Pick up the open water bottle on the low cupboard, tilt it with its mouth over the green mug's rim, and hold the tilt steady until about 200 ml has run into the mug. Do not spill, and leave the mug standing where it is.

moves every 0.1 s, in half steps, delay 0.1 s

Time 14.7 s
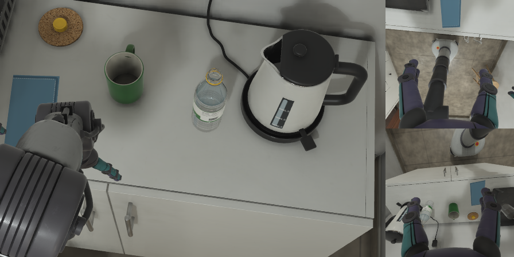C568 R471707315500600500401500513083t500450596i508549597m492549597e471622280 L428706332500600500599500487083t500550596i508451597m492451597e372658334

hold
R500504500 L500504500
R500514500e500514500 L500514500e500514500
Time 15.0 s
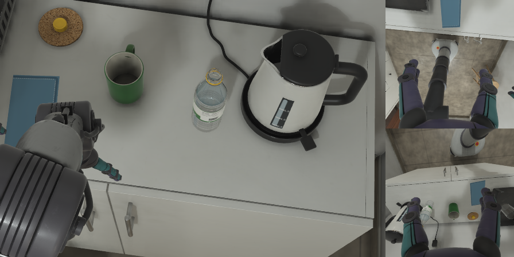C568 R471708315500600500401500513083t500450596i508549597m492549597e471622281 L428706332500600500599500487083t500550596i508451597m492451597e372658334

R500528500e499530498 L500528500e500530500
R499540498e500540500 L499540498e500542500
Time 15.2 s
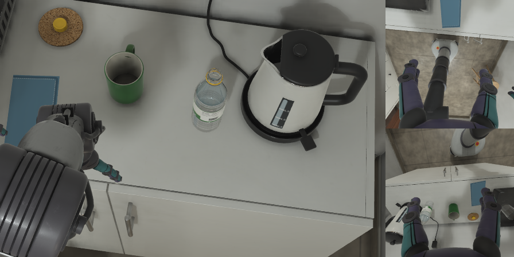C568 R471711315500600500401500513083t500450596i508549597m492549597e471625281 L428709332500600500599500487083t500550596i508451597m492451597e372661334

R499550498e500544509 L499550498e501546502
R500548500e501542506 L500548500e500544500
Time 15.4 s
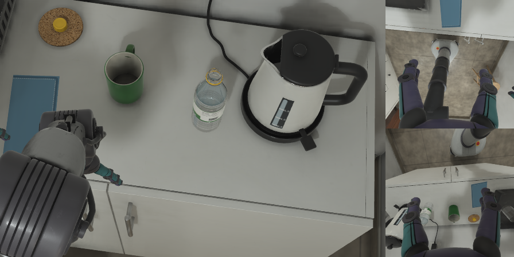C568 R471717315500600500401500513083t500450596i508549597m492549597e471630282 L428715332500600500599500487083t500550596i508451597m492451597e372666334

R500542500e501542502 L500544500e500542500
R500540500e500540500 L500540500e500540500
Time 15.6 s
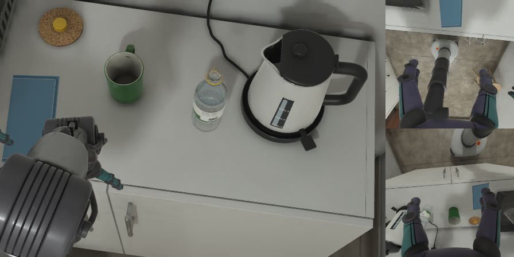C568 R471721315500600500401500513083t500450596i508549597m492549597e471634282 L428720332500600500599500487083t500550596i508451597m492451597e372671334

R500540500e500540500 L500538500e500540500
R500540500e500540500 L500540500e500540500
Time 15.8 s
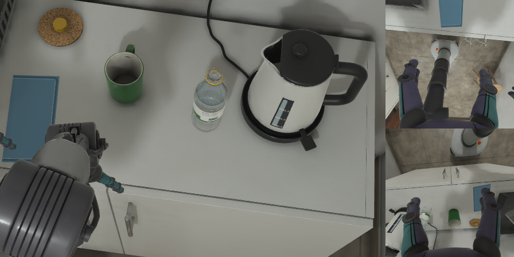C568 R471726315500600500401500513083t500450596i508549597m492549597e471639282 L428724332500600500599500487083t500550596i508451597m492451597e372675334

R500538500e499540498 L500538500e500540500
R499538498e499540498 L499538498e500540500
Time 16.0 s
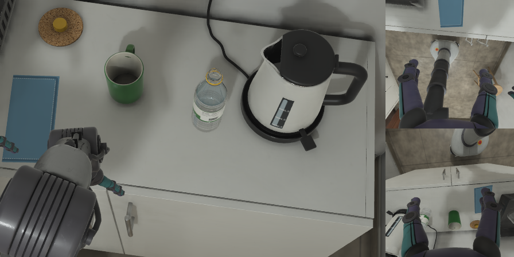C568 R471730315500600500401500513083t500450596i508549597m492549597e471643282 L428729332500600500599500487083t500550596i508451597m492451597e373680334

R499538498e501540497 L499538498e500540500
R500534500e500540496 L500536500e500538500
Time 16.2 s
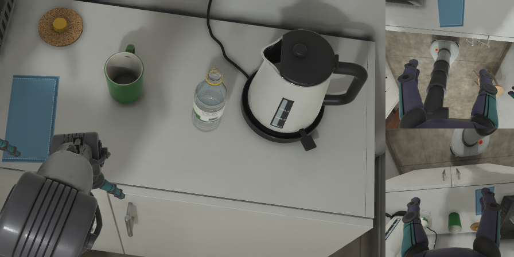C568 R471735315500600500401500513083t500450596i508549597m492549597e471647282 L428733332500600500599500487083t500550596i508451597m492451597e372684334

R500526500e499536489 L500526500e499532498
Re500520491
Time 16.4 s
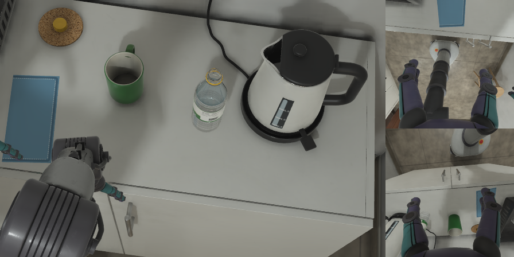C568 R471738315500600500401500513083t500450596i508549597m492549597e471651281 L428736332500600500599500487083t500550596i508451597m492451597e372688334

hold
hold
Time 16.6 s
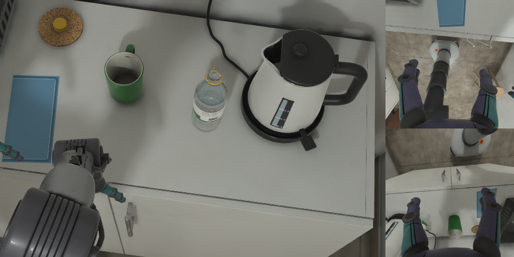C568 R471738315500600500401500513083t500450596i508549597m492549597e471652280 L428736332500600500599500487083t500550596i508451597m492451597e372688334

hold
hold
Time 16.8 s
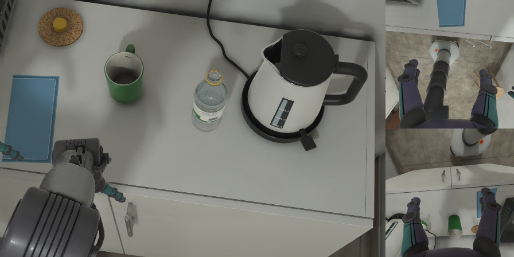C568 R471738315500600500401500513083t500450596i508549597m492549597e471652280 L428736332500600500599500487083t500550596i508451597m492451597e372688334

R504508507505502497500
R511514517513504494500
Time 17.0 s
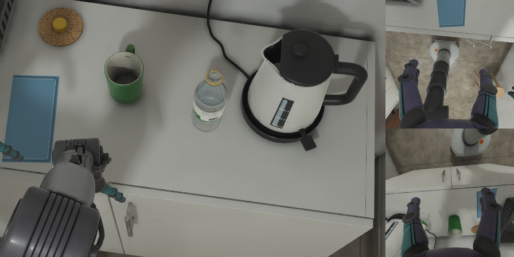C568 R471738316501600502401500514083t500450596i508549597m492549597e471652281 L428736332500600500599500487083t500550596i508451597m492451597e372688334

R519524526520508490500
R525532532527510487500
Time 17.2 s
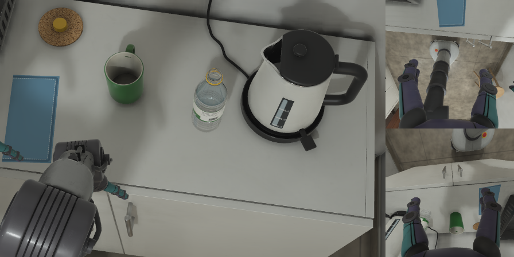C568 R473741319504600508401503517083t500450596i508549597m492549597e469652284 L428736332500600500599500487083t500550596i508451597m492451597e372688334

R527534538531510485500
R528534540532510484500
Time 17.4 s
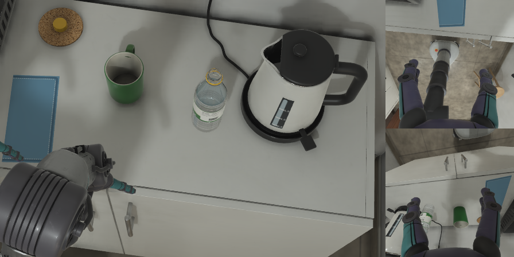C568 R476744322509598517402505520083t500450596i508549597m492549597e467653287 L428736332500600500599500487083t500550596i508451597m492451597e372688334

R528532540534512483500
R530530539534512483500
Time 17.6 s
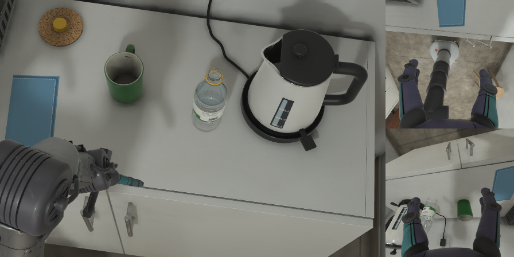C568 R479748327515595528403508525083t500450596i508549597m492549597e462655294 L428736332500600500599500487083t500550596i508451597m492451597e372688334

R531528536532510484500
R531528536532510484500
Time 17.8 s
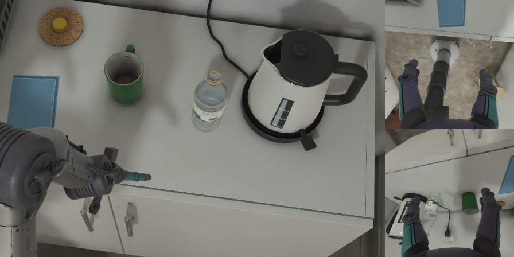C568 R483752332524588541406511531083t500450596i508549597m492549597e455662306 L428736332500600500599500487083t500550596i508451597m492451597e372688334

R531526536532512484500
R528524535534512483500
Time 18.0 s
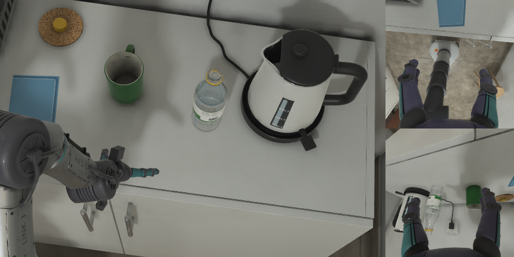C568 R486754335529583548407512535083t500450596i508549597m492549597e453665309 L428736332500600500599500487083t500550596i508451597m492451597e372688334

R529522533534510483500
R530522530532510484500e502562537
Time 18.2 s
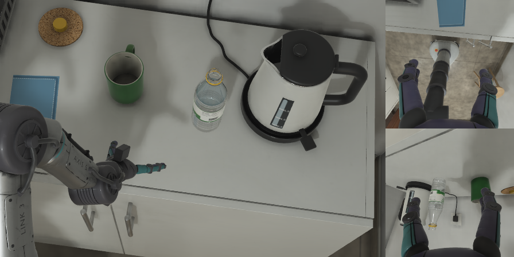C568 R490757340538572558410513542083t500450596i508549597m492549597e450676317 L428736332500600500599500487083t500550596i508451597m492451597e372688334

R530522530532512484500
R529520528532512484500
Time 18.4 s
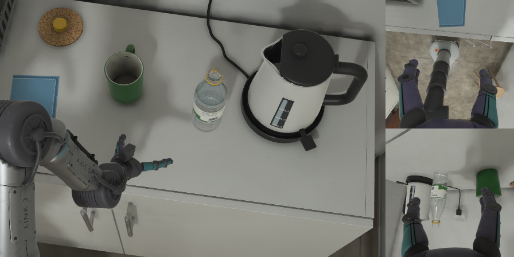C568 R493759342543565563412513546083t500450596i508549597m492549597e451679319 L428736332500600500599500487083t500550596i508451597m492451597e372688334

R527518527532512484500
R526518525532512484500
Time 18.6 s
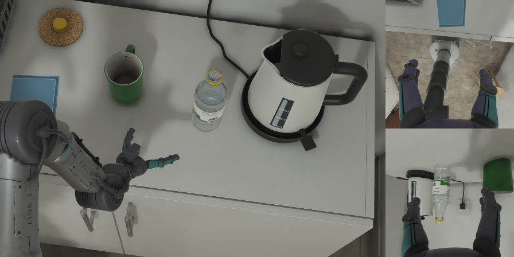C568 R497761347551551569416512553083t500450596i508549597m492549597e451689323 L428736332500600500599500487083t500550596i508451597m492451597e372688334

R527518523532510484500
R527516523532510484500
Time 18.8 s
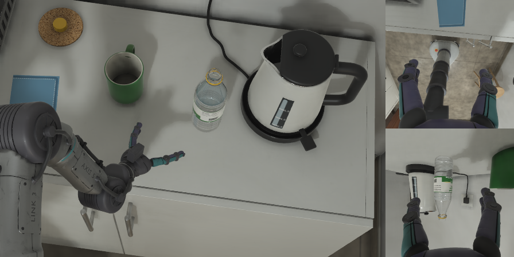C568 R500763349557539573419510558083t500450596i508549597m492549597e452696325 L428736332500600500599500487083t500550596i508451597m492451597e372688334

R526516521532512484500
R524516517532512484500
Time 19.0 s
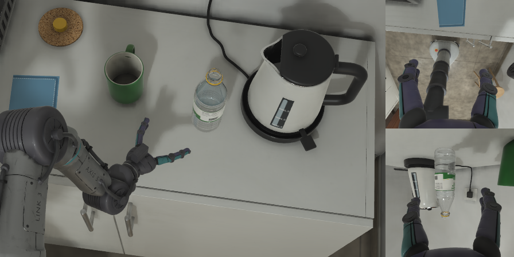C568 R503765352562526574422507562083t500450596i508549597m492549597e453703326 L428736332500600500599500487083t500550596i508451597m492451597e372688334

R523516515531510485500
R522514514529510486500
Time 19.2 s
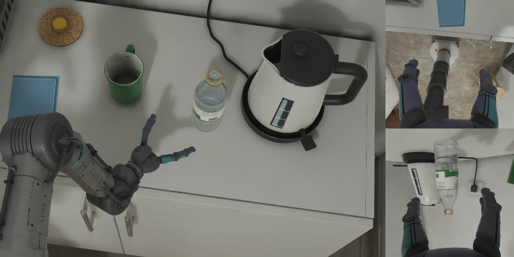C568 R505766353566514574425504566083t500450596i508549597m492549597e455709326 L428736332500600500599500487083t500550596i508451597m492451597e372688334

R516510510523508489500
R512508505516506492500
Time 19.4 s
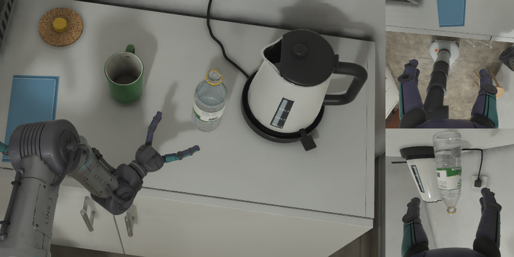C568 R507767355569504573427501569083t500450596i508549597m492549597e456714326 L428736332500600500599500487083t500550596i508451597m492451597e372688334

hold
hold
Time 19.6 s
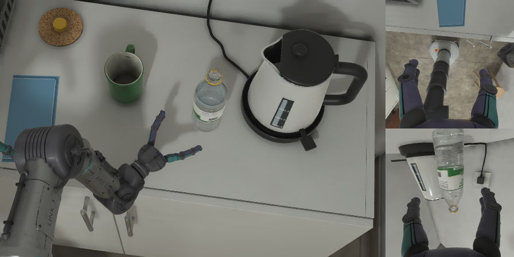C568 R508768355570500572428500570083t500450596i508549597m492549597e457716325 L428736332500600500599500487083t500550596i508451597m492451597e372688334

hold
R510500511t500503500i500497500m500497500
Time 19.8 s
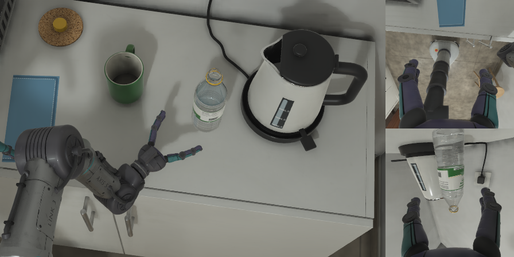C568 R508768355570500572428500570083t500450596i508549597m492549597e457716325 L428736332500600500599500487083t500550596i508451597m492451597e372688334

R520500523t500505502i500496501m500496501
R534500539t500515504i500489503m500489503
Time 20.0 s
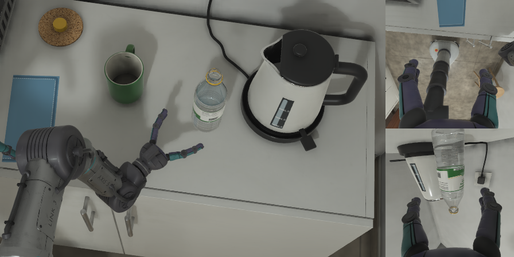C568 R510768357570500572428500570083t500452596i508547597m492547597e458716325 L428736332500600500599500487083t500550596i508451597m492451597e372688334

R547498551t500501500i500499500m500499500
R550498553t500505501i500496501m500496501
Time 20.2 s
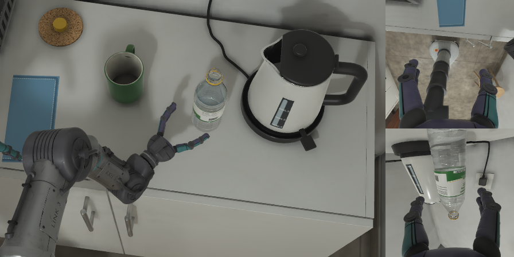C568 R515768363570500572428500570071t500460599i508542599m492542599e462718324 L428736332500600500599500487083t500550596i508451597m492451597e372688334

R549500550t500493497i500504498m500504498
R543500543t500500499i500499500m500499500
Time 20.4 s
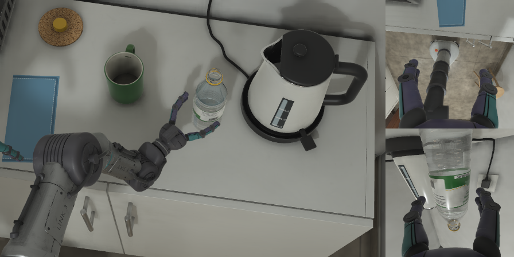C568 R519768367570500572428500570073t500458598i508542598m492542598e464719324 L428736332500600500599500487083t500550596i508451597m492451597e372688334

R535500536t500510501i500492501m500492501
R527500527t500498499i500502499m500502499
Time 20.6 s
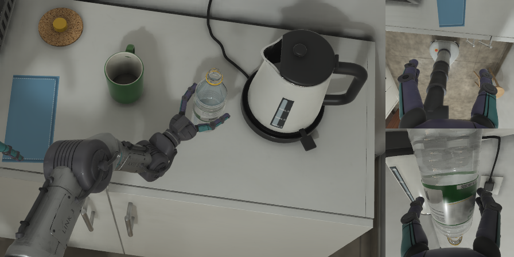C568 R525768373570500572428500570071t500459598i508541598m492541598e469723321 L428736332500600500599500487083t500550596i508451597m492451597e372688334

R518498518
R508498507
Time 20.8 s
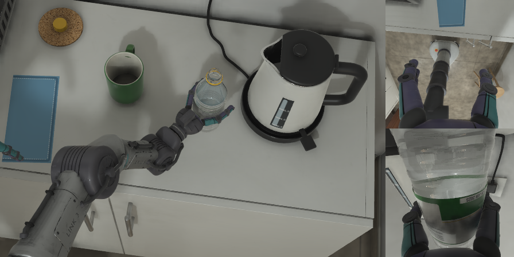C568 R526768375570500572428500570070t500459598i508541598m492541598e470724321 L428736332500600500599500487083t500550596i508451597m492451597e372688334

hold
R502500499
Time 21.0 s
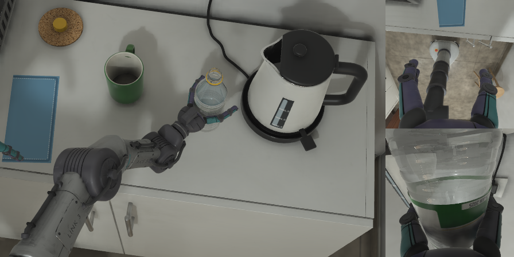C568 R527768375570500572428500570079t500454596i508545597m492545597e471725320 L428736332500600500599500487083t500550596i508451597m492451597e372688334

hold
hold
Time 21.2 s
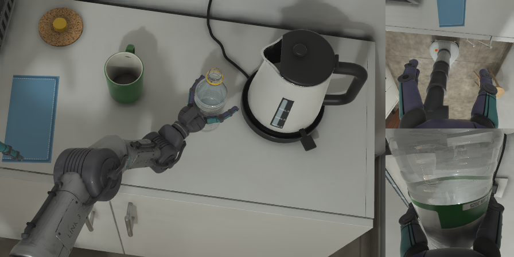C568 R527768375570500572428500570080t500454596i508545597m492545597e471725320 L428736332500600500599500487083t500550596i508451597m492451597e372688334

Rt500502500
Rt500505500
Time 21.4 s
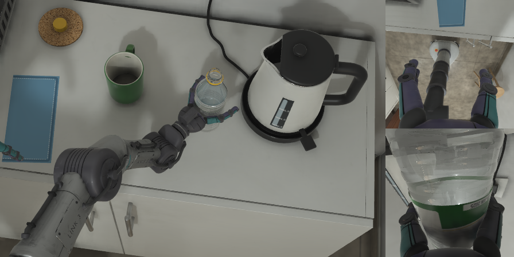C568 R527768375570500572428500570080t500454596i508545597m492545597e471725320 L428736332500600500599500487083t500550596i508451597m492451597e372688334

Rt500505500
Rt500504500
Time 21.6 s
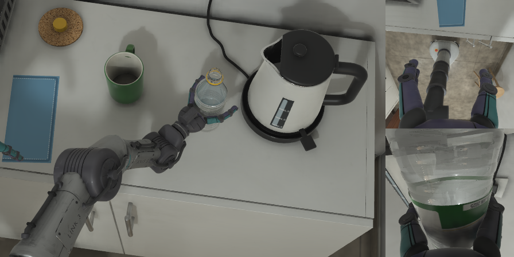C568 R527768375570500572428500570076t500458596i508546597m492546597e471725320 L428736332500600500599500487083t500550596i508451597m492451597e372688334

hold
Rt500502500
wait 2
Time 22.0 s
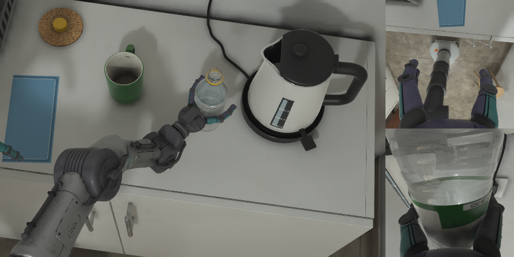C568 R527768375570500572428500570073t500461596i508546597m492546597e471725320 L428736332500600500599500487083t500550596i508451597m492451597e372688334

Rt500501500
hold
hold
Rt500501500
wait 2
Ri500496501m500496501
Rt500504501i500493502m500493502
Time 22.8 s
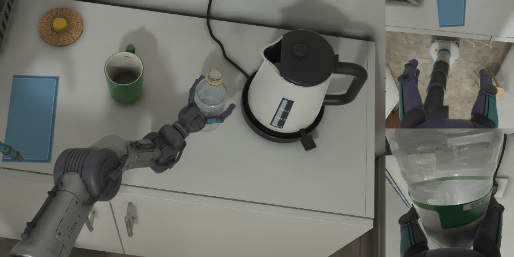C568 R527768375570500572428500570072t500462596i508546597m492546597e471725320 L428736332500600500599500487083t500550596i508451597m492451597e372688334

hold
hold
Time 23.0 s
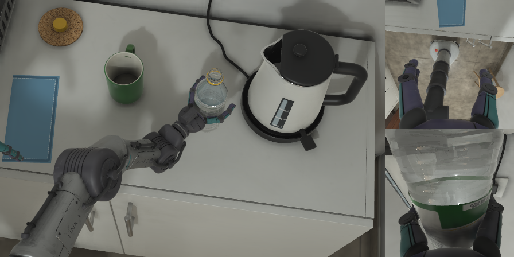C568 R527768375570500572428500570066t500464597i508542598m492542598e471725320 L428736332500600500599500487083t500550596i508451597m492451597e372688334

Rt500502500
Ri500498500m500498500
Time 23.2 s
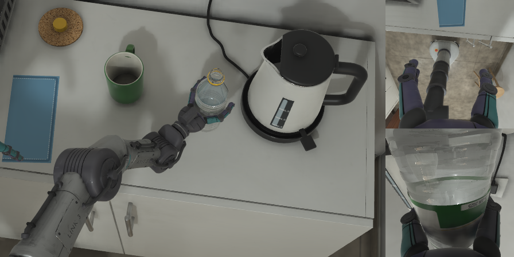C568 R527768375570500572428500570063t500466597i508540598m492540598e471725320 L428736332500600500599500487083t500550596i508451597m492451597e372688334

Rt500501500i500498500m500498500
Rt500502500i500497500m500498500
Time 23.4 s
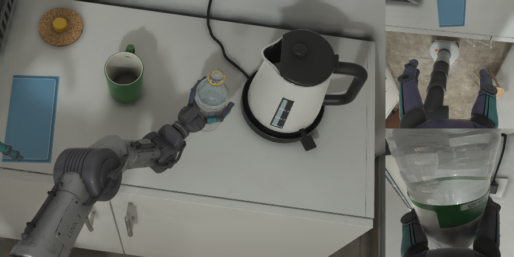C568 R527768375570500572428500570061t500467597i508539598m492539598e471725320 L428736332500600500599500487083t500550596i508451597m492451597e372688334

Rm500498500
Rt500503500i500497500m500497500
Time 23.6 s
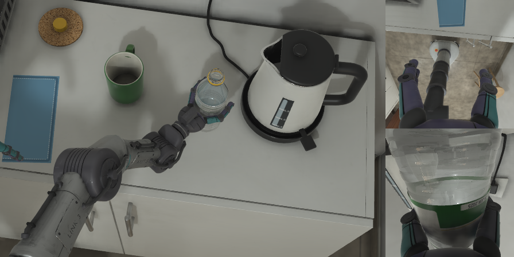C568 R527768375570500572428500570059t500468597i508538598m492538598e471725320 L428736332500600500599500487083t500550596i508451597m492451597e372688334

R500498500
R500492500t500503500i500497500m500497500
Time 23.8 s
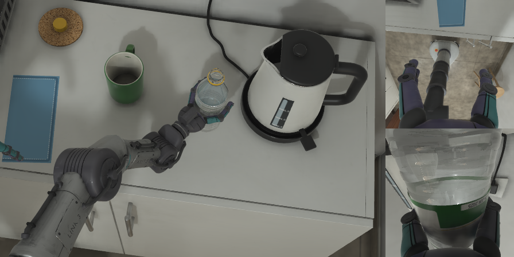C568 R527768375570500572428500570057t500469597i508536598m492536598e471725320 L428736332500600500599500487083t500550596i508451597m492451597e372688334

R500482500t500505499i500496499m500496499
R493464504498496496500t500506499i500495500m500495500
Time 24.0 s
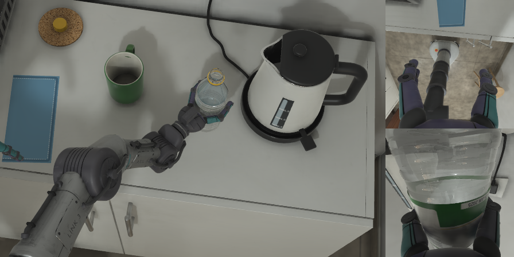C568 R527767375570501572428500570056t500469597i508536598m492536598e471725320 L428736332500600500599500487083t500550596i508451597m492451597e372688334

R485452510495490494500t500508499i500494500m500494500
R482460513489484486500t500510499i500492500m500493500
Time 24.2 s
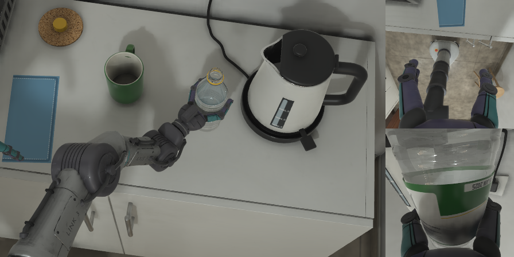C568 R526763376568500573427502568051t500471596i508533598m492534598e469719323 L428736332500600500599500487083t500550596i508451597m492451597e372688334

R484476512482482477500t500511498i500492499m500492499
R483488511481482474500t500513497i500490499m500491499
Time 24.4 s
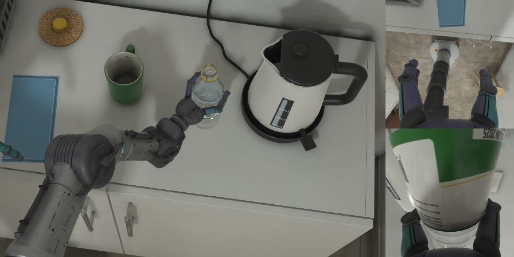C568 R524759378563500577423510563048t500472596i508532597m492531597e467717323 L428736332500600500599500487083t500550596i508451597m492451597e372688334

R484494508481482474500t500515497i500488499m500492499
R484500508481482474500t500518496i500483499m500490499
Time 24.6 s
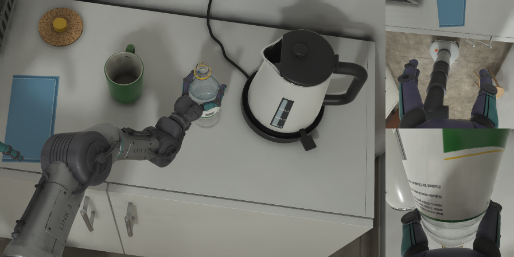C568 R522758379558499582421522556043t500474596i508531596m492527597e466717324 L428736332500600500599500487083t500550596i508451597m492451597e372688334

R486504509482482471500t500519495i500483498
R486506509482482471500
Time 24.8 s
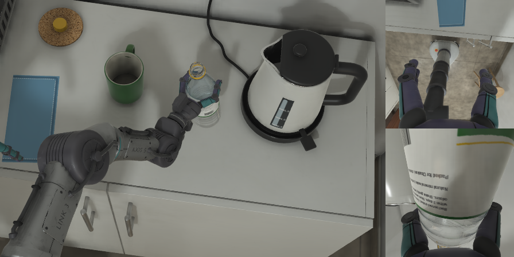C568 R520757380552500585420534549040t500475595i508530596m492524596e465718324 L428736332500600500599500487083t500550596i508451597m492451597e372688334

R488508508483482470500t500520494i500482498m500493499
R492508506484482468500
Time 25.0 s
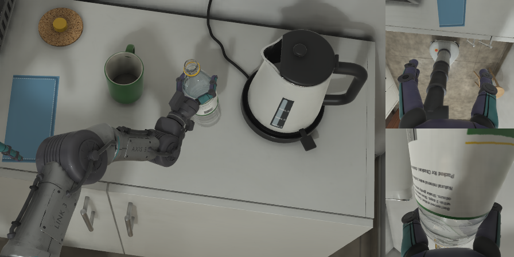C568 R519758381548500588420542543039t500476595i508529596m492524596e465718324 L427736332500600500599500487083t500550596i508451597m492451597e372688334

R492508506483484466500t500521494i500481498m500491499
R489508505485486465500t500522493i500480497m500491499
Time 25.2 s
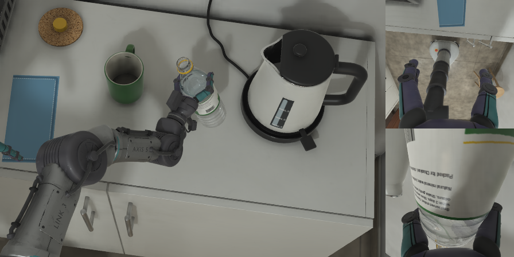C568 R518758382542500591423553535038t500477595i508529596m492523596e465720323 L428736332500600500599500487083t500550596i508451597m492451597e372688334

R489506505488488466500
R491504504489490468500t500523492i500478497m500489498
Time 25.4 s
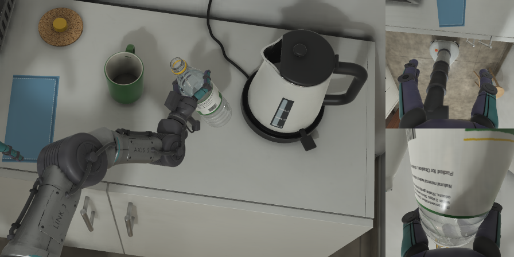C568 R516760383536500593431567526038t500477595i508529596m492523596e465723323 L428736332500600500599500487083t500550596i508451597m492451597e372688334

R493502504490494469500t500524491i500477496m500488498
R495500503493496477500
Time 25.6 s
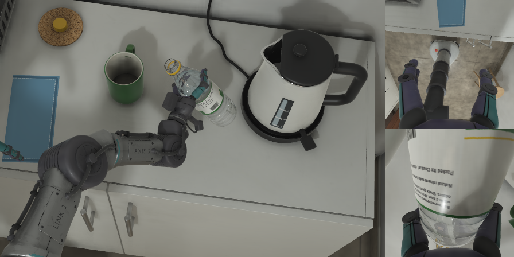C568 R516760383533500595438576521037t500478595i508529595m492523596e464724322 L428736332500600500599500487083t500550596i508451597m492451597e372688334

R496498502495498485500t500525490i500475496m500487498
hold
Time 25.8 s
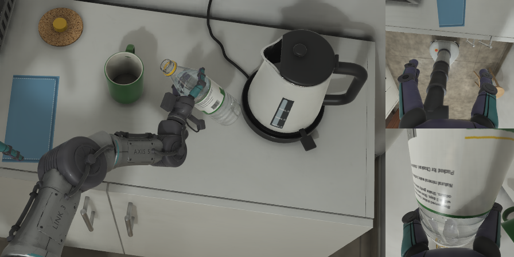C568 R515760384531500595444581519036t500478595i508529595m492522596e464725322 L428736332500600500599500487083t500550596i508451597m492451597e372688334

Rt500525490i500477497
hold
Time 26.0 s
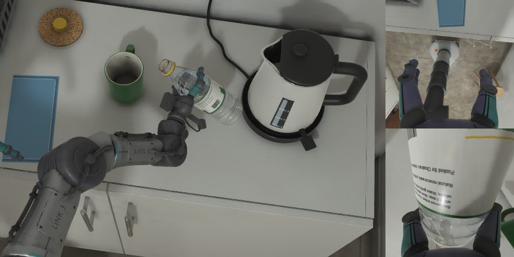C568 R515760384532500595445582518036t500478595i508529595m492522596e464725322 L428736332500600500599500487083t500550596i508451597m492451597e372688334

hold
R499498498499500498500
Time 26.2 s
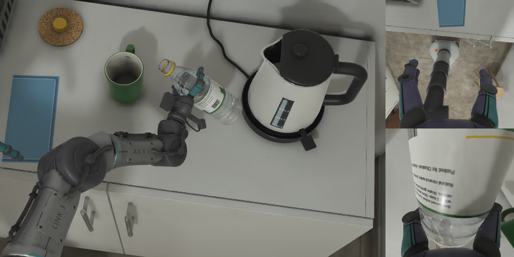C568 R515760384532500595445582518036t500478595i508529595m492522596e464725322 L428736332500600500599500487083t500550596i508451597m492451597e372688334

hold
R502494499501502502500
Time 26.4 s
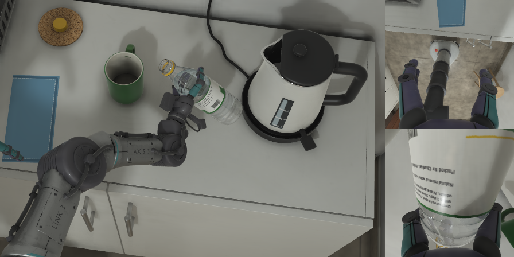C568 R515760384532500595446582518036t500478595i508529595m492522596e464725322 L428736332500600500599500487083t500550596i508451597m492451597e372688334

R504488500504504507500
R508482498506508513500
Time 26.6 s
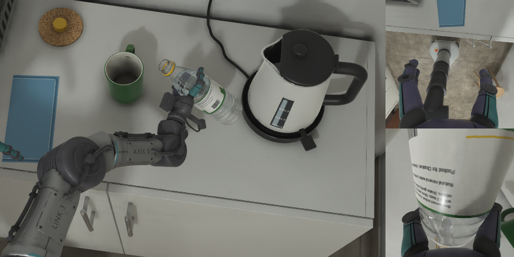C568 R515760384532499595444581520036t500478595i508529595m492522596e464724322 L428736332500600500599500487083t500550596i508451597m492451597e372688334

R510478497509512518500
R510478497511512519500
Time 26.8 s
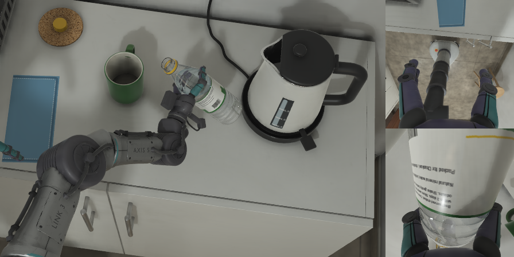C568 R516758383536499593440577524036t500478594i508529595m492522596e464722323 L428736332500600500599500487083t500550596i508451597m492451597e372688334

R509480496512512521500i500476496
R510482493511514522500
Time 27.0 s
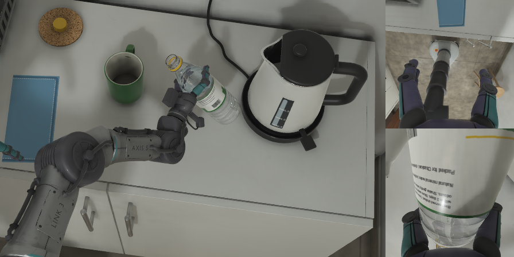C568 R517756383539498592437572529036t500478594i508529595m492522596e464721323 L428736332500600500599500487083t500550596i508451597m492451597e372688334

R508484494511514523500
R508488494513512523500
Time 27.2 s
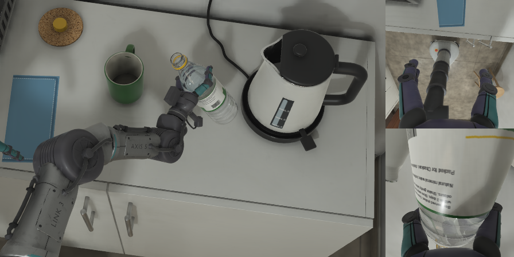C568 R518755383544497590433565535036t500478594i508529595m492522596e463719324 L428736332500600500599500487083t500550596i508451597m492451597e372688334

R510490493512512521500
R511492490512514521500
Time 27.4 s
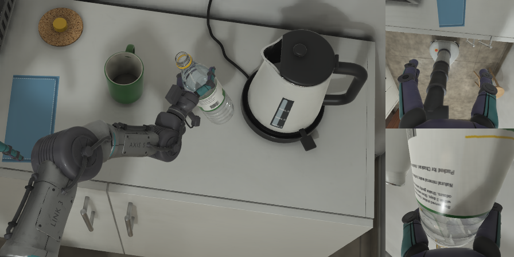C568 R520753382550497587428555543036t500478594i508529595m492522596e463716324 L428736332500600500599500487083t500550596i508451597m492451597e372688334

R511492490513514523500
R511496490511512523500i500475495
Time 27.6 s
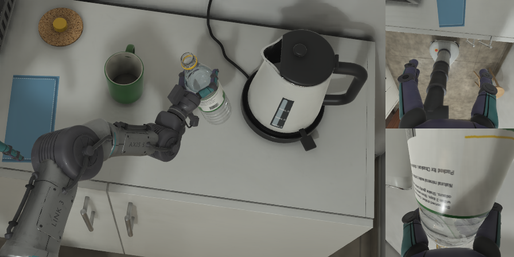C568 R521753381554497584427547549036t500478594i508528595m492522596e464715324 L428736332500600500599500487083t500550596i508451597m492451597e372688334

R511498490511512522500
R513500489511512522500
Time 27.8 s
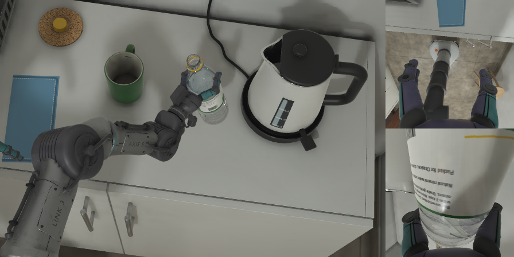C568 R522753380557498582425540553036t500478594i508528595m492522596e464714324 L428736332500600500599500487083t500550596i508451597m492451597e372688334

R512502488513514523500i500476496
R514504487513514523500
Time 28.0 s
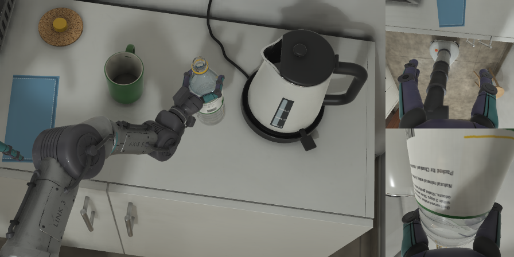C568 R524753379562500578425529560035t500478594i508528595m492522596e465713324 L428736332500600500599500487083t500550596i508451597m492451597e372688334

R516508488511512522500
R517510489510510520500
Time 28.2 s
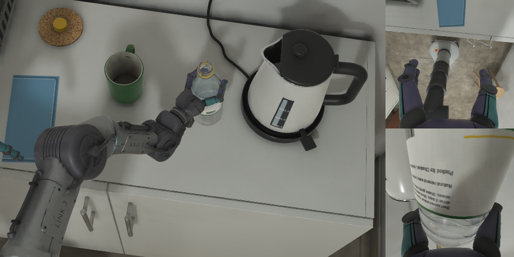C568 R525754378565501576426522564035t500478594i508528595m492522596e466712324 L428736332500600500599500487083t500550596i508451597m492451597e372688334

R515512490510510515500
R508510494504506509500
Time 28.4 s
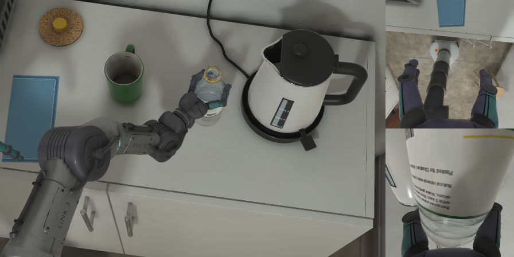C568 R528755376569503572428512568035t500478594i508528595m492522596e468713324 L428736332500600500599500487083t500550596i508451597m492451597e372688334

R503508496
hold
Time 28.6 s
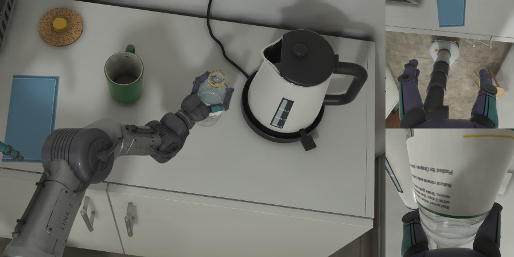C568 R528757376570504571429509570035t500478594i508528595m492522596e468713324 L428736332500600500599500487083t500550596i508451597m492451597e372688334

hold
hold
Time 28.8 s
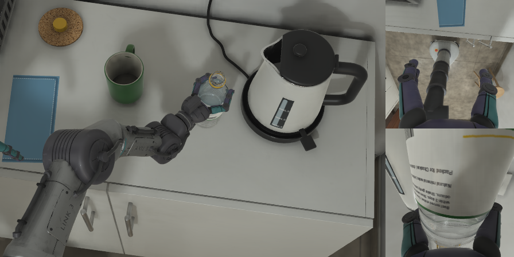C568 R528757376570504571429509570035t500478594i508528595m492522596e468714323 L428736332500600500599500487083t500550596i508451597m492451597e372688334

R498496501501500502500
R498498501500500500500t500519494i500481498m500491498
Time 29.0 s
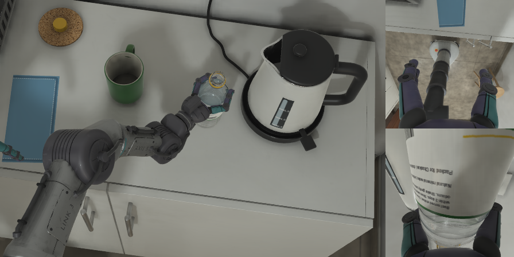C568 R528757376570504571429509570035t500478594i508528595m492522596e468714323 L428736332500600500599500487083t500550596i508451597m492451597e372688334

R500504500495500498500t500507499i500494500m500497500
R500506500491500495500t500499500i500500501m500501500
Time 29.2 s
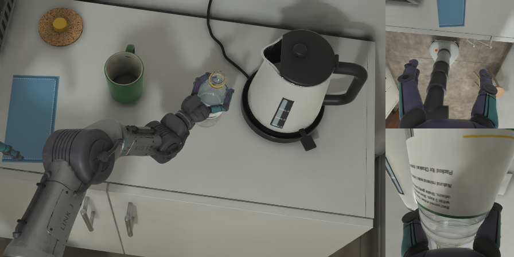C568 R528757376570504571429510569036t500478595i508528595m492522596e468714323 L428736332500600500599500487083t500550596i508451597m492451597e372688334

R499504498492500497500i500501500
Rt500501500
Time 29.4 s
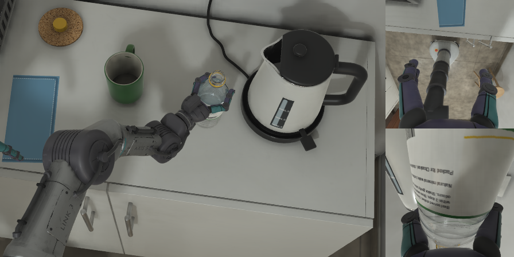C568 R528758376570505571429513569041t500475595i508531596m492523596e468714323 L428736332500600500599500487083t500550596i508451597m492451597e372688334

Rt500502500i500499500m500501500
R501504497t500500499i500501500m500502500
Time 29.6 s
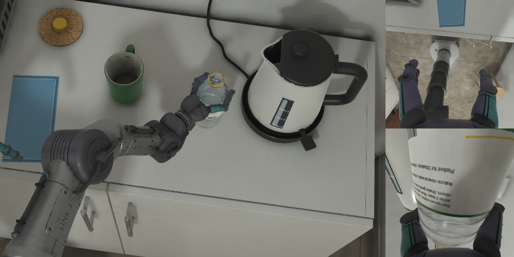C568 R528758376570506571429513569043t500474595i508532595m492524596e468714323 L428736332500600500599500487083t500550596i508451597m492451597e372688334

R497506495503500501500t500495500i500504500m500508500
R496512493507500501500t500489500i500508501m500513500
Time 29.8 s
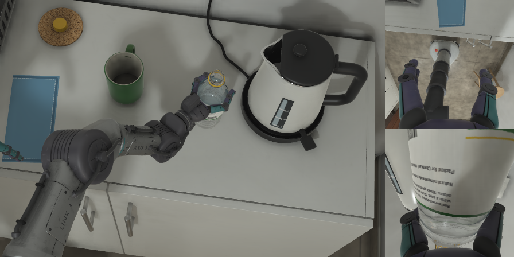C568 R528758376570506571429513569044t500473595i508533595m492525596e468714323 L428736332500600500599500487083t500550596i508451597m492451597e372688334

R495522494511500504500t500485501i500512501m500517500
R496530495512500505500t500485501i500512501m500518499
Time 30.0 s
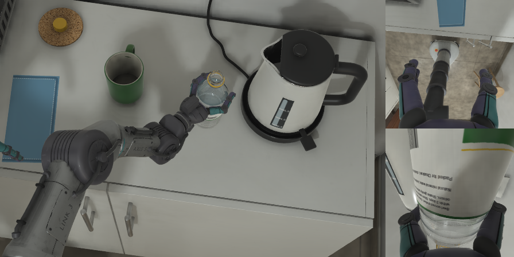C568 R528759375570505571429511569054t500469595i508536596m492532596e468715323 L428736332500600500599500487083t500550596i508451597m492451597e372688334

R497534499512500505500i500509501m500518498
R498532501511500504500i500505500m500510498
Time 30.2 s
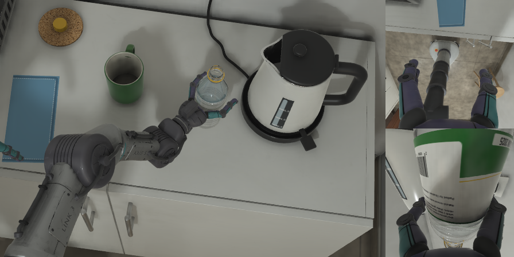C568 R527763375570503571429506570079t500457596i508547596m492546596e469721322 L428736332500600500599500487083t500550596i508451597m492451597e372688334

R500524500508500503500m500499501
R500516500505500502500i500499501m500493502
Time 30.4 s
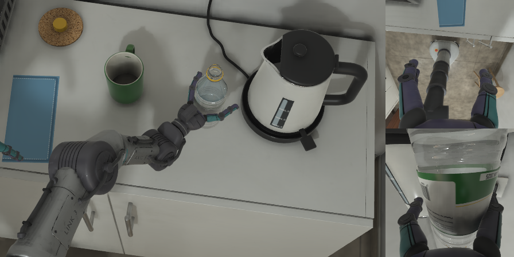C568 R527766375570501571429503570083t500454596i508551596m492553595e469723321 L428736332500600500599500487083t500550596i508451597m492451597e372688334

R500508500
Ri500498501
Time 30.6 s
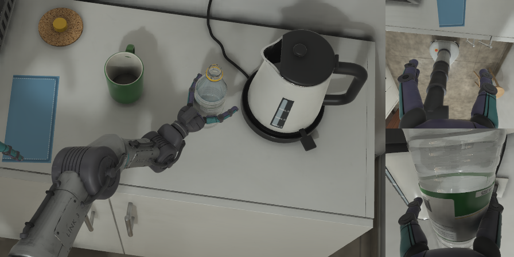C568 R527768375570500571429500570083t500454596i508552596m492548596e470726320 L428736332500600500599500487083t500550596i508451597m492451597e372688334

R502500499i500497501
hold
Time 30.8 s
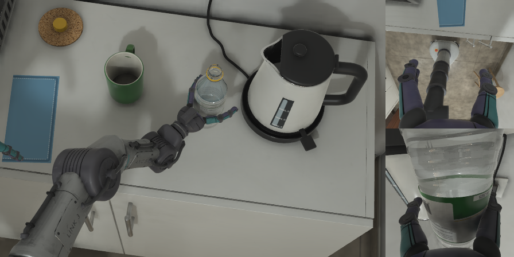C568 R527768375570500571429500570083t500454596i508551596m492547597e470726320 L428736332500600500599500487083t500550596i508451597m492451597e372688334

R501500502t500501500m500498500
R502500508t500505500m500495500
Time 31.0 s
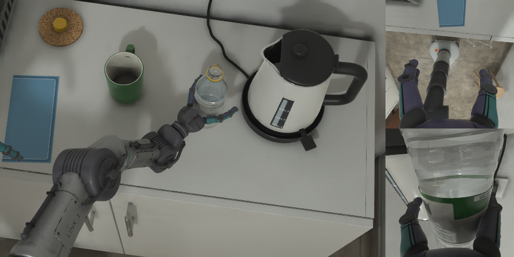C568 R527768375570500571429500570083t500454596i508550596m492546597e470726320 L428736332500600500599500487083t500550596i508451597m492451597e372688334

R500498513m500495500
Rm500495500
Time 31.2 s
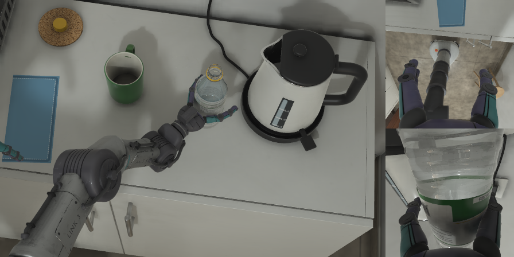C568 R527768377570500571429500570079t500457596i508550596m492543597e471727320 L428736332500600500599500487083t500550596i508451597m492451597e372688334

Rt500502500m500495500
R500500500t500502500m500495500
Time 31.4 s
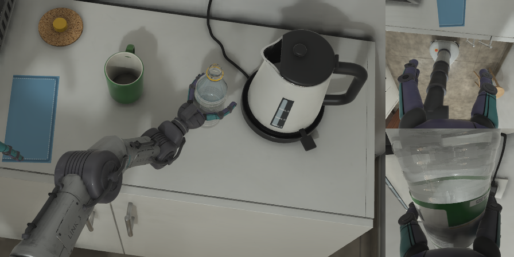C568 R527768377570500571429500570075t500459596i508549597m492540597e471727320 L428736332500600500599500487083t500550596i508451597m492451597e372688334

Rt500502500m500495500
Rt500502500m500495500
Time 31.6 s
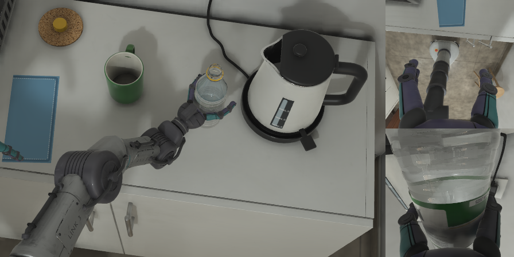C568 R527768377570500571429500570072t500460596i508549597m492537597e471727319 L428736332500600500599500487083t500550596i508451597m492451597e372688334

Rt500502500m500495500
Rm500495500
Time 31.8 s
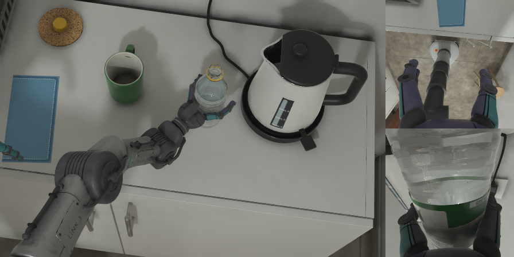C568 R527768377570500571429500570070t500461596i508549597m492535597e471727319 L428736332500600500599500487083t500550596i508451597m492451597e372688334

Rt500502500m500495500
Rm500499500
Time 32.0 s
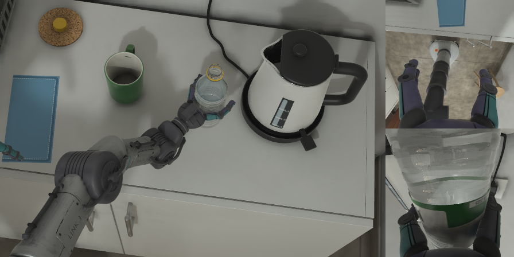C568 R527768377570500571429500570066t500463596i508549597m492532597e471727319 L428736332500600500599500487083t500550596i508451597m492451597e372688334

R500498500t500502500
Rm500501500
Rt500502500
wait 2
Rt500501500
hold
Rt500501500
hold
Rt500498500i500498500m500498500
Rt500506501i500492503m500492500
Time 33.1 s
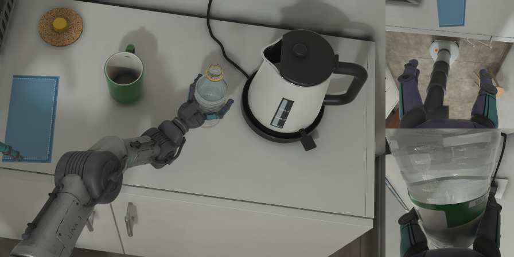C568 R527768377570500571429500570064t500466596i508549597m492532597e471727319 L428736332500600500599500487083t500550596i508451597m492451597e372688334

Rt500518499i500483504m500483499
Rt500529494i500474504m500476496
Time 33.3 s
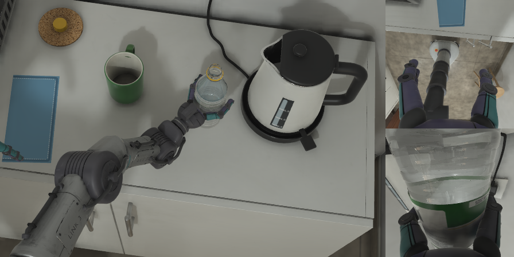C568 R527768377570500571429500570058t500468597i508545598m492530597e471727319 L428736332500600500599500487083t500550596i508451597m492451597e372688334

Ri500478502m500477495
Rt500524493i500485500m500475494
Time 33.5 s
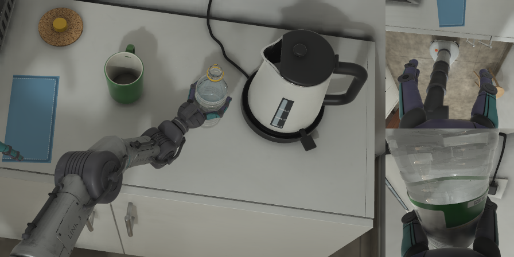C568 R527768377570500571429500570048t500472596i508537600m492528597e471727319 L428736332500600500599500487083t500550596i508451597m492451597e372688334

Ri500490500
Rt500524493i500492500
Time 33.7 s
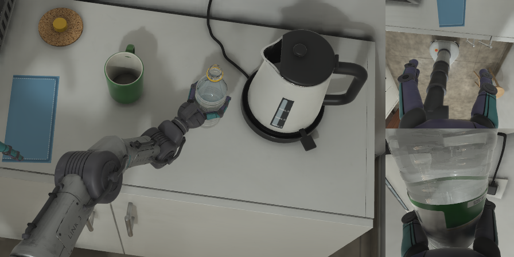C568 R527768377570500571429500570045t500474596i508532600m492527597e471727319 L428736332500600500599500487083t500550596i508451597m492451597e372688334

Rt500523493m500475493
R497496499
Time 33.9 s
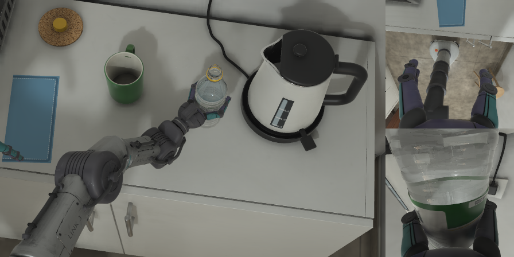C568 R527768377570500571429501570045t500473596i508532599m492527596e471727319 L428736332500600500599500487083t500550596i508451597m492451597e372688334

R497488499
R495470503499496498500
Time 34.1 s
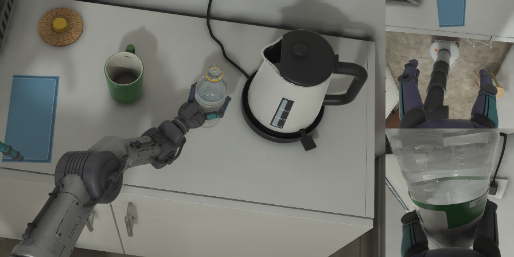C568 R527768377570500571429501570045t500473596i508532599m492527596e471727320 L428736332500600500599500487083t500550596i508451597m492451597e372688334

R487452506498492496500
R482452509493486490500
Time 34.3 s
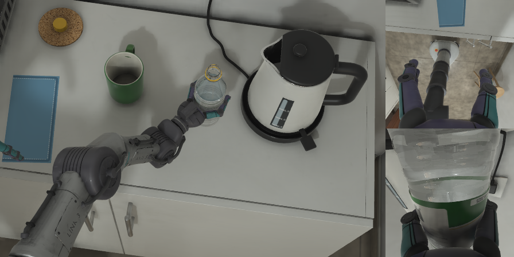C568 R526764378568500573427502568045t500474596i508533599m492527596e469721322 L428736332500600500599500487083t500550596i508451597m492451597e372688334

R482468509484482481500
R484484508480482477500
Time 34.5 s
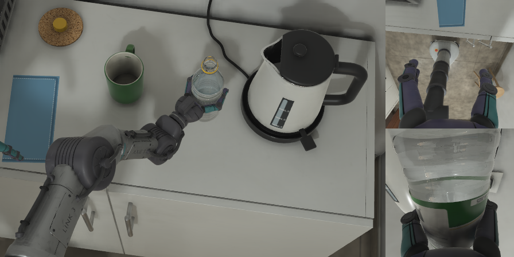C568 R524759379564500577423508564045t500474596i508533599m492527596e467718323 L428736332500600500599500487083t500550596i508451597m492451597e372688334

R486492507481482474500
R486496507482482473500
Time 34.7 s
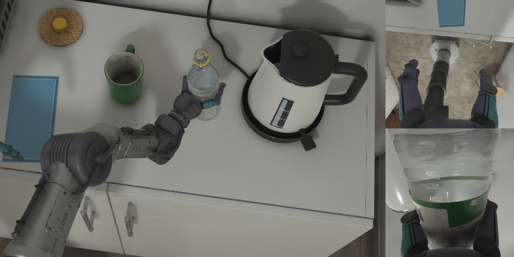C568 R523759380560500580421517559045t500474596i508533599m492527596e467717323 L428736332500600500599500487083t500550596i508451597m492451597e372688334

R486498507482482473500
R486500507482482471500
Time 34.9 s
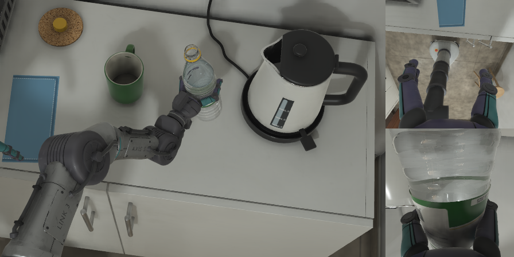C568 R521758381554500584420529552045t500474596i508533599m492527596e466718323 L428736332500600500599500487083t500550596i508451597m492451597e372688334

R487500506483482470500
R487500504485484469500
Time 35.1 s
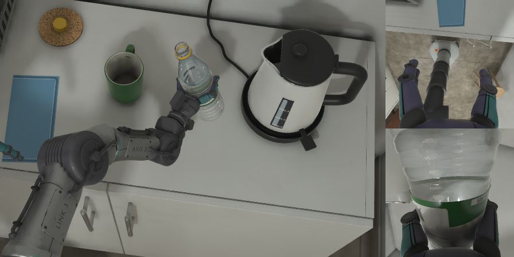C568 R519758382547500588421544542045t500474595i508533599m492527596e465720323 L428736332500600500599500487083t500550596i508451597m492451597e372688334

R487502504485484469500
R489504505485486469500
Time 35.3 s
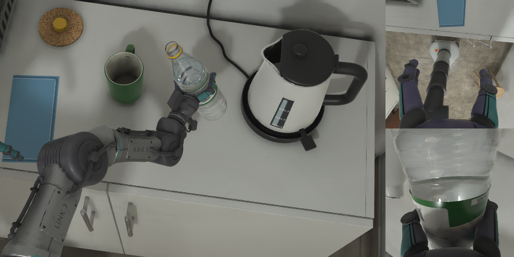C568 R518759382543500590423552537045t500474595i508533599m492527596e465720323 L428736332500600500599500487083t500550596i508451597m492451597e372688334

R491504504486488467500
R490502503487490469500
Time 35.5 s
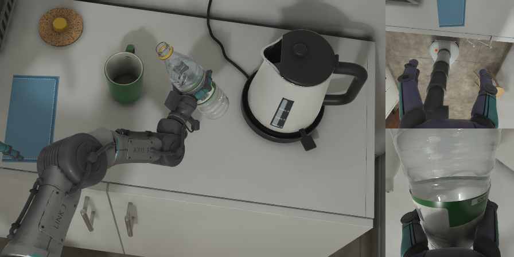C568 R517760383537500593430565528045t500474595i508533599m492527596e465723323 L428736332500600500599500487083t500550596i508451597m492451597e372688334

R490502503488492470500
R495502503490496476500
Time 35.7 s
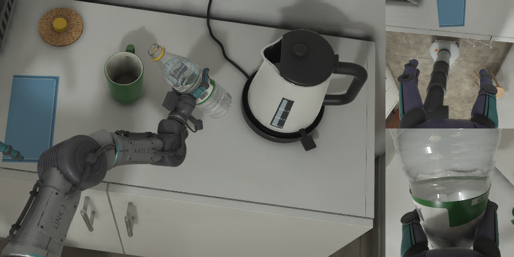C568 R516760383533500594437575522045t500474595i508533599m492527596e464724322 L428736332500600500599500487083t500550596i508451597m492451597e372688334

R496500502494498483500
R497498499497498490500
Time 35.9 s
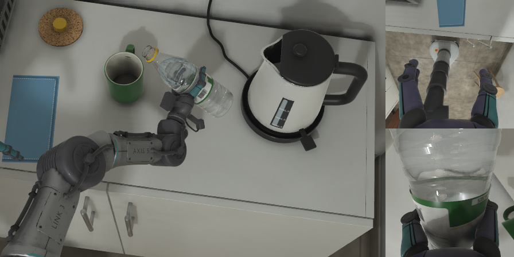C568 R515760384532500595443580519045t500474595i508533599m492527596e464725322 L428736332500600500599500487083t500550596i508451597m492451597e372688334

hold
hold
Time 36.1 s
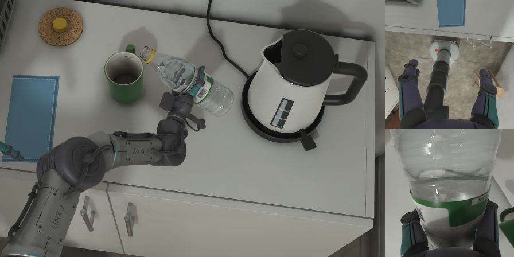C568 R515760384531500595446582518045t500474595i508533599m492527596e464725322 L428736332500600500599500487083t500550596i508451597m492451597e372688334

hold
R500498500
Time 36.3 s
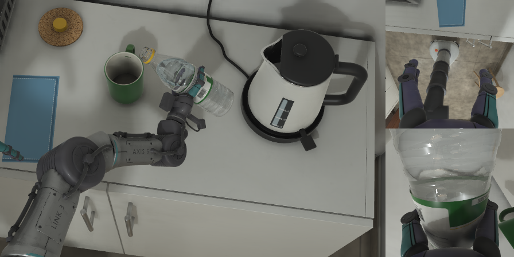C568 R515760384531500595446582518045t500474595i508533599m492527596e464725322 L428736332500600500599500487083t500550596i508451597m492451597e372688334

R500498500499500498500
R499500498497500495500
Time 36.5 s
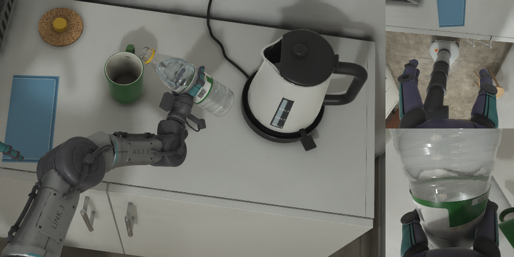C568 R515760384531500595446582518045t500474595i508533599m492527596e464725322 L428736332500600500599500487083t500550596i508451597m492451597e372688334

R497502499495500489500
R495504503492500479500
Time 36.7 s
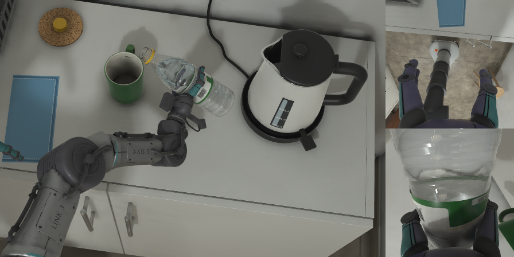C568 R515761384531500595448584517045t500474595i508533599m492527596e464725322 L428736332500600500599500487083t500550596i508451597m492451597e372688334

R493506504491500473500
R493508504491500473500
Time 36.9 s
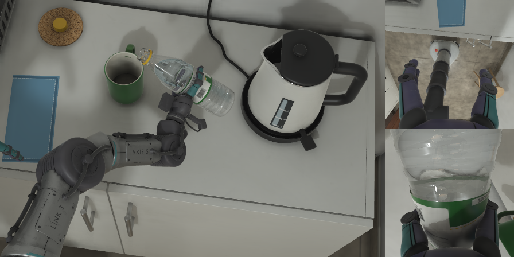C568 R514761384531500595453587515045t500474595i508533599m492527596e463726322 L428736332500600500599500487083t500550596i508451597m492451597e372688334

R493506504491500473500
R494502501491502478500t500528490i500479496m500472492
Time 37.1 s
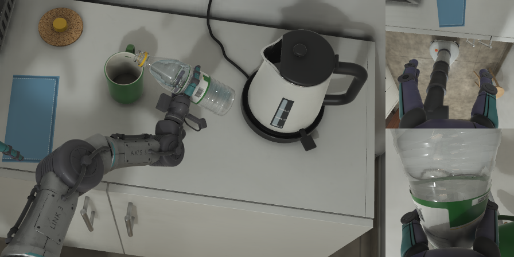C568 R514762384531500595462592513045t500474595i508533599m492527596e463727322 L428736332500600500599500487083t500550596i508451597m492451597e372688334

R496500500493502481500
R498498501494500483500
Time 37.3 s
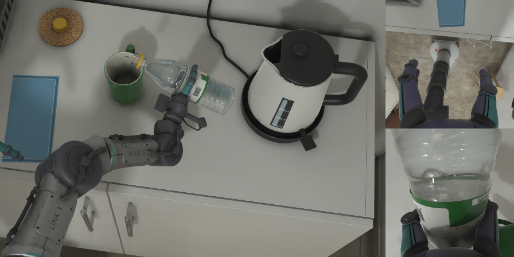C568 R513763385532500595470595510044t500474595i508531599m492527596e462728321 L428736332500600500599500487083t500550596i508451597m492451597e372688334

R502498499496500487500t500529489i500482497m500470492
R501496497497500488500
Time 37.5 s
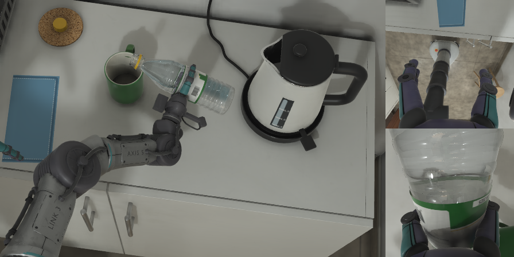C568 R513763385532500595478597507041t500475595i508528597m492527596e462729321 L428736332500600500599500487083t500550596i508451597m492451597e372688334

R499496498495500489500
R500494500495500489500
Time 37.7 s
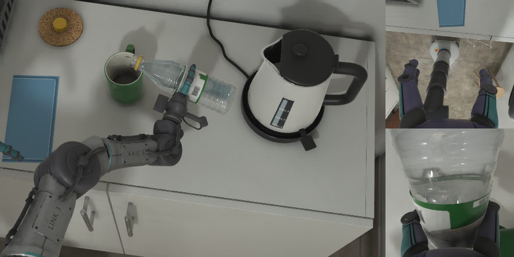C568 R513763385532500595482598506041t500475595i508528597m492527596e461729321 L428736332500600500599500487083t500550596i508451597m492451597e372688334

R500492500497500488500
R499492498497500490500
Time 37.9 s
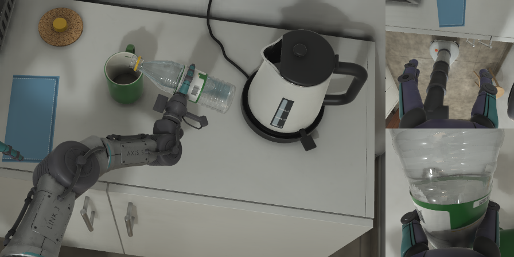C568 R513762385532500595486599505041t500475595i508528597m492527596e461729321 L428736332500600500599500487083t500550596i508451597m492451597e372688334

R499490498496500491500
R498490501496500491500
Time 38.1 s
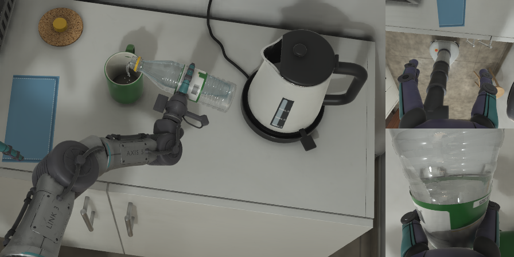C568 R513762385532500595489599504041t500475595i508528597m492527596e461728322 L428736332500600500599500487083t500550596i508451597m492451597e372688334

R500492500497500488500
R500492500497500490500
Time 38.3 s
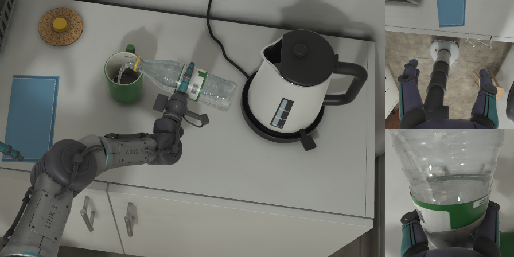C568 R513761385532500595493600502041t500475595i508528597m492527596e460728322 L428736332500600500599500487083t500550596i508451597m492451597e372688334

R499492498496500493500
R499494498497500495500
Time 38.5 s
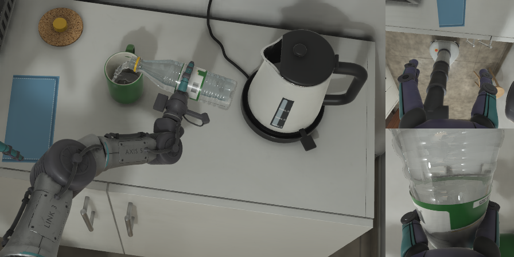C568 R513761385532500595496600502041t500475595i508528597m492527596e460728322 L428736332500600500599500487083t500550596i508451597m492451597e372688334

R500496500498500496500
hold
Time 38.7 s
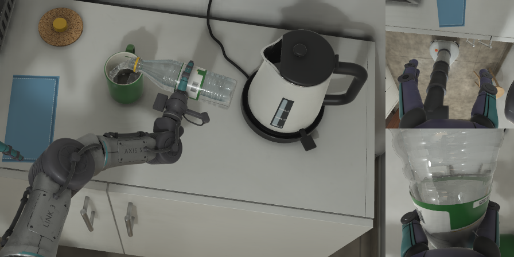C568 R513760385532500595498600500041t500475595i508528597m492527596e460728322 L428736332500600500599500487083t500550596i508451597m492451597e372688334

R499498498499500498500
R499498498
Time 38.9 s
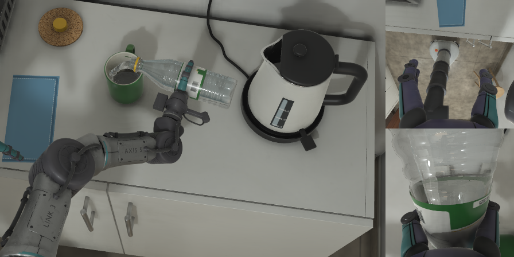C568 R513760385532500595499600500041t500475595i508528597m492527596e460728322 L428736332500600500599500487083t500550596i508451597m492451597e372688334

hold
hold
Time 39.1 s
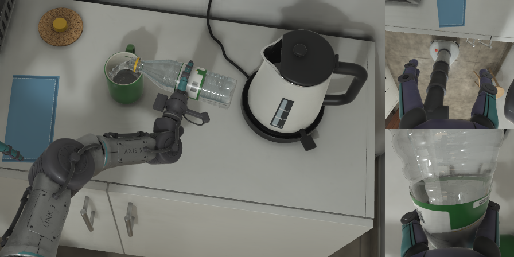C568 R513760385532500595499600500041t500475595i508528597m492527596e460728322 L428736332500600500599500487083t500550596i508451597m492451597e372688334

hold
Rt500529488i500482497m500469491
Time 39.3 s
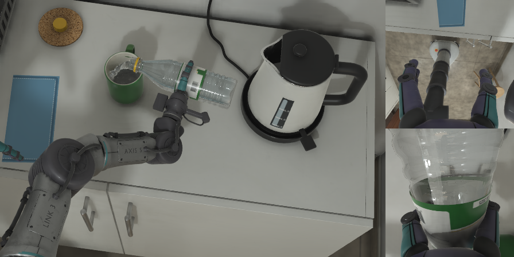C568 R513760385532500595499600500041t500475595i508528597m492527596e460728322 L428736332500600500599500487083t500550596i508451597m492451597e372688334

hold
hold
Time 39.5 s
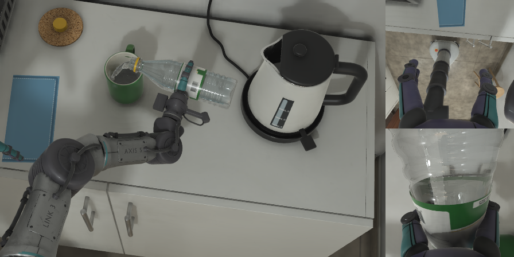C568 R513760385532500595499600500041t500475595i508528597m492527596e460728322 L428736332500600500599500487083t500550596i508451597m492451597e372688334

hold
hold
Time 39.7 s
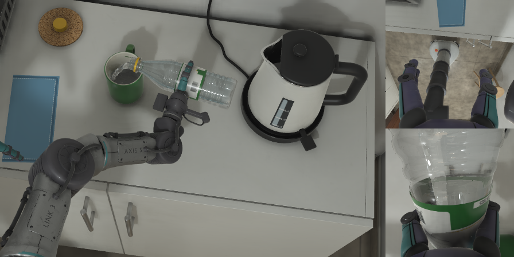C568 R513760385532500595499600500041t500476595i508528597m492527596e460728322 L428736332500600500599500487083t500550596i508451597m492451597e372688334

hold
hold
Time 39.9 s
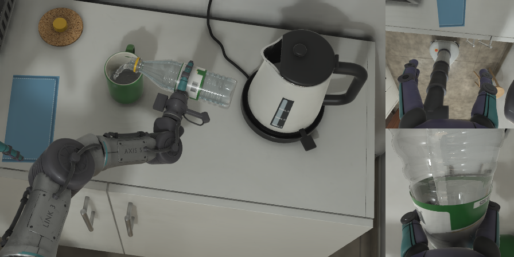C568 R513760385532500595499600500041t500476595i508528596m492527596e460728322 L428736332500600500599500487083t500550596i508451597m492451597e372688334

hold
hold
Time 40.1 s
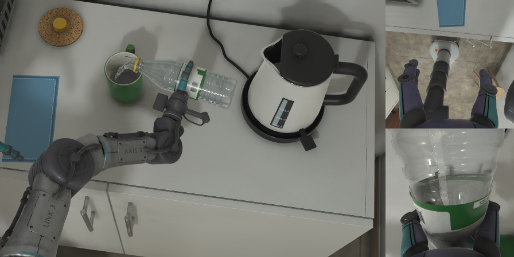C568 R513760385532500595499600500041t500476595i508528597m492527596e460728322 L428736332500600500599500487083t500550596i508451597m492451597e372688334

hold
hold
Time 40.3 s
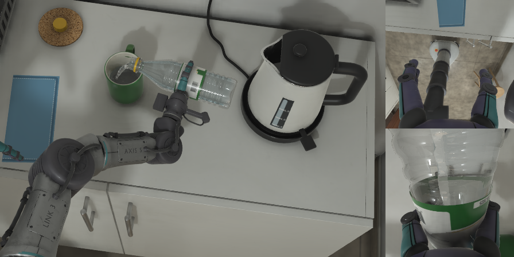C568 R513760385532500595499600500041t500476595i508528596m492527596e460728322 L428736332500600500599500487083t500550596i508451597m492451597e372688334

hold
hold
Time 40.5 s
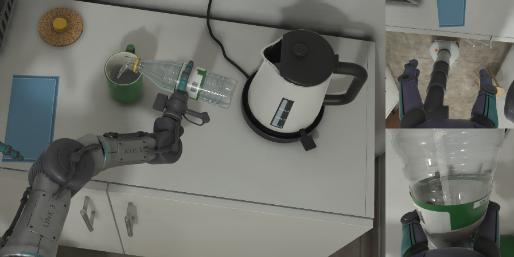C568 R513760385532500595499600500041t500476595i508528596m492527596e460728322 L428736332500600500599500487083t500550596i508451597m492451597e372688334

hold
hold
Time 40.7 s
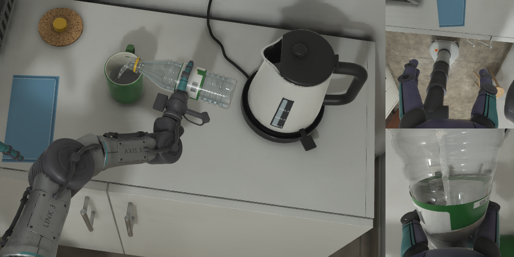C568 R513760385532500595499600500041t500476595i508528596m492527596e460728322 L428736332500600500599500487083t500550596i508451597m492451597e372688334

hold
hold
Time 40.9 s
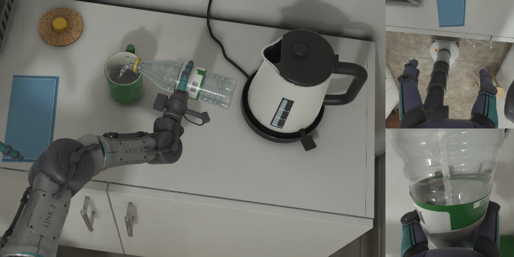C568 R513760385532500595499600500041t500476595i508528596m492527596e460728322 L428736332500600500599500487083t500550596i508451597m492451597e372688334

hold
hold
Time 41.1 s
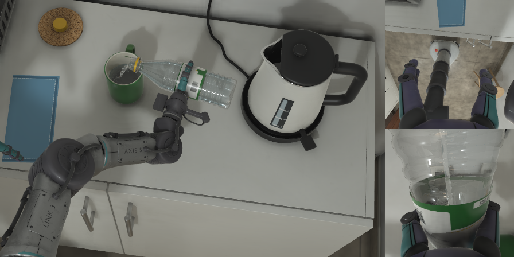C568 R513760385532500595499600500041t500476595i508528596m492527596e460728322 L428736332500600500599500487083t500550596i508451597m492451597e372688334

hold
hold
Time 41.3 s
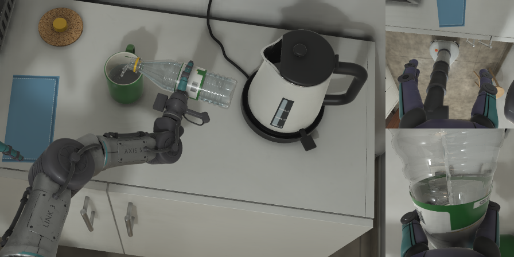C568 R513760385532500595499600500041t500476595i508528596m492527596e460728322 L428736332500600500599500487083t500550596i508451597m492451597e372688334

hold
hold
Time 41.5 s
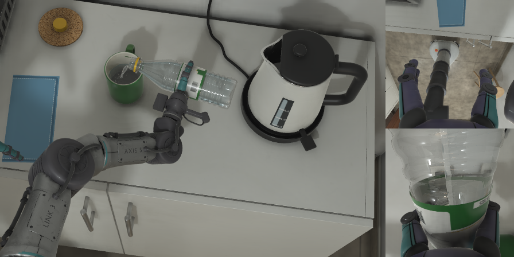C568 R513760385532500595499600500041t500476595i508528596m492527596e460728322 L428736332500600500599500487083t500550596i508451597m492451597e372688334

hold
hold
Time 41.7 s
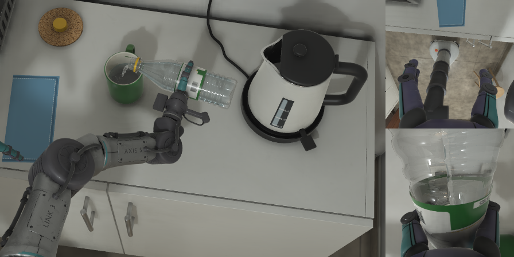C568 R513760385532500595499600500041t500476595i508528596m492527596e460728322 L428736332500600500599500487083t500550596i508451597m492451597e372688334

hold
hold
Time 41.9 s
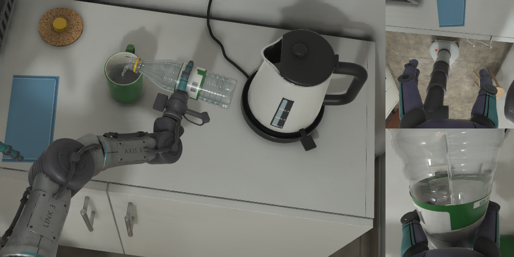C568 R513760385532500595499600500041t500476595i508528596m492527596e460728322 L428736332500600500599500487083t500550596i508451597m492451597e372688334

hold
hold
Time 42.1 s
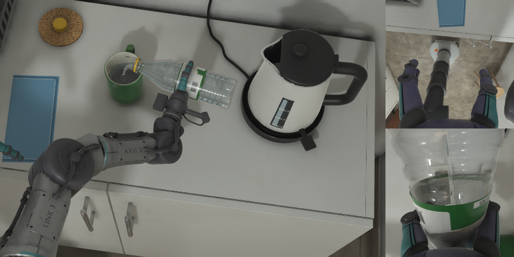C568 R513760385532500595499600500041t500476595i508528596m492527596e460728322 L428736332500600500599500487083t500550596i508451597m492451597e372688334

hold
hold
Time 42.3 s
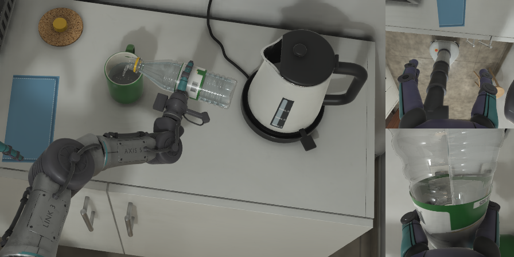C568 R513760385532500595499600500041t500476595i508528596m492527596e460728322 L428736332500600500599500487083t500550596i508451597m492451597e372688334

hold
hold
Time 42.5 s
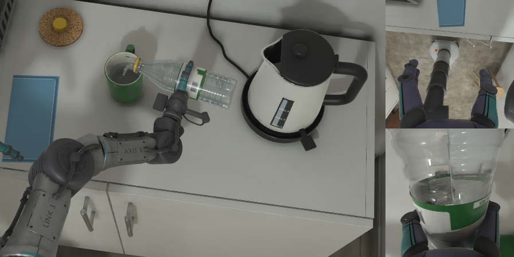C568 R513760385532500595499600500041t500476595i508528596m492527596e460728322 L428736332500600500599500487083t500550596i508451597m492451597e372688334

hold
hold
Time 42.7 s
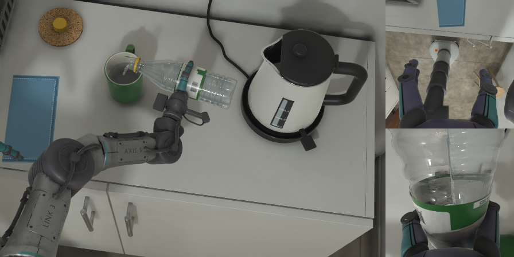C568 R513760385532500595499600500041t500476595i508528596m492527596e460728322 L428736332500600500599500487083t500550596i508451597m492451597e372688334

hold
hold
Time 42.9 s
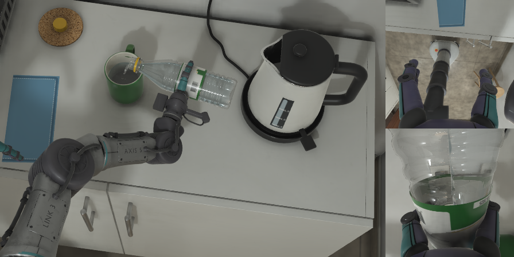C568 R513760385532500595499600500041t500476595i508528596m492527596e460728322 L428736332500600500599500487083t500550596i508451597m492451597e372688334

hold
hold
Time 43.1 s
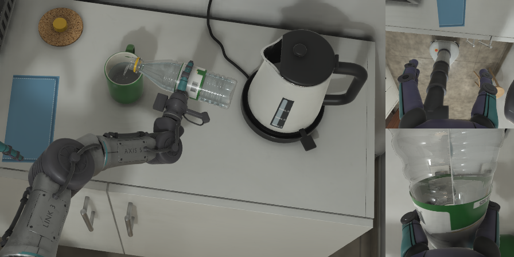C568 R513760385532500595499600500041t500476595i508528596m492527596e460728322 L428736332500600500599500487083t500550596i508451597m492451597e372688334

hold
hold
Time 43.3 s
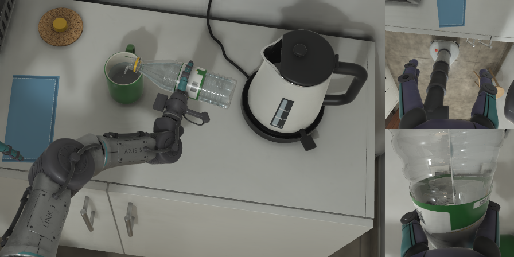C568 R513760385532500595499600500041t500476595i508528596m492527596e460728322 L428736332500600500599500487083t500550596i508451597m492451597e372688334

hold
hold
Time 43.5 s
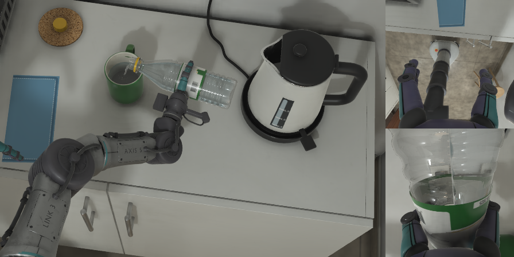C568 R513760385532500595499600500041t500476595i508528596m492527596e460728322 L428736332500600500599500487083t500550596i508451597m492451597e372688334

hold
hold
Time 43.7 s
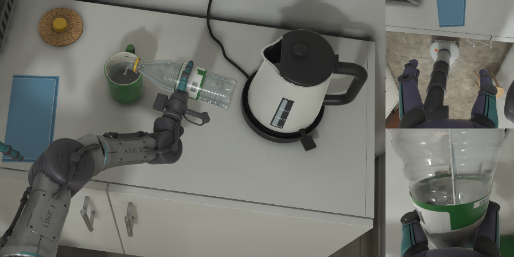C568 R513760385532500595499600500041t500476595i508528596m492527596e460728322 L428736332500600500599500487083t500550596i508451597m492451597e372688334

hold
hold
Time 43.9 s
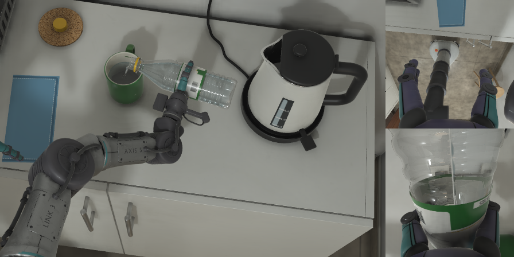C568 R513760385532500595499600500041t500476595i508528596m492527596e460728322 L428736332500600500599500487083t500550596i508451597m492451597e372688334

hold
hold
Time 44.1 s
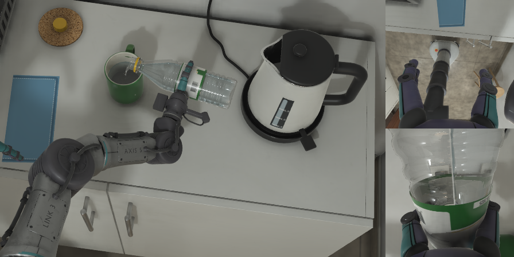C568 R513760385532500595499600500041t500476595i508528596m492527596e460728322 L428736332500600500599500487083t500550596i508451597m492451597e372688334

hold
hold
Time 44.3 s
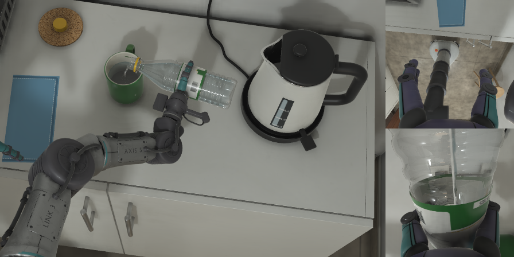C568 R513760385532500595499600500041t500476595i508528596m492527596e460728322 L428736332500600500599500487083t500550596i508451597m492451597e372688334

hold
hold
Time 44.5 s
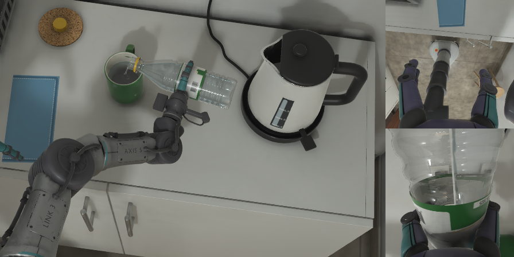C568 R513760385532500595499600500041t500476595i508528596m492527596e460728322 L428736332500600500599500487083t500550596i508451597m492451597e372688334

R500502500502500508500
R500508500506500517500
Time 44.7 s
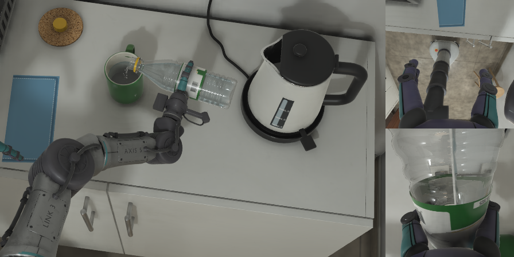C568 R513760385532500595499600500041t500476595i508528596m492527596e460728322 L428736332500600500599500487083t500550596i508451597m492451597e372688334

R499512498508500525500
R499512498511500532500
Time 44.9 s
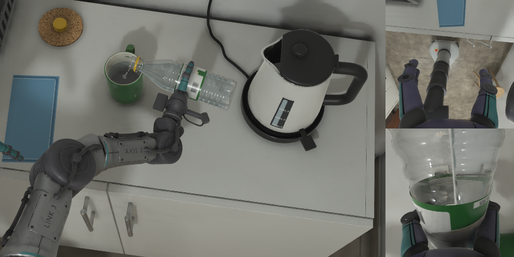C568 R513761385532500595491600503040t500476595i508528596m492527596e461728322 L428736332500600500599500487083t500550596i508451597m492451597e372688334

R500506500512500534500
R500500500512500534500
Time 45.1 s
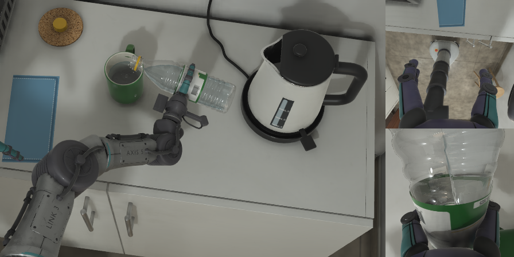C568 R513763385532500595478597508040t500476595i508528596m492527596e462728321 L428736332500600500599500487083t500550596i508451597m492451597e372688334

R499492498511500537500
R497488499511500537500
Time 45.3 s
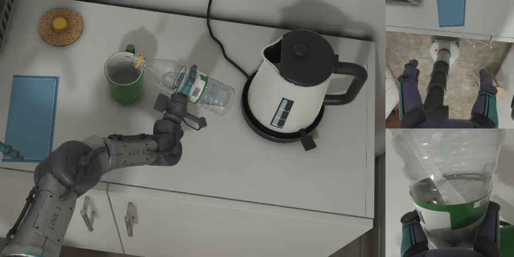C568 R513763385532500595468594511040t500476595i508528596m492527596e462728321 L428736332500600500599500487083t500550596i508451597m492451597e372688334

R500486500512500534500
R504488498512500534500
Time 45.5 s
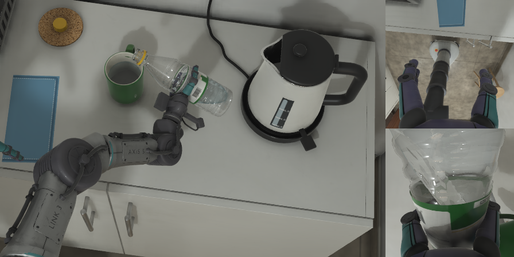C568 R513762385532500595455588515040t500476595i508528596m492527596e462726322 L428736332500600500599500487083t500550596i508451597m492451597e372688334

R505490497512502534500
R508492494512506534500
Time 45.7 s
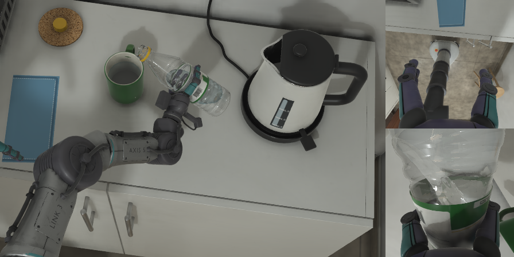C568 R513760385532500595441579520040t500476595i508528596m492527596e463724323 L428736332500600500599500487083t500550596i508451597m492451597e372688334

R510494493512510534500
R513492494511512532500
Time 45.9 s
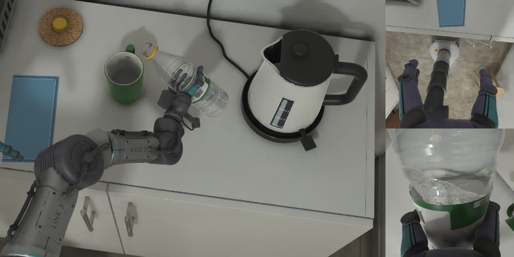C568 R514760384535500594432569525040t500476595i508528596m492527596e464722323 L428736332500600500599500487083t500550596i508451597m492451597e372688334

R513492494513514531500
R512494492515516531500
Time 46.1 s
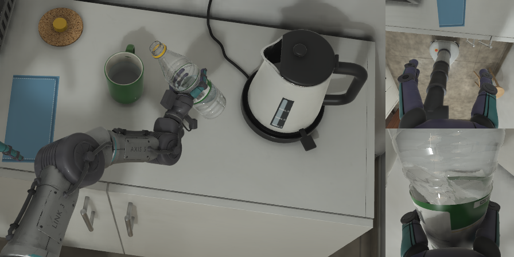C568 R516759383540500592426559532040t500476595i508528596m492527596e464721323 L428736332500600500599500487083t500550596i508451597m492451597e372688334

R514494491515516531500
R516494492514518529500
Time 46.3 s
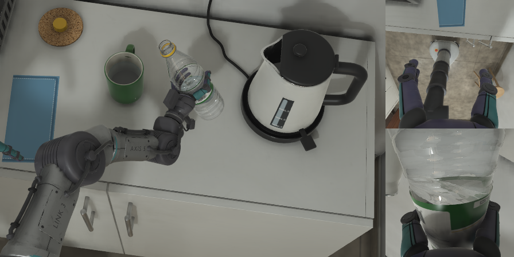C568 R517759382545500589422548540040t500476595i508528596m492527596e464719324 L428736332500600500599500487083t500550596i508451597m492451597e372688334

R516496492516518528500
R515496490518518527500
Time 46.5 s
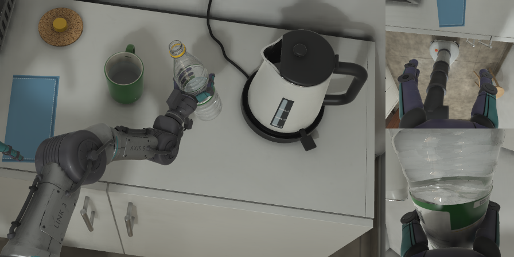C568 R519758382551500586420536548040t500476595i508528596m492527596e465718324 L428736332500600500599500487083t500550596i508451597m492451597e372688334

R515500490518518527500
R515502490519518526500
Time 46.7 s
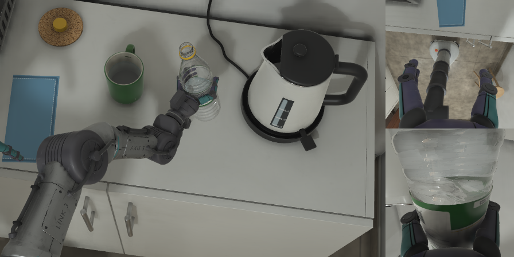C568 R521758381555500583420527553040t500476595i508528596m492527596e465717324 L428736332500600500599500487083t500550596i508451597m492451597e372688334

R518508491521520525500
R522518489519520522500
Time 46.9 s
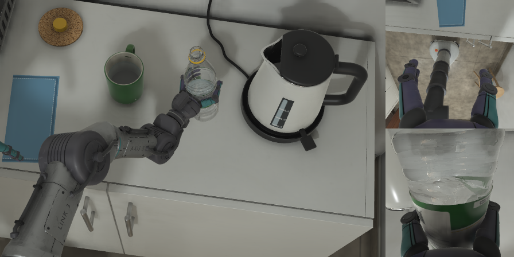C568 R523759379563500578423512562040t500476595i508528596m492527596e467718323 L428736332500600500599500487083t500550596i508451597m492451597e372688334

R520532490511514514500
R514542493504508507500
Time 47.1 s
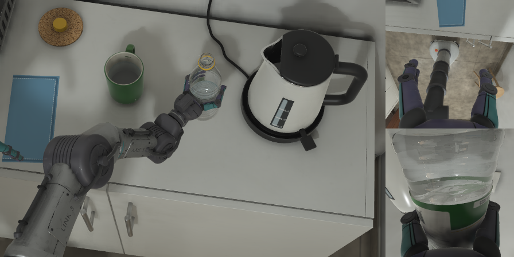C568 R526761378568500573427502568040t500476595i508528596m492527596e469721322 L428736332500600500599500487083t500550596i508451597m492451597e372688334

R506532495501504502500
R503518496
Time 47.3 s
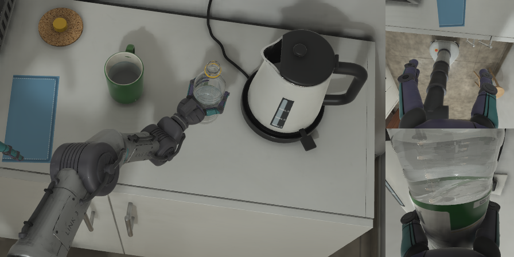C568 R527765378569500572428500569040t500476595i508528596m492527596e470724321 L428736332500600500599500487083t500550596i508451597m492451597e372688334

hold
hold
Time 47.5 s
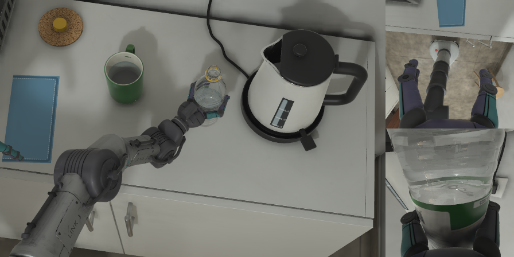C568 R527767377570500571429500570040t500476595i508528596m492526596e471727320 L428736332500600500599500487083t500550596i508451597m492451597e372688334

hold
R498500501
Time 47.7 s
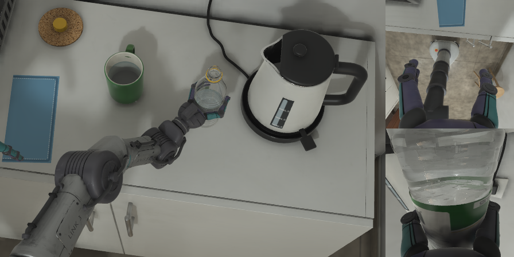C568 R527768377570500571429500570040t500476595i508528596m492526596e471727320 L428736332500600500599500487083t500550596i508451597m492451597e372688334

Rt500523493i500487499m500476495
R499500498t500508499i500495500m500492500
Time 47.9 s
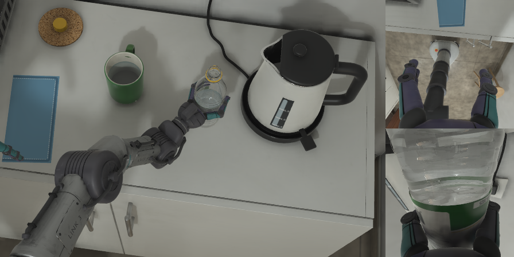C568 R527768378570500572428500570040t500476595i508528596m492527596e471727319 L428736332500600500599500487083t500550596i508451597m492451597e372688334

Rt500499500i500500501m500500501
Ri500501500
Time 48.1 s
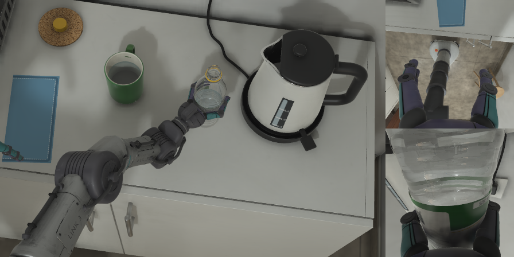C568 R527768377570500572428500570044t500473595i508529597m492528596e471727320 L428736332500600500599500487083t500550596i508451597m492451597e372688334

Rm500499500
Rt500502500i500500499m500499500
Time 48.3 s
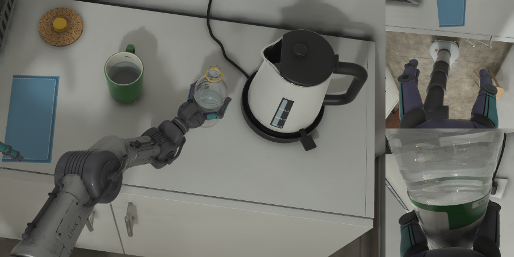C568 R527768377570500572428500570048t500471595i508530597m492529597e471727320 L428736332500600500599500487083t500550596i508451597m492451597e372688334

Rt500501500i500501500m500501500
Rt500495500i500505500m500505499
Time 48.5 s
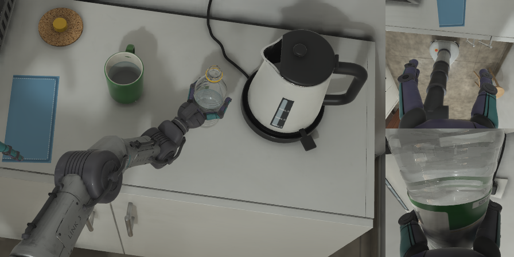C568 R527768377570500572428500570049t500471595i508531596m492530597e471727320 L428736332500600500599500487083t500550596i508451597m492451597e372688334

Rt500490501i500510501m500509500
Rt500486500i500514499m500513499
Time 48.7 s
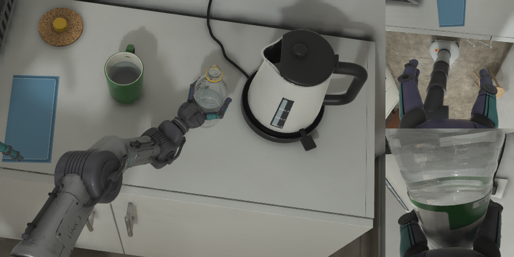C568 R527768377570500572428500570054t500468595i508534597m492533596e471727320 L428736332500600500599500487083t500550596i508451597m492451597e372688334

Rt500488500i500514499m500512500
Rt500490500i500514498m500510500
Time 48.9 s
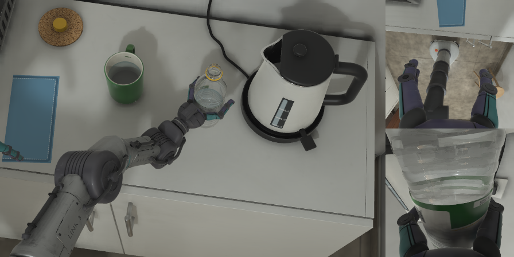C568 R527768377570500572428500570067t500462596i508540597m492539596e471727320 L428736332500600500599500487083t500550596i508451597m492451597e372688334

Rt500494501i500506500
Rt500496501i500500501
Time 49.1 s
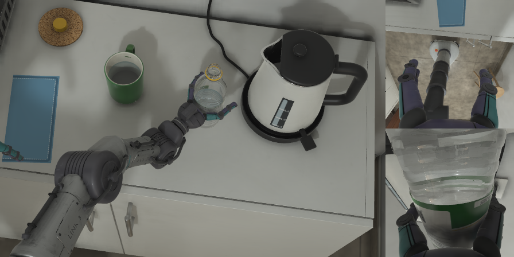C568 R527768377570500572428500570083t500453596i508552595m492548596e471727320 L428736332500600500599500487083t500550596i508451597m492451597e372688334

Rt500498500
Ri500496502
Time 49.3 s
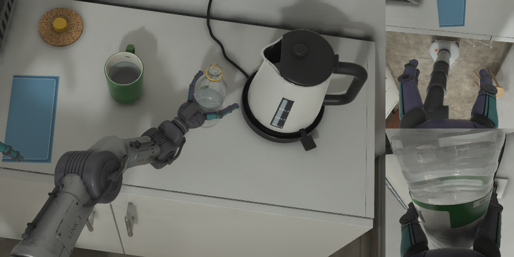C568 R527768377570500572428500570083t500451596i508551596m492549596e471727320 L428736332500600500599500487083t500550596i508451597m492451597e372688334

Rt500499500i500497501
R495500494
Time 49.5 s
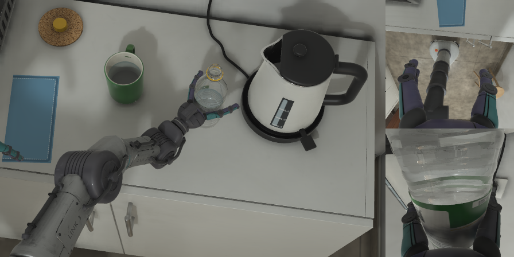C568 R527768377570500572428500570083t500451596i508550596m492549596e471727320 L428736332500600500599500487083t500550596i508451597m492451597e372688334

R486498485
R473496473
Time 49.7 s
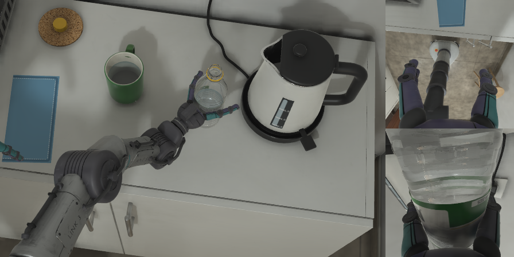C568 R527768377570500572428500570083t500450596i508549597m492549596e470726320 L428736332500600500599500487083t500550596i508451597m492451597e372688334

R461496461i500501500
R452494452
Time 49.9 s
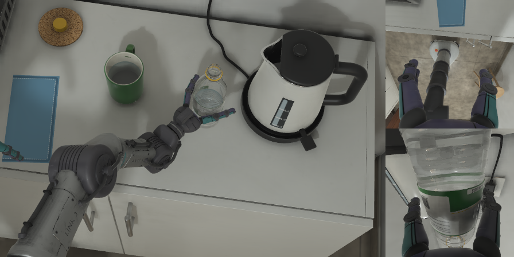C568 R524768374570500572428500570083t500450596i508548597m492549596e468723322 L428736332500600500599500487083t500550596i508451597m492451597e372688334

R448492448
R451488450
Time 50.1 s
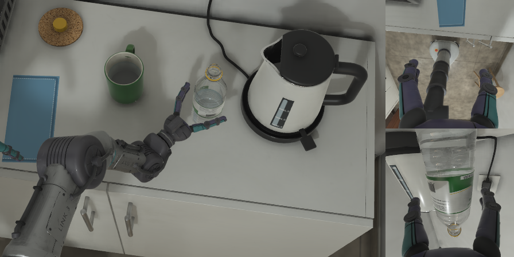C568 R517767368570500572428500570083t500450596i508549597m492549596e461718324 L428736332500600500599500487083t500550596i508451597m492451597e372688334

R458486456
R469488468
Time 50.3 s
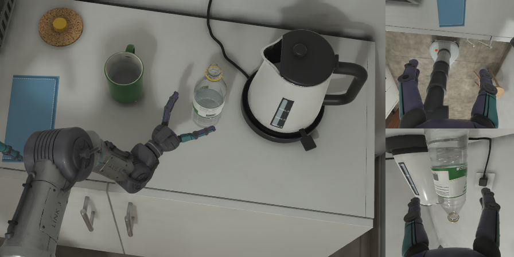C568 R513766364570500572428500570083t500450596i508549597m492549596e459716325 L428736332500600500599500487083t500550596i508451597m492451597e372688334

R481492480
R491496491
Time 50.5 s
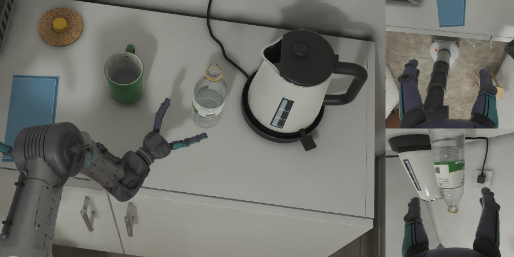C568 R510765360570500572428500570083t500450596i508549597m492549596e457714326 L428736332500600500599500487083t500550596i508451597m492451597e372688334

hold
hold
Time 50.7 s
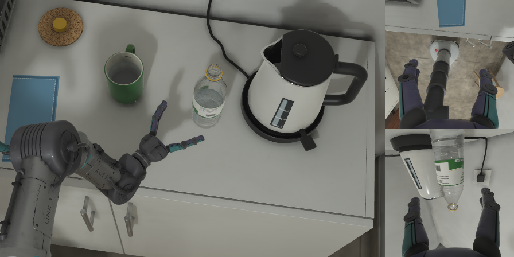C568 R508764359570500572428500570083t500450596i508549597m492549596e456713326 L428736332500600500599500487083t500550596i508451597m492451597e372688334

hold
hold
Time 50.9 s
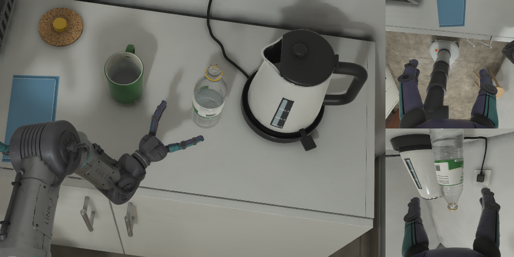C568 R508764359570500572428500570083t500450596i508549597m492549596e456713326 L428736332500600500599500487083t500550596i508451597m492451597e372688334

hold
hold
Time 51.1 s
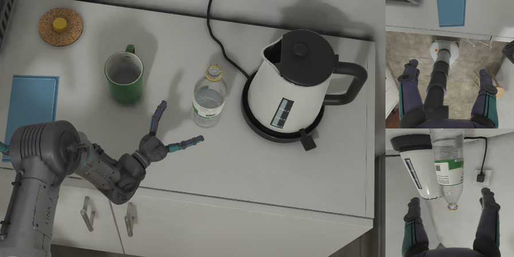C568 R509764359570500572428500570083t500450596i508549597m492549596e456713326 L428736332500600500599500487083t500550596i508451597m492451597e372688334

hold
hold
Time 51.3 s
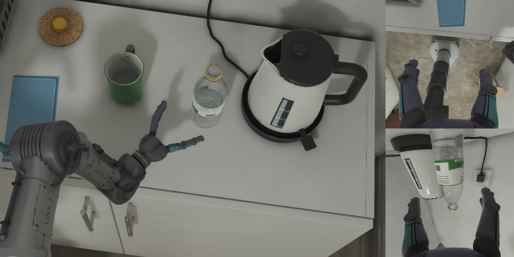C568 R509764359570500572428500570083t500450596i508549597m492549596e456713326 L428736332500600500599500487083t500550596i508451597m492451597e372688334

hold
hold
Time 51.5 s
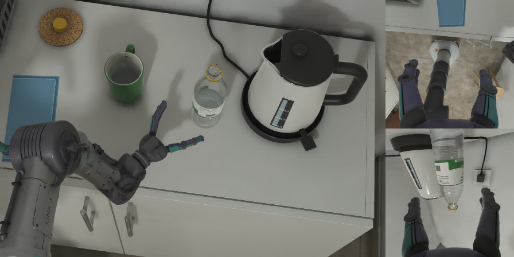C568 R509764359570500572428500570083t500450596i508549597m492549596e456713326 L428736332500600500599500487083t500550596i508451597m492451597e372688334

hold
hold
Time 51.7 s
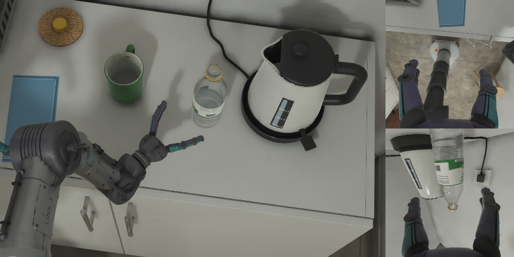C568 R509764359570500572428500570083t500450596i508549597m492549596e456713326 L428736332500600500599500487083t500550596i508451597m492451597e372688334

hold
hold
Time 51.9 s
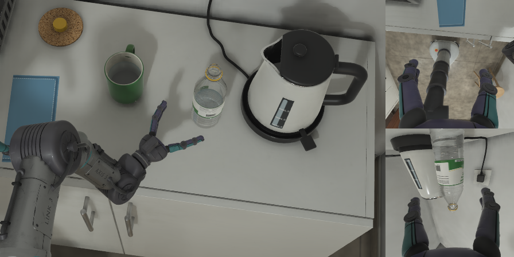C568 R509764359570500572428500570083t500450596i508549597m492549596e456713326 L428736332500600500599500487083t500550596i508451597m492451597e372688334

hold
hold
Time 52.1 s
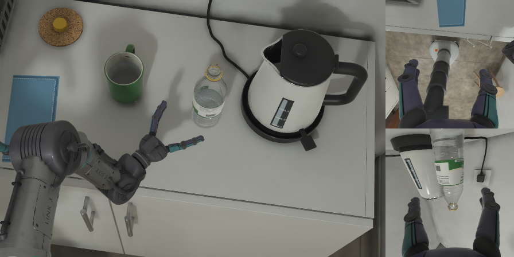C568 R509764359570500572428500570083t500450596i508549597m492549596e456713326 L428736332500600500599500487083t500550596i508451597m492451597e372688334

done
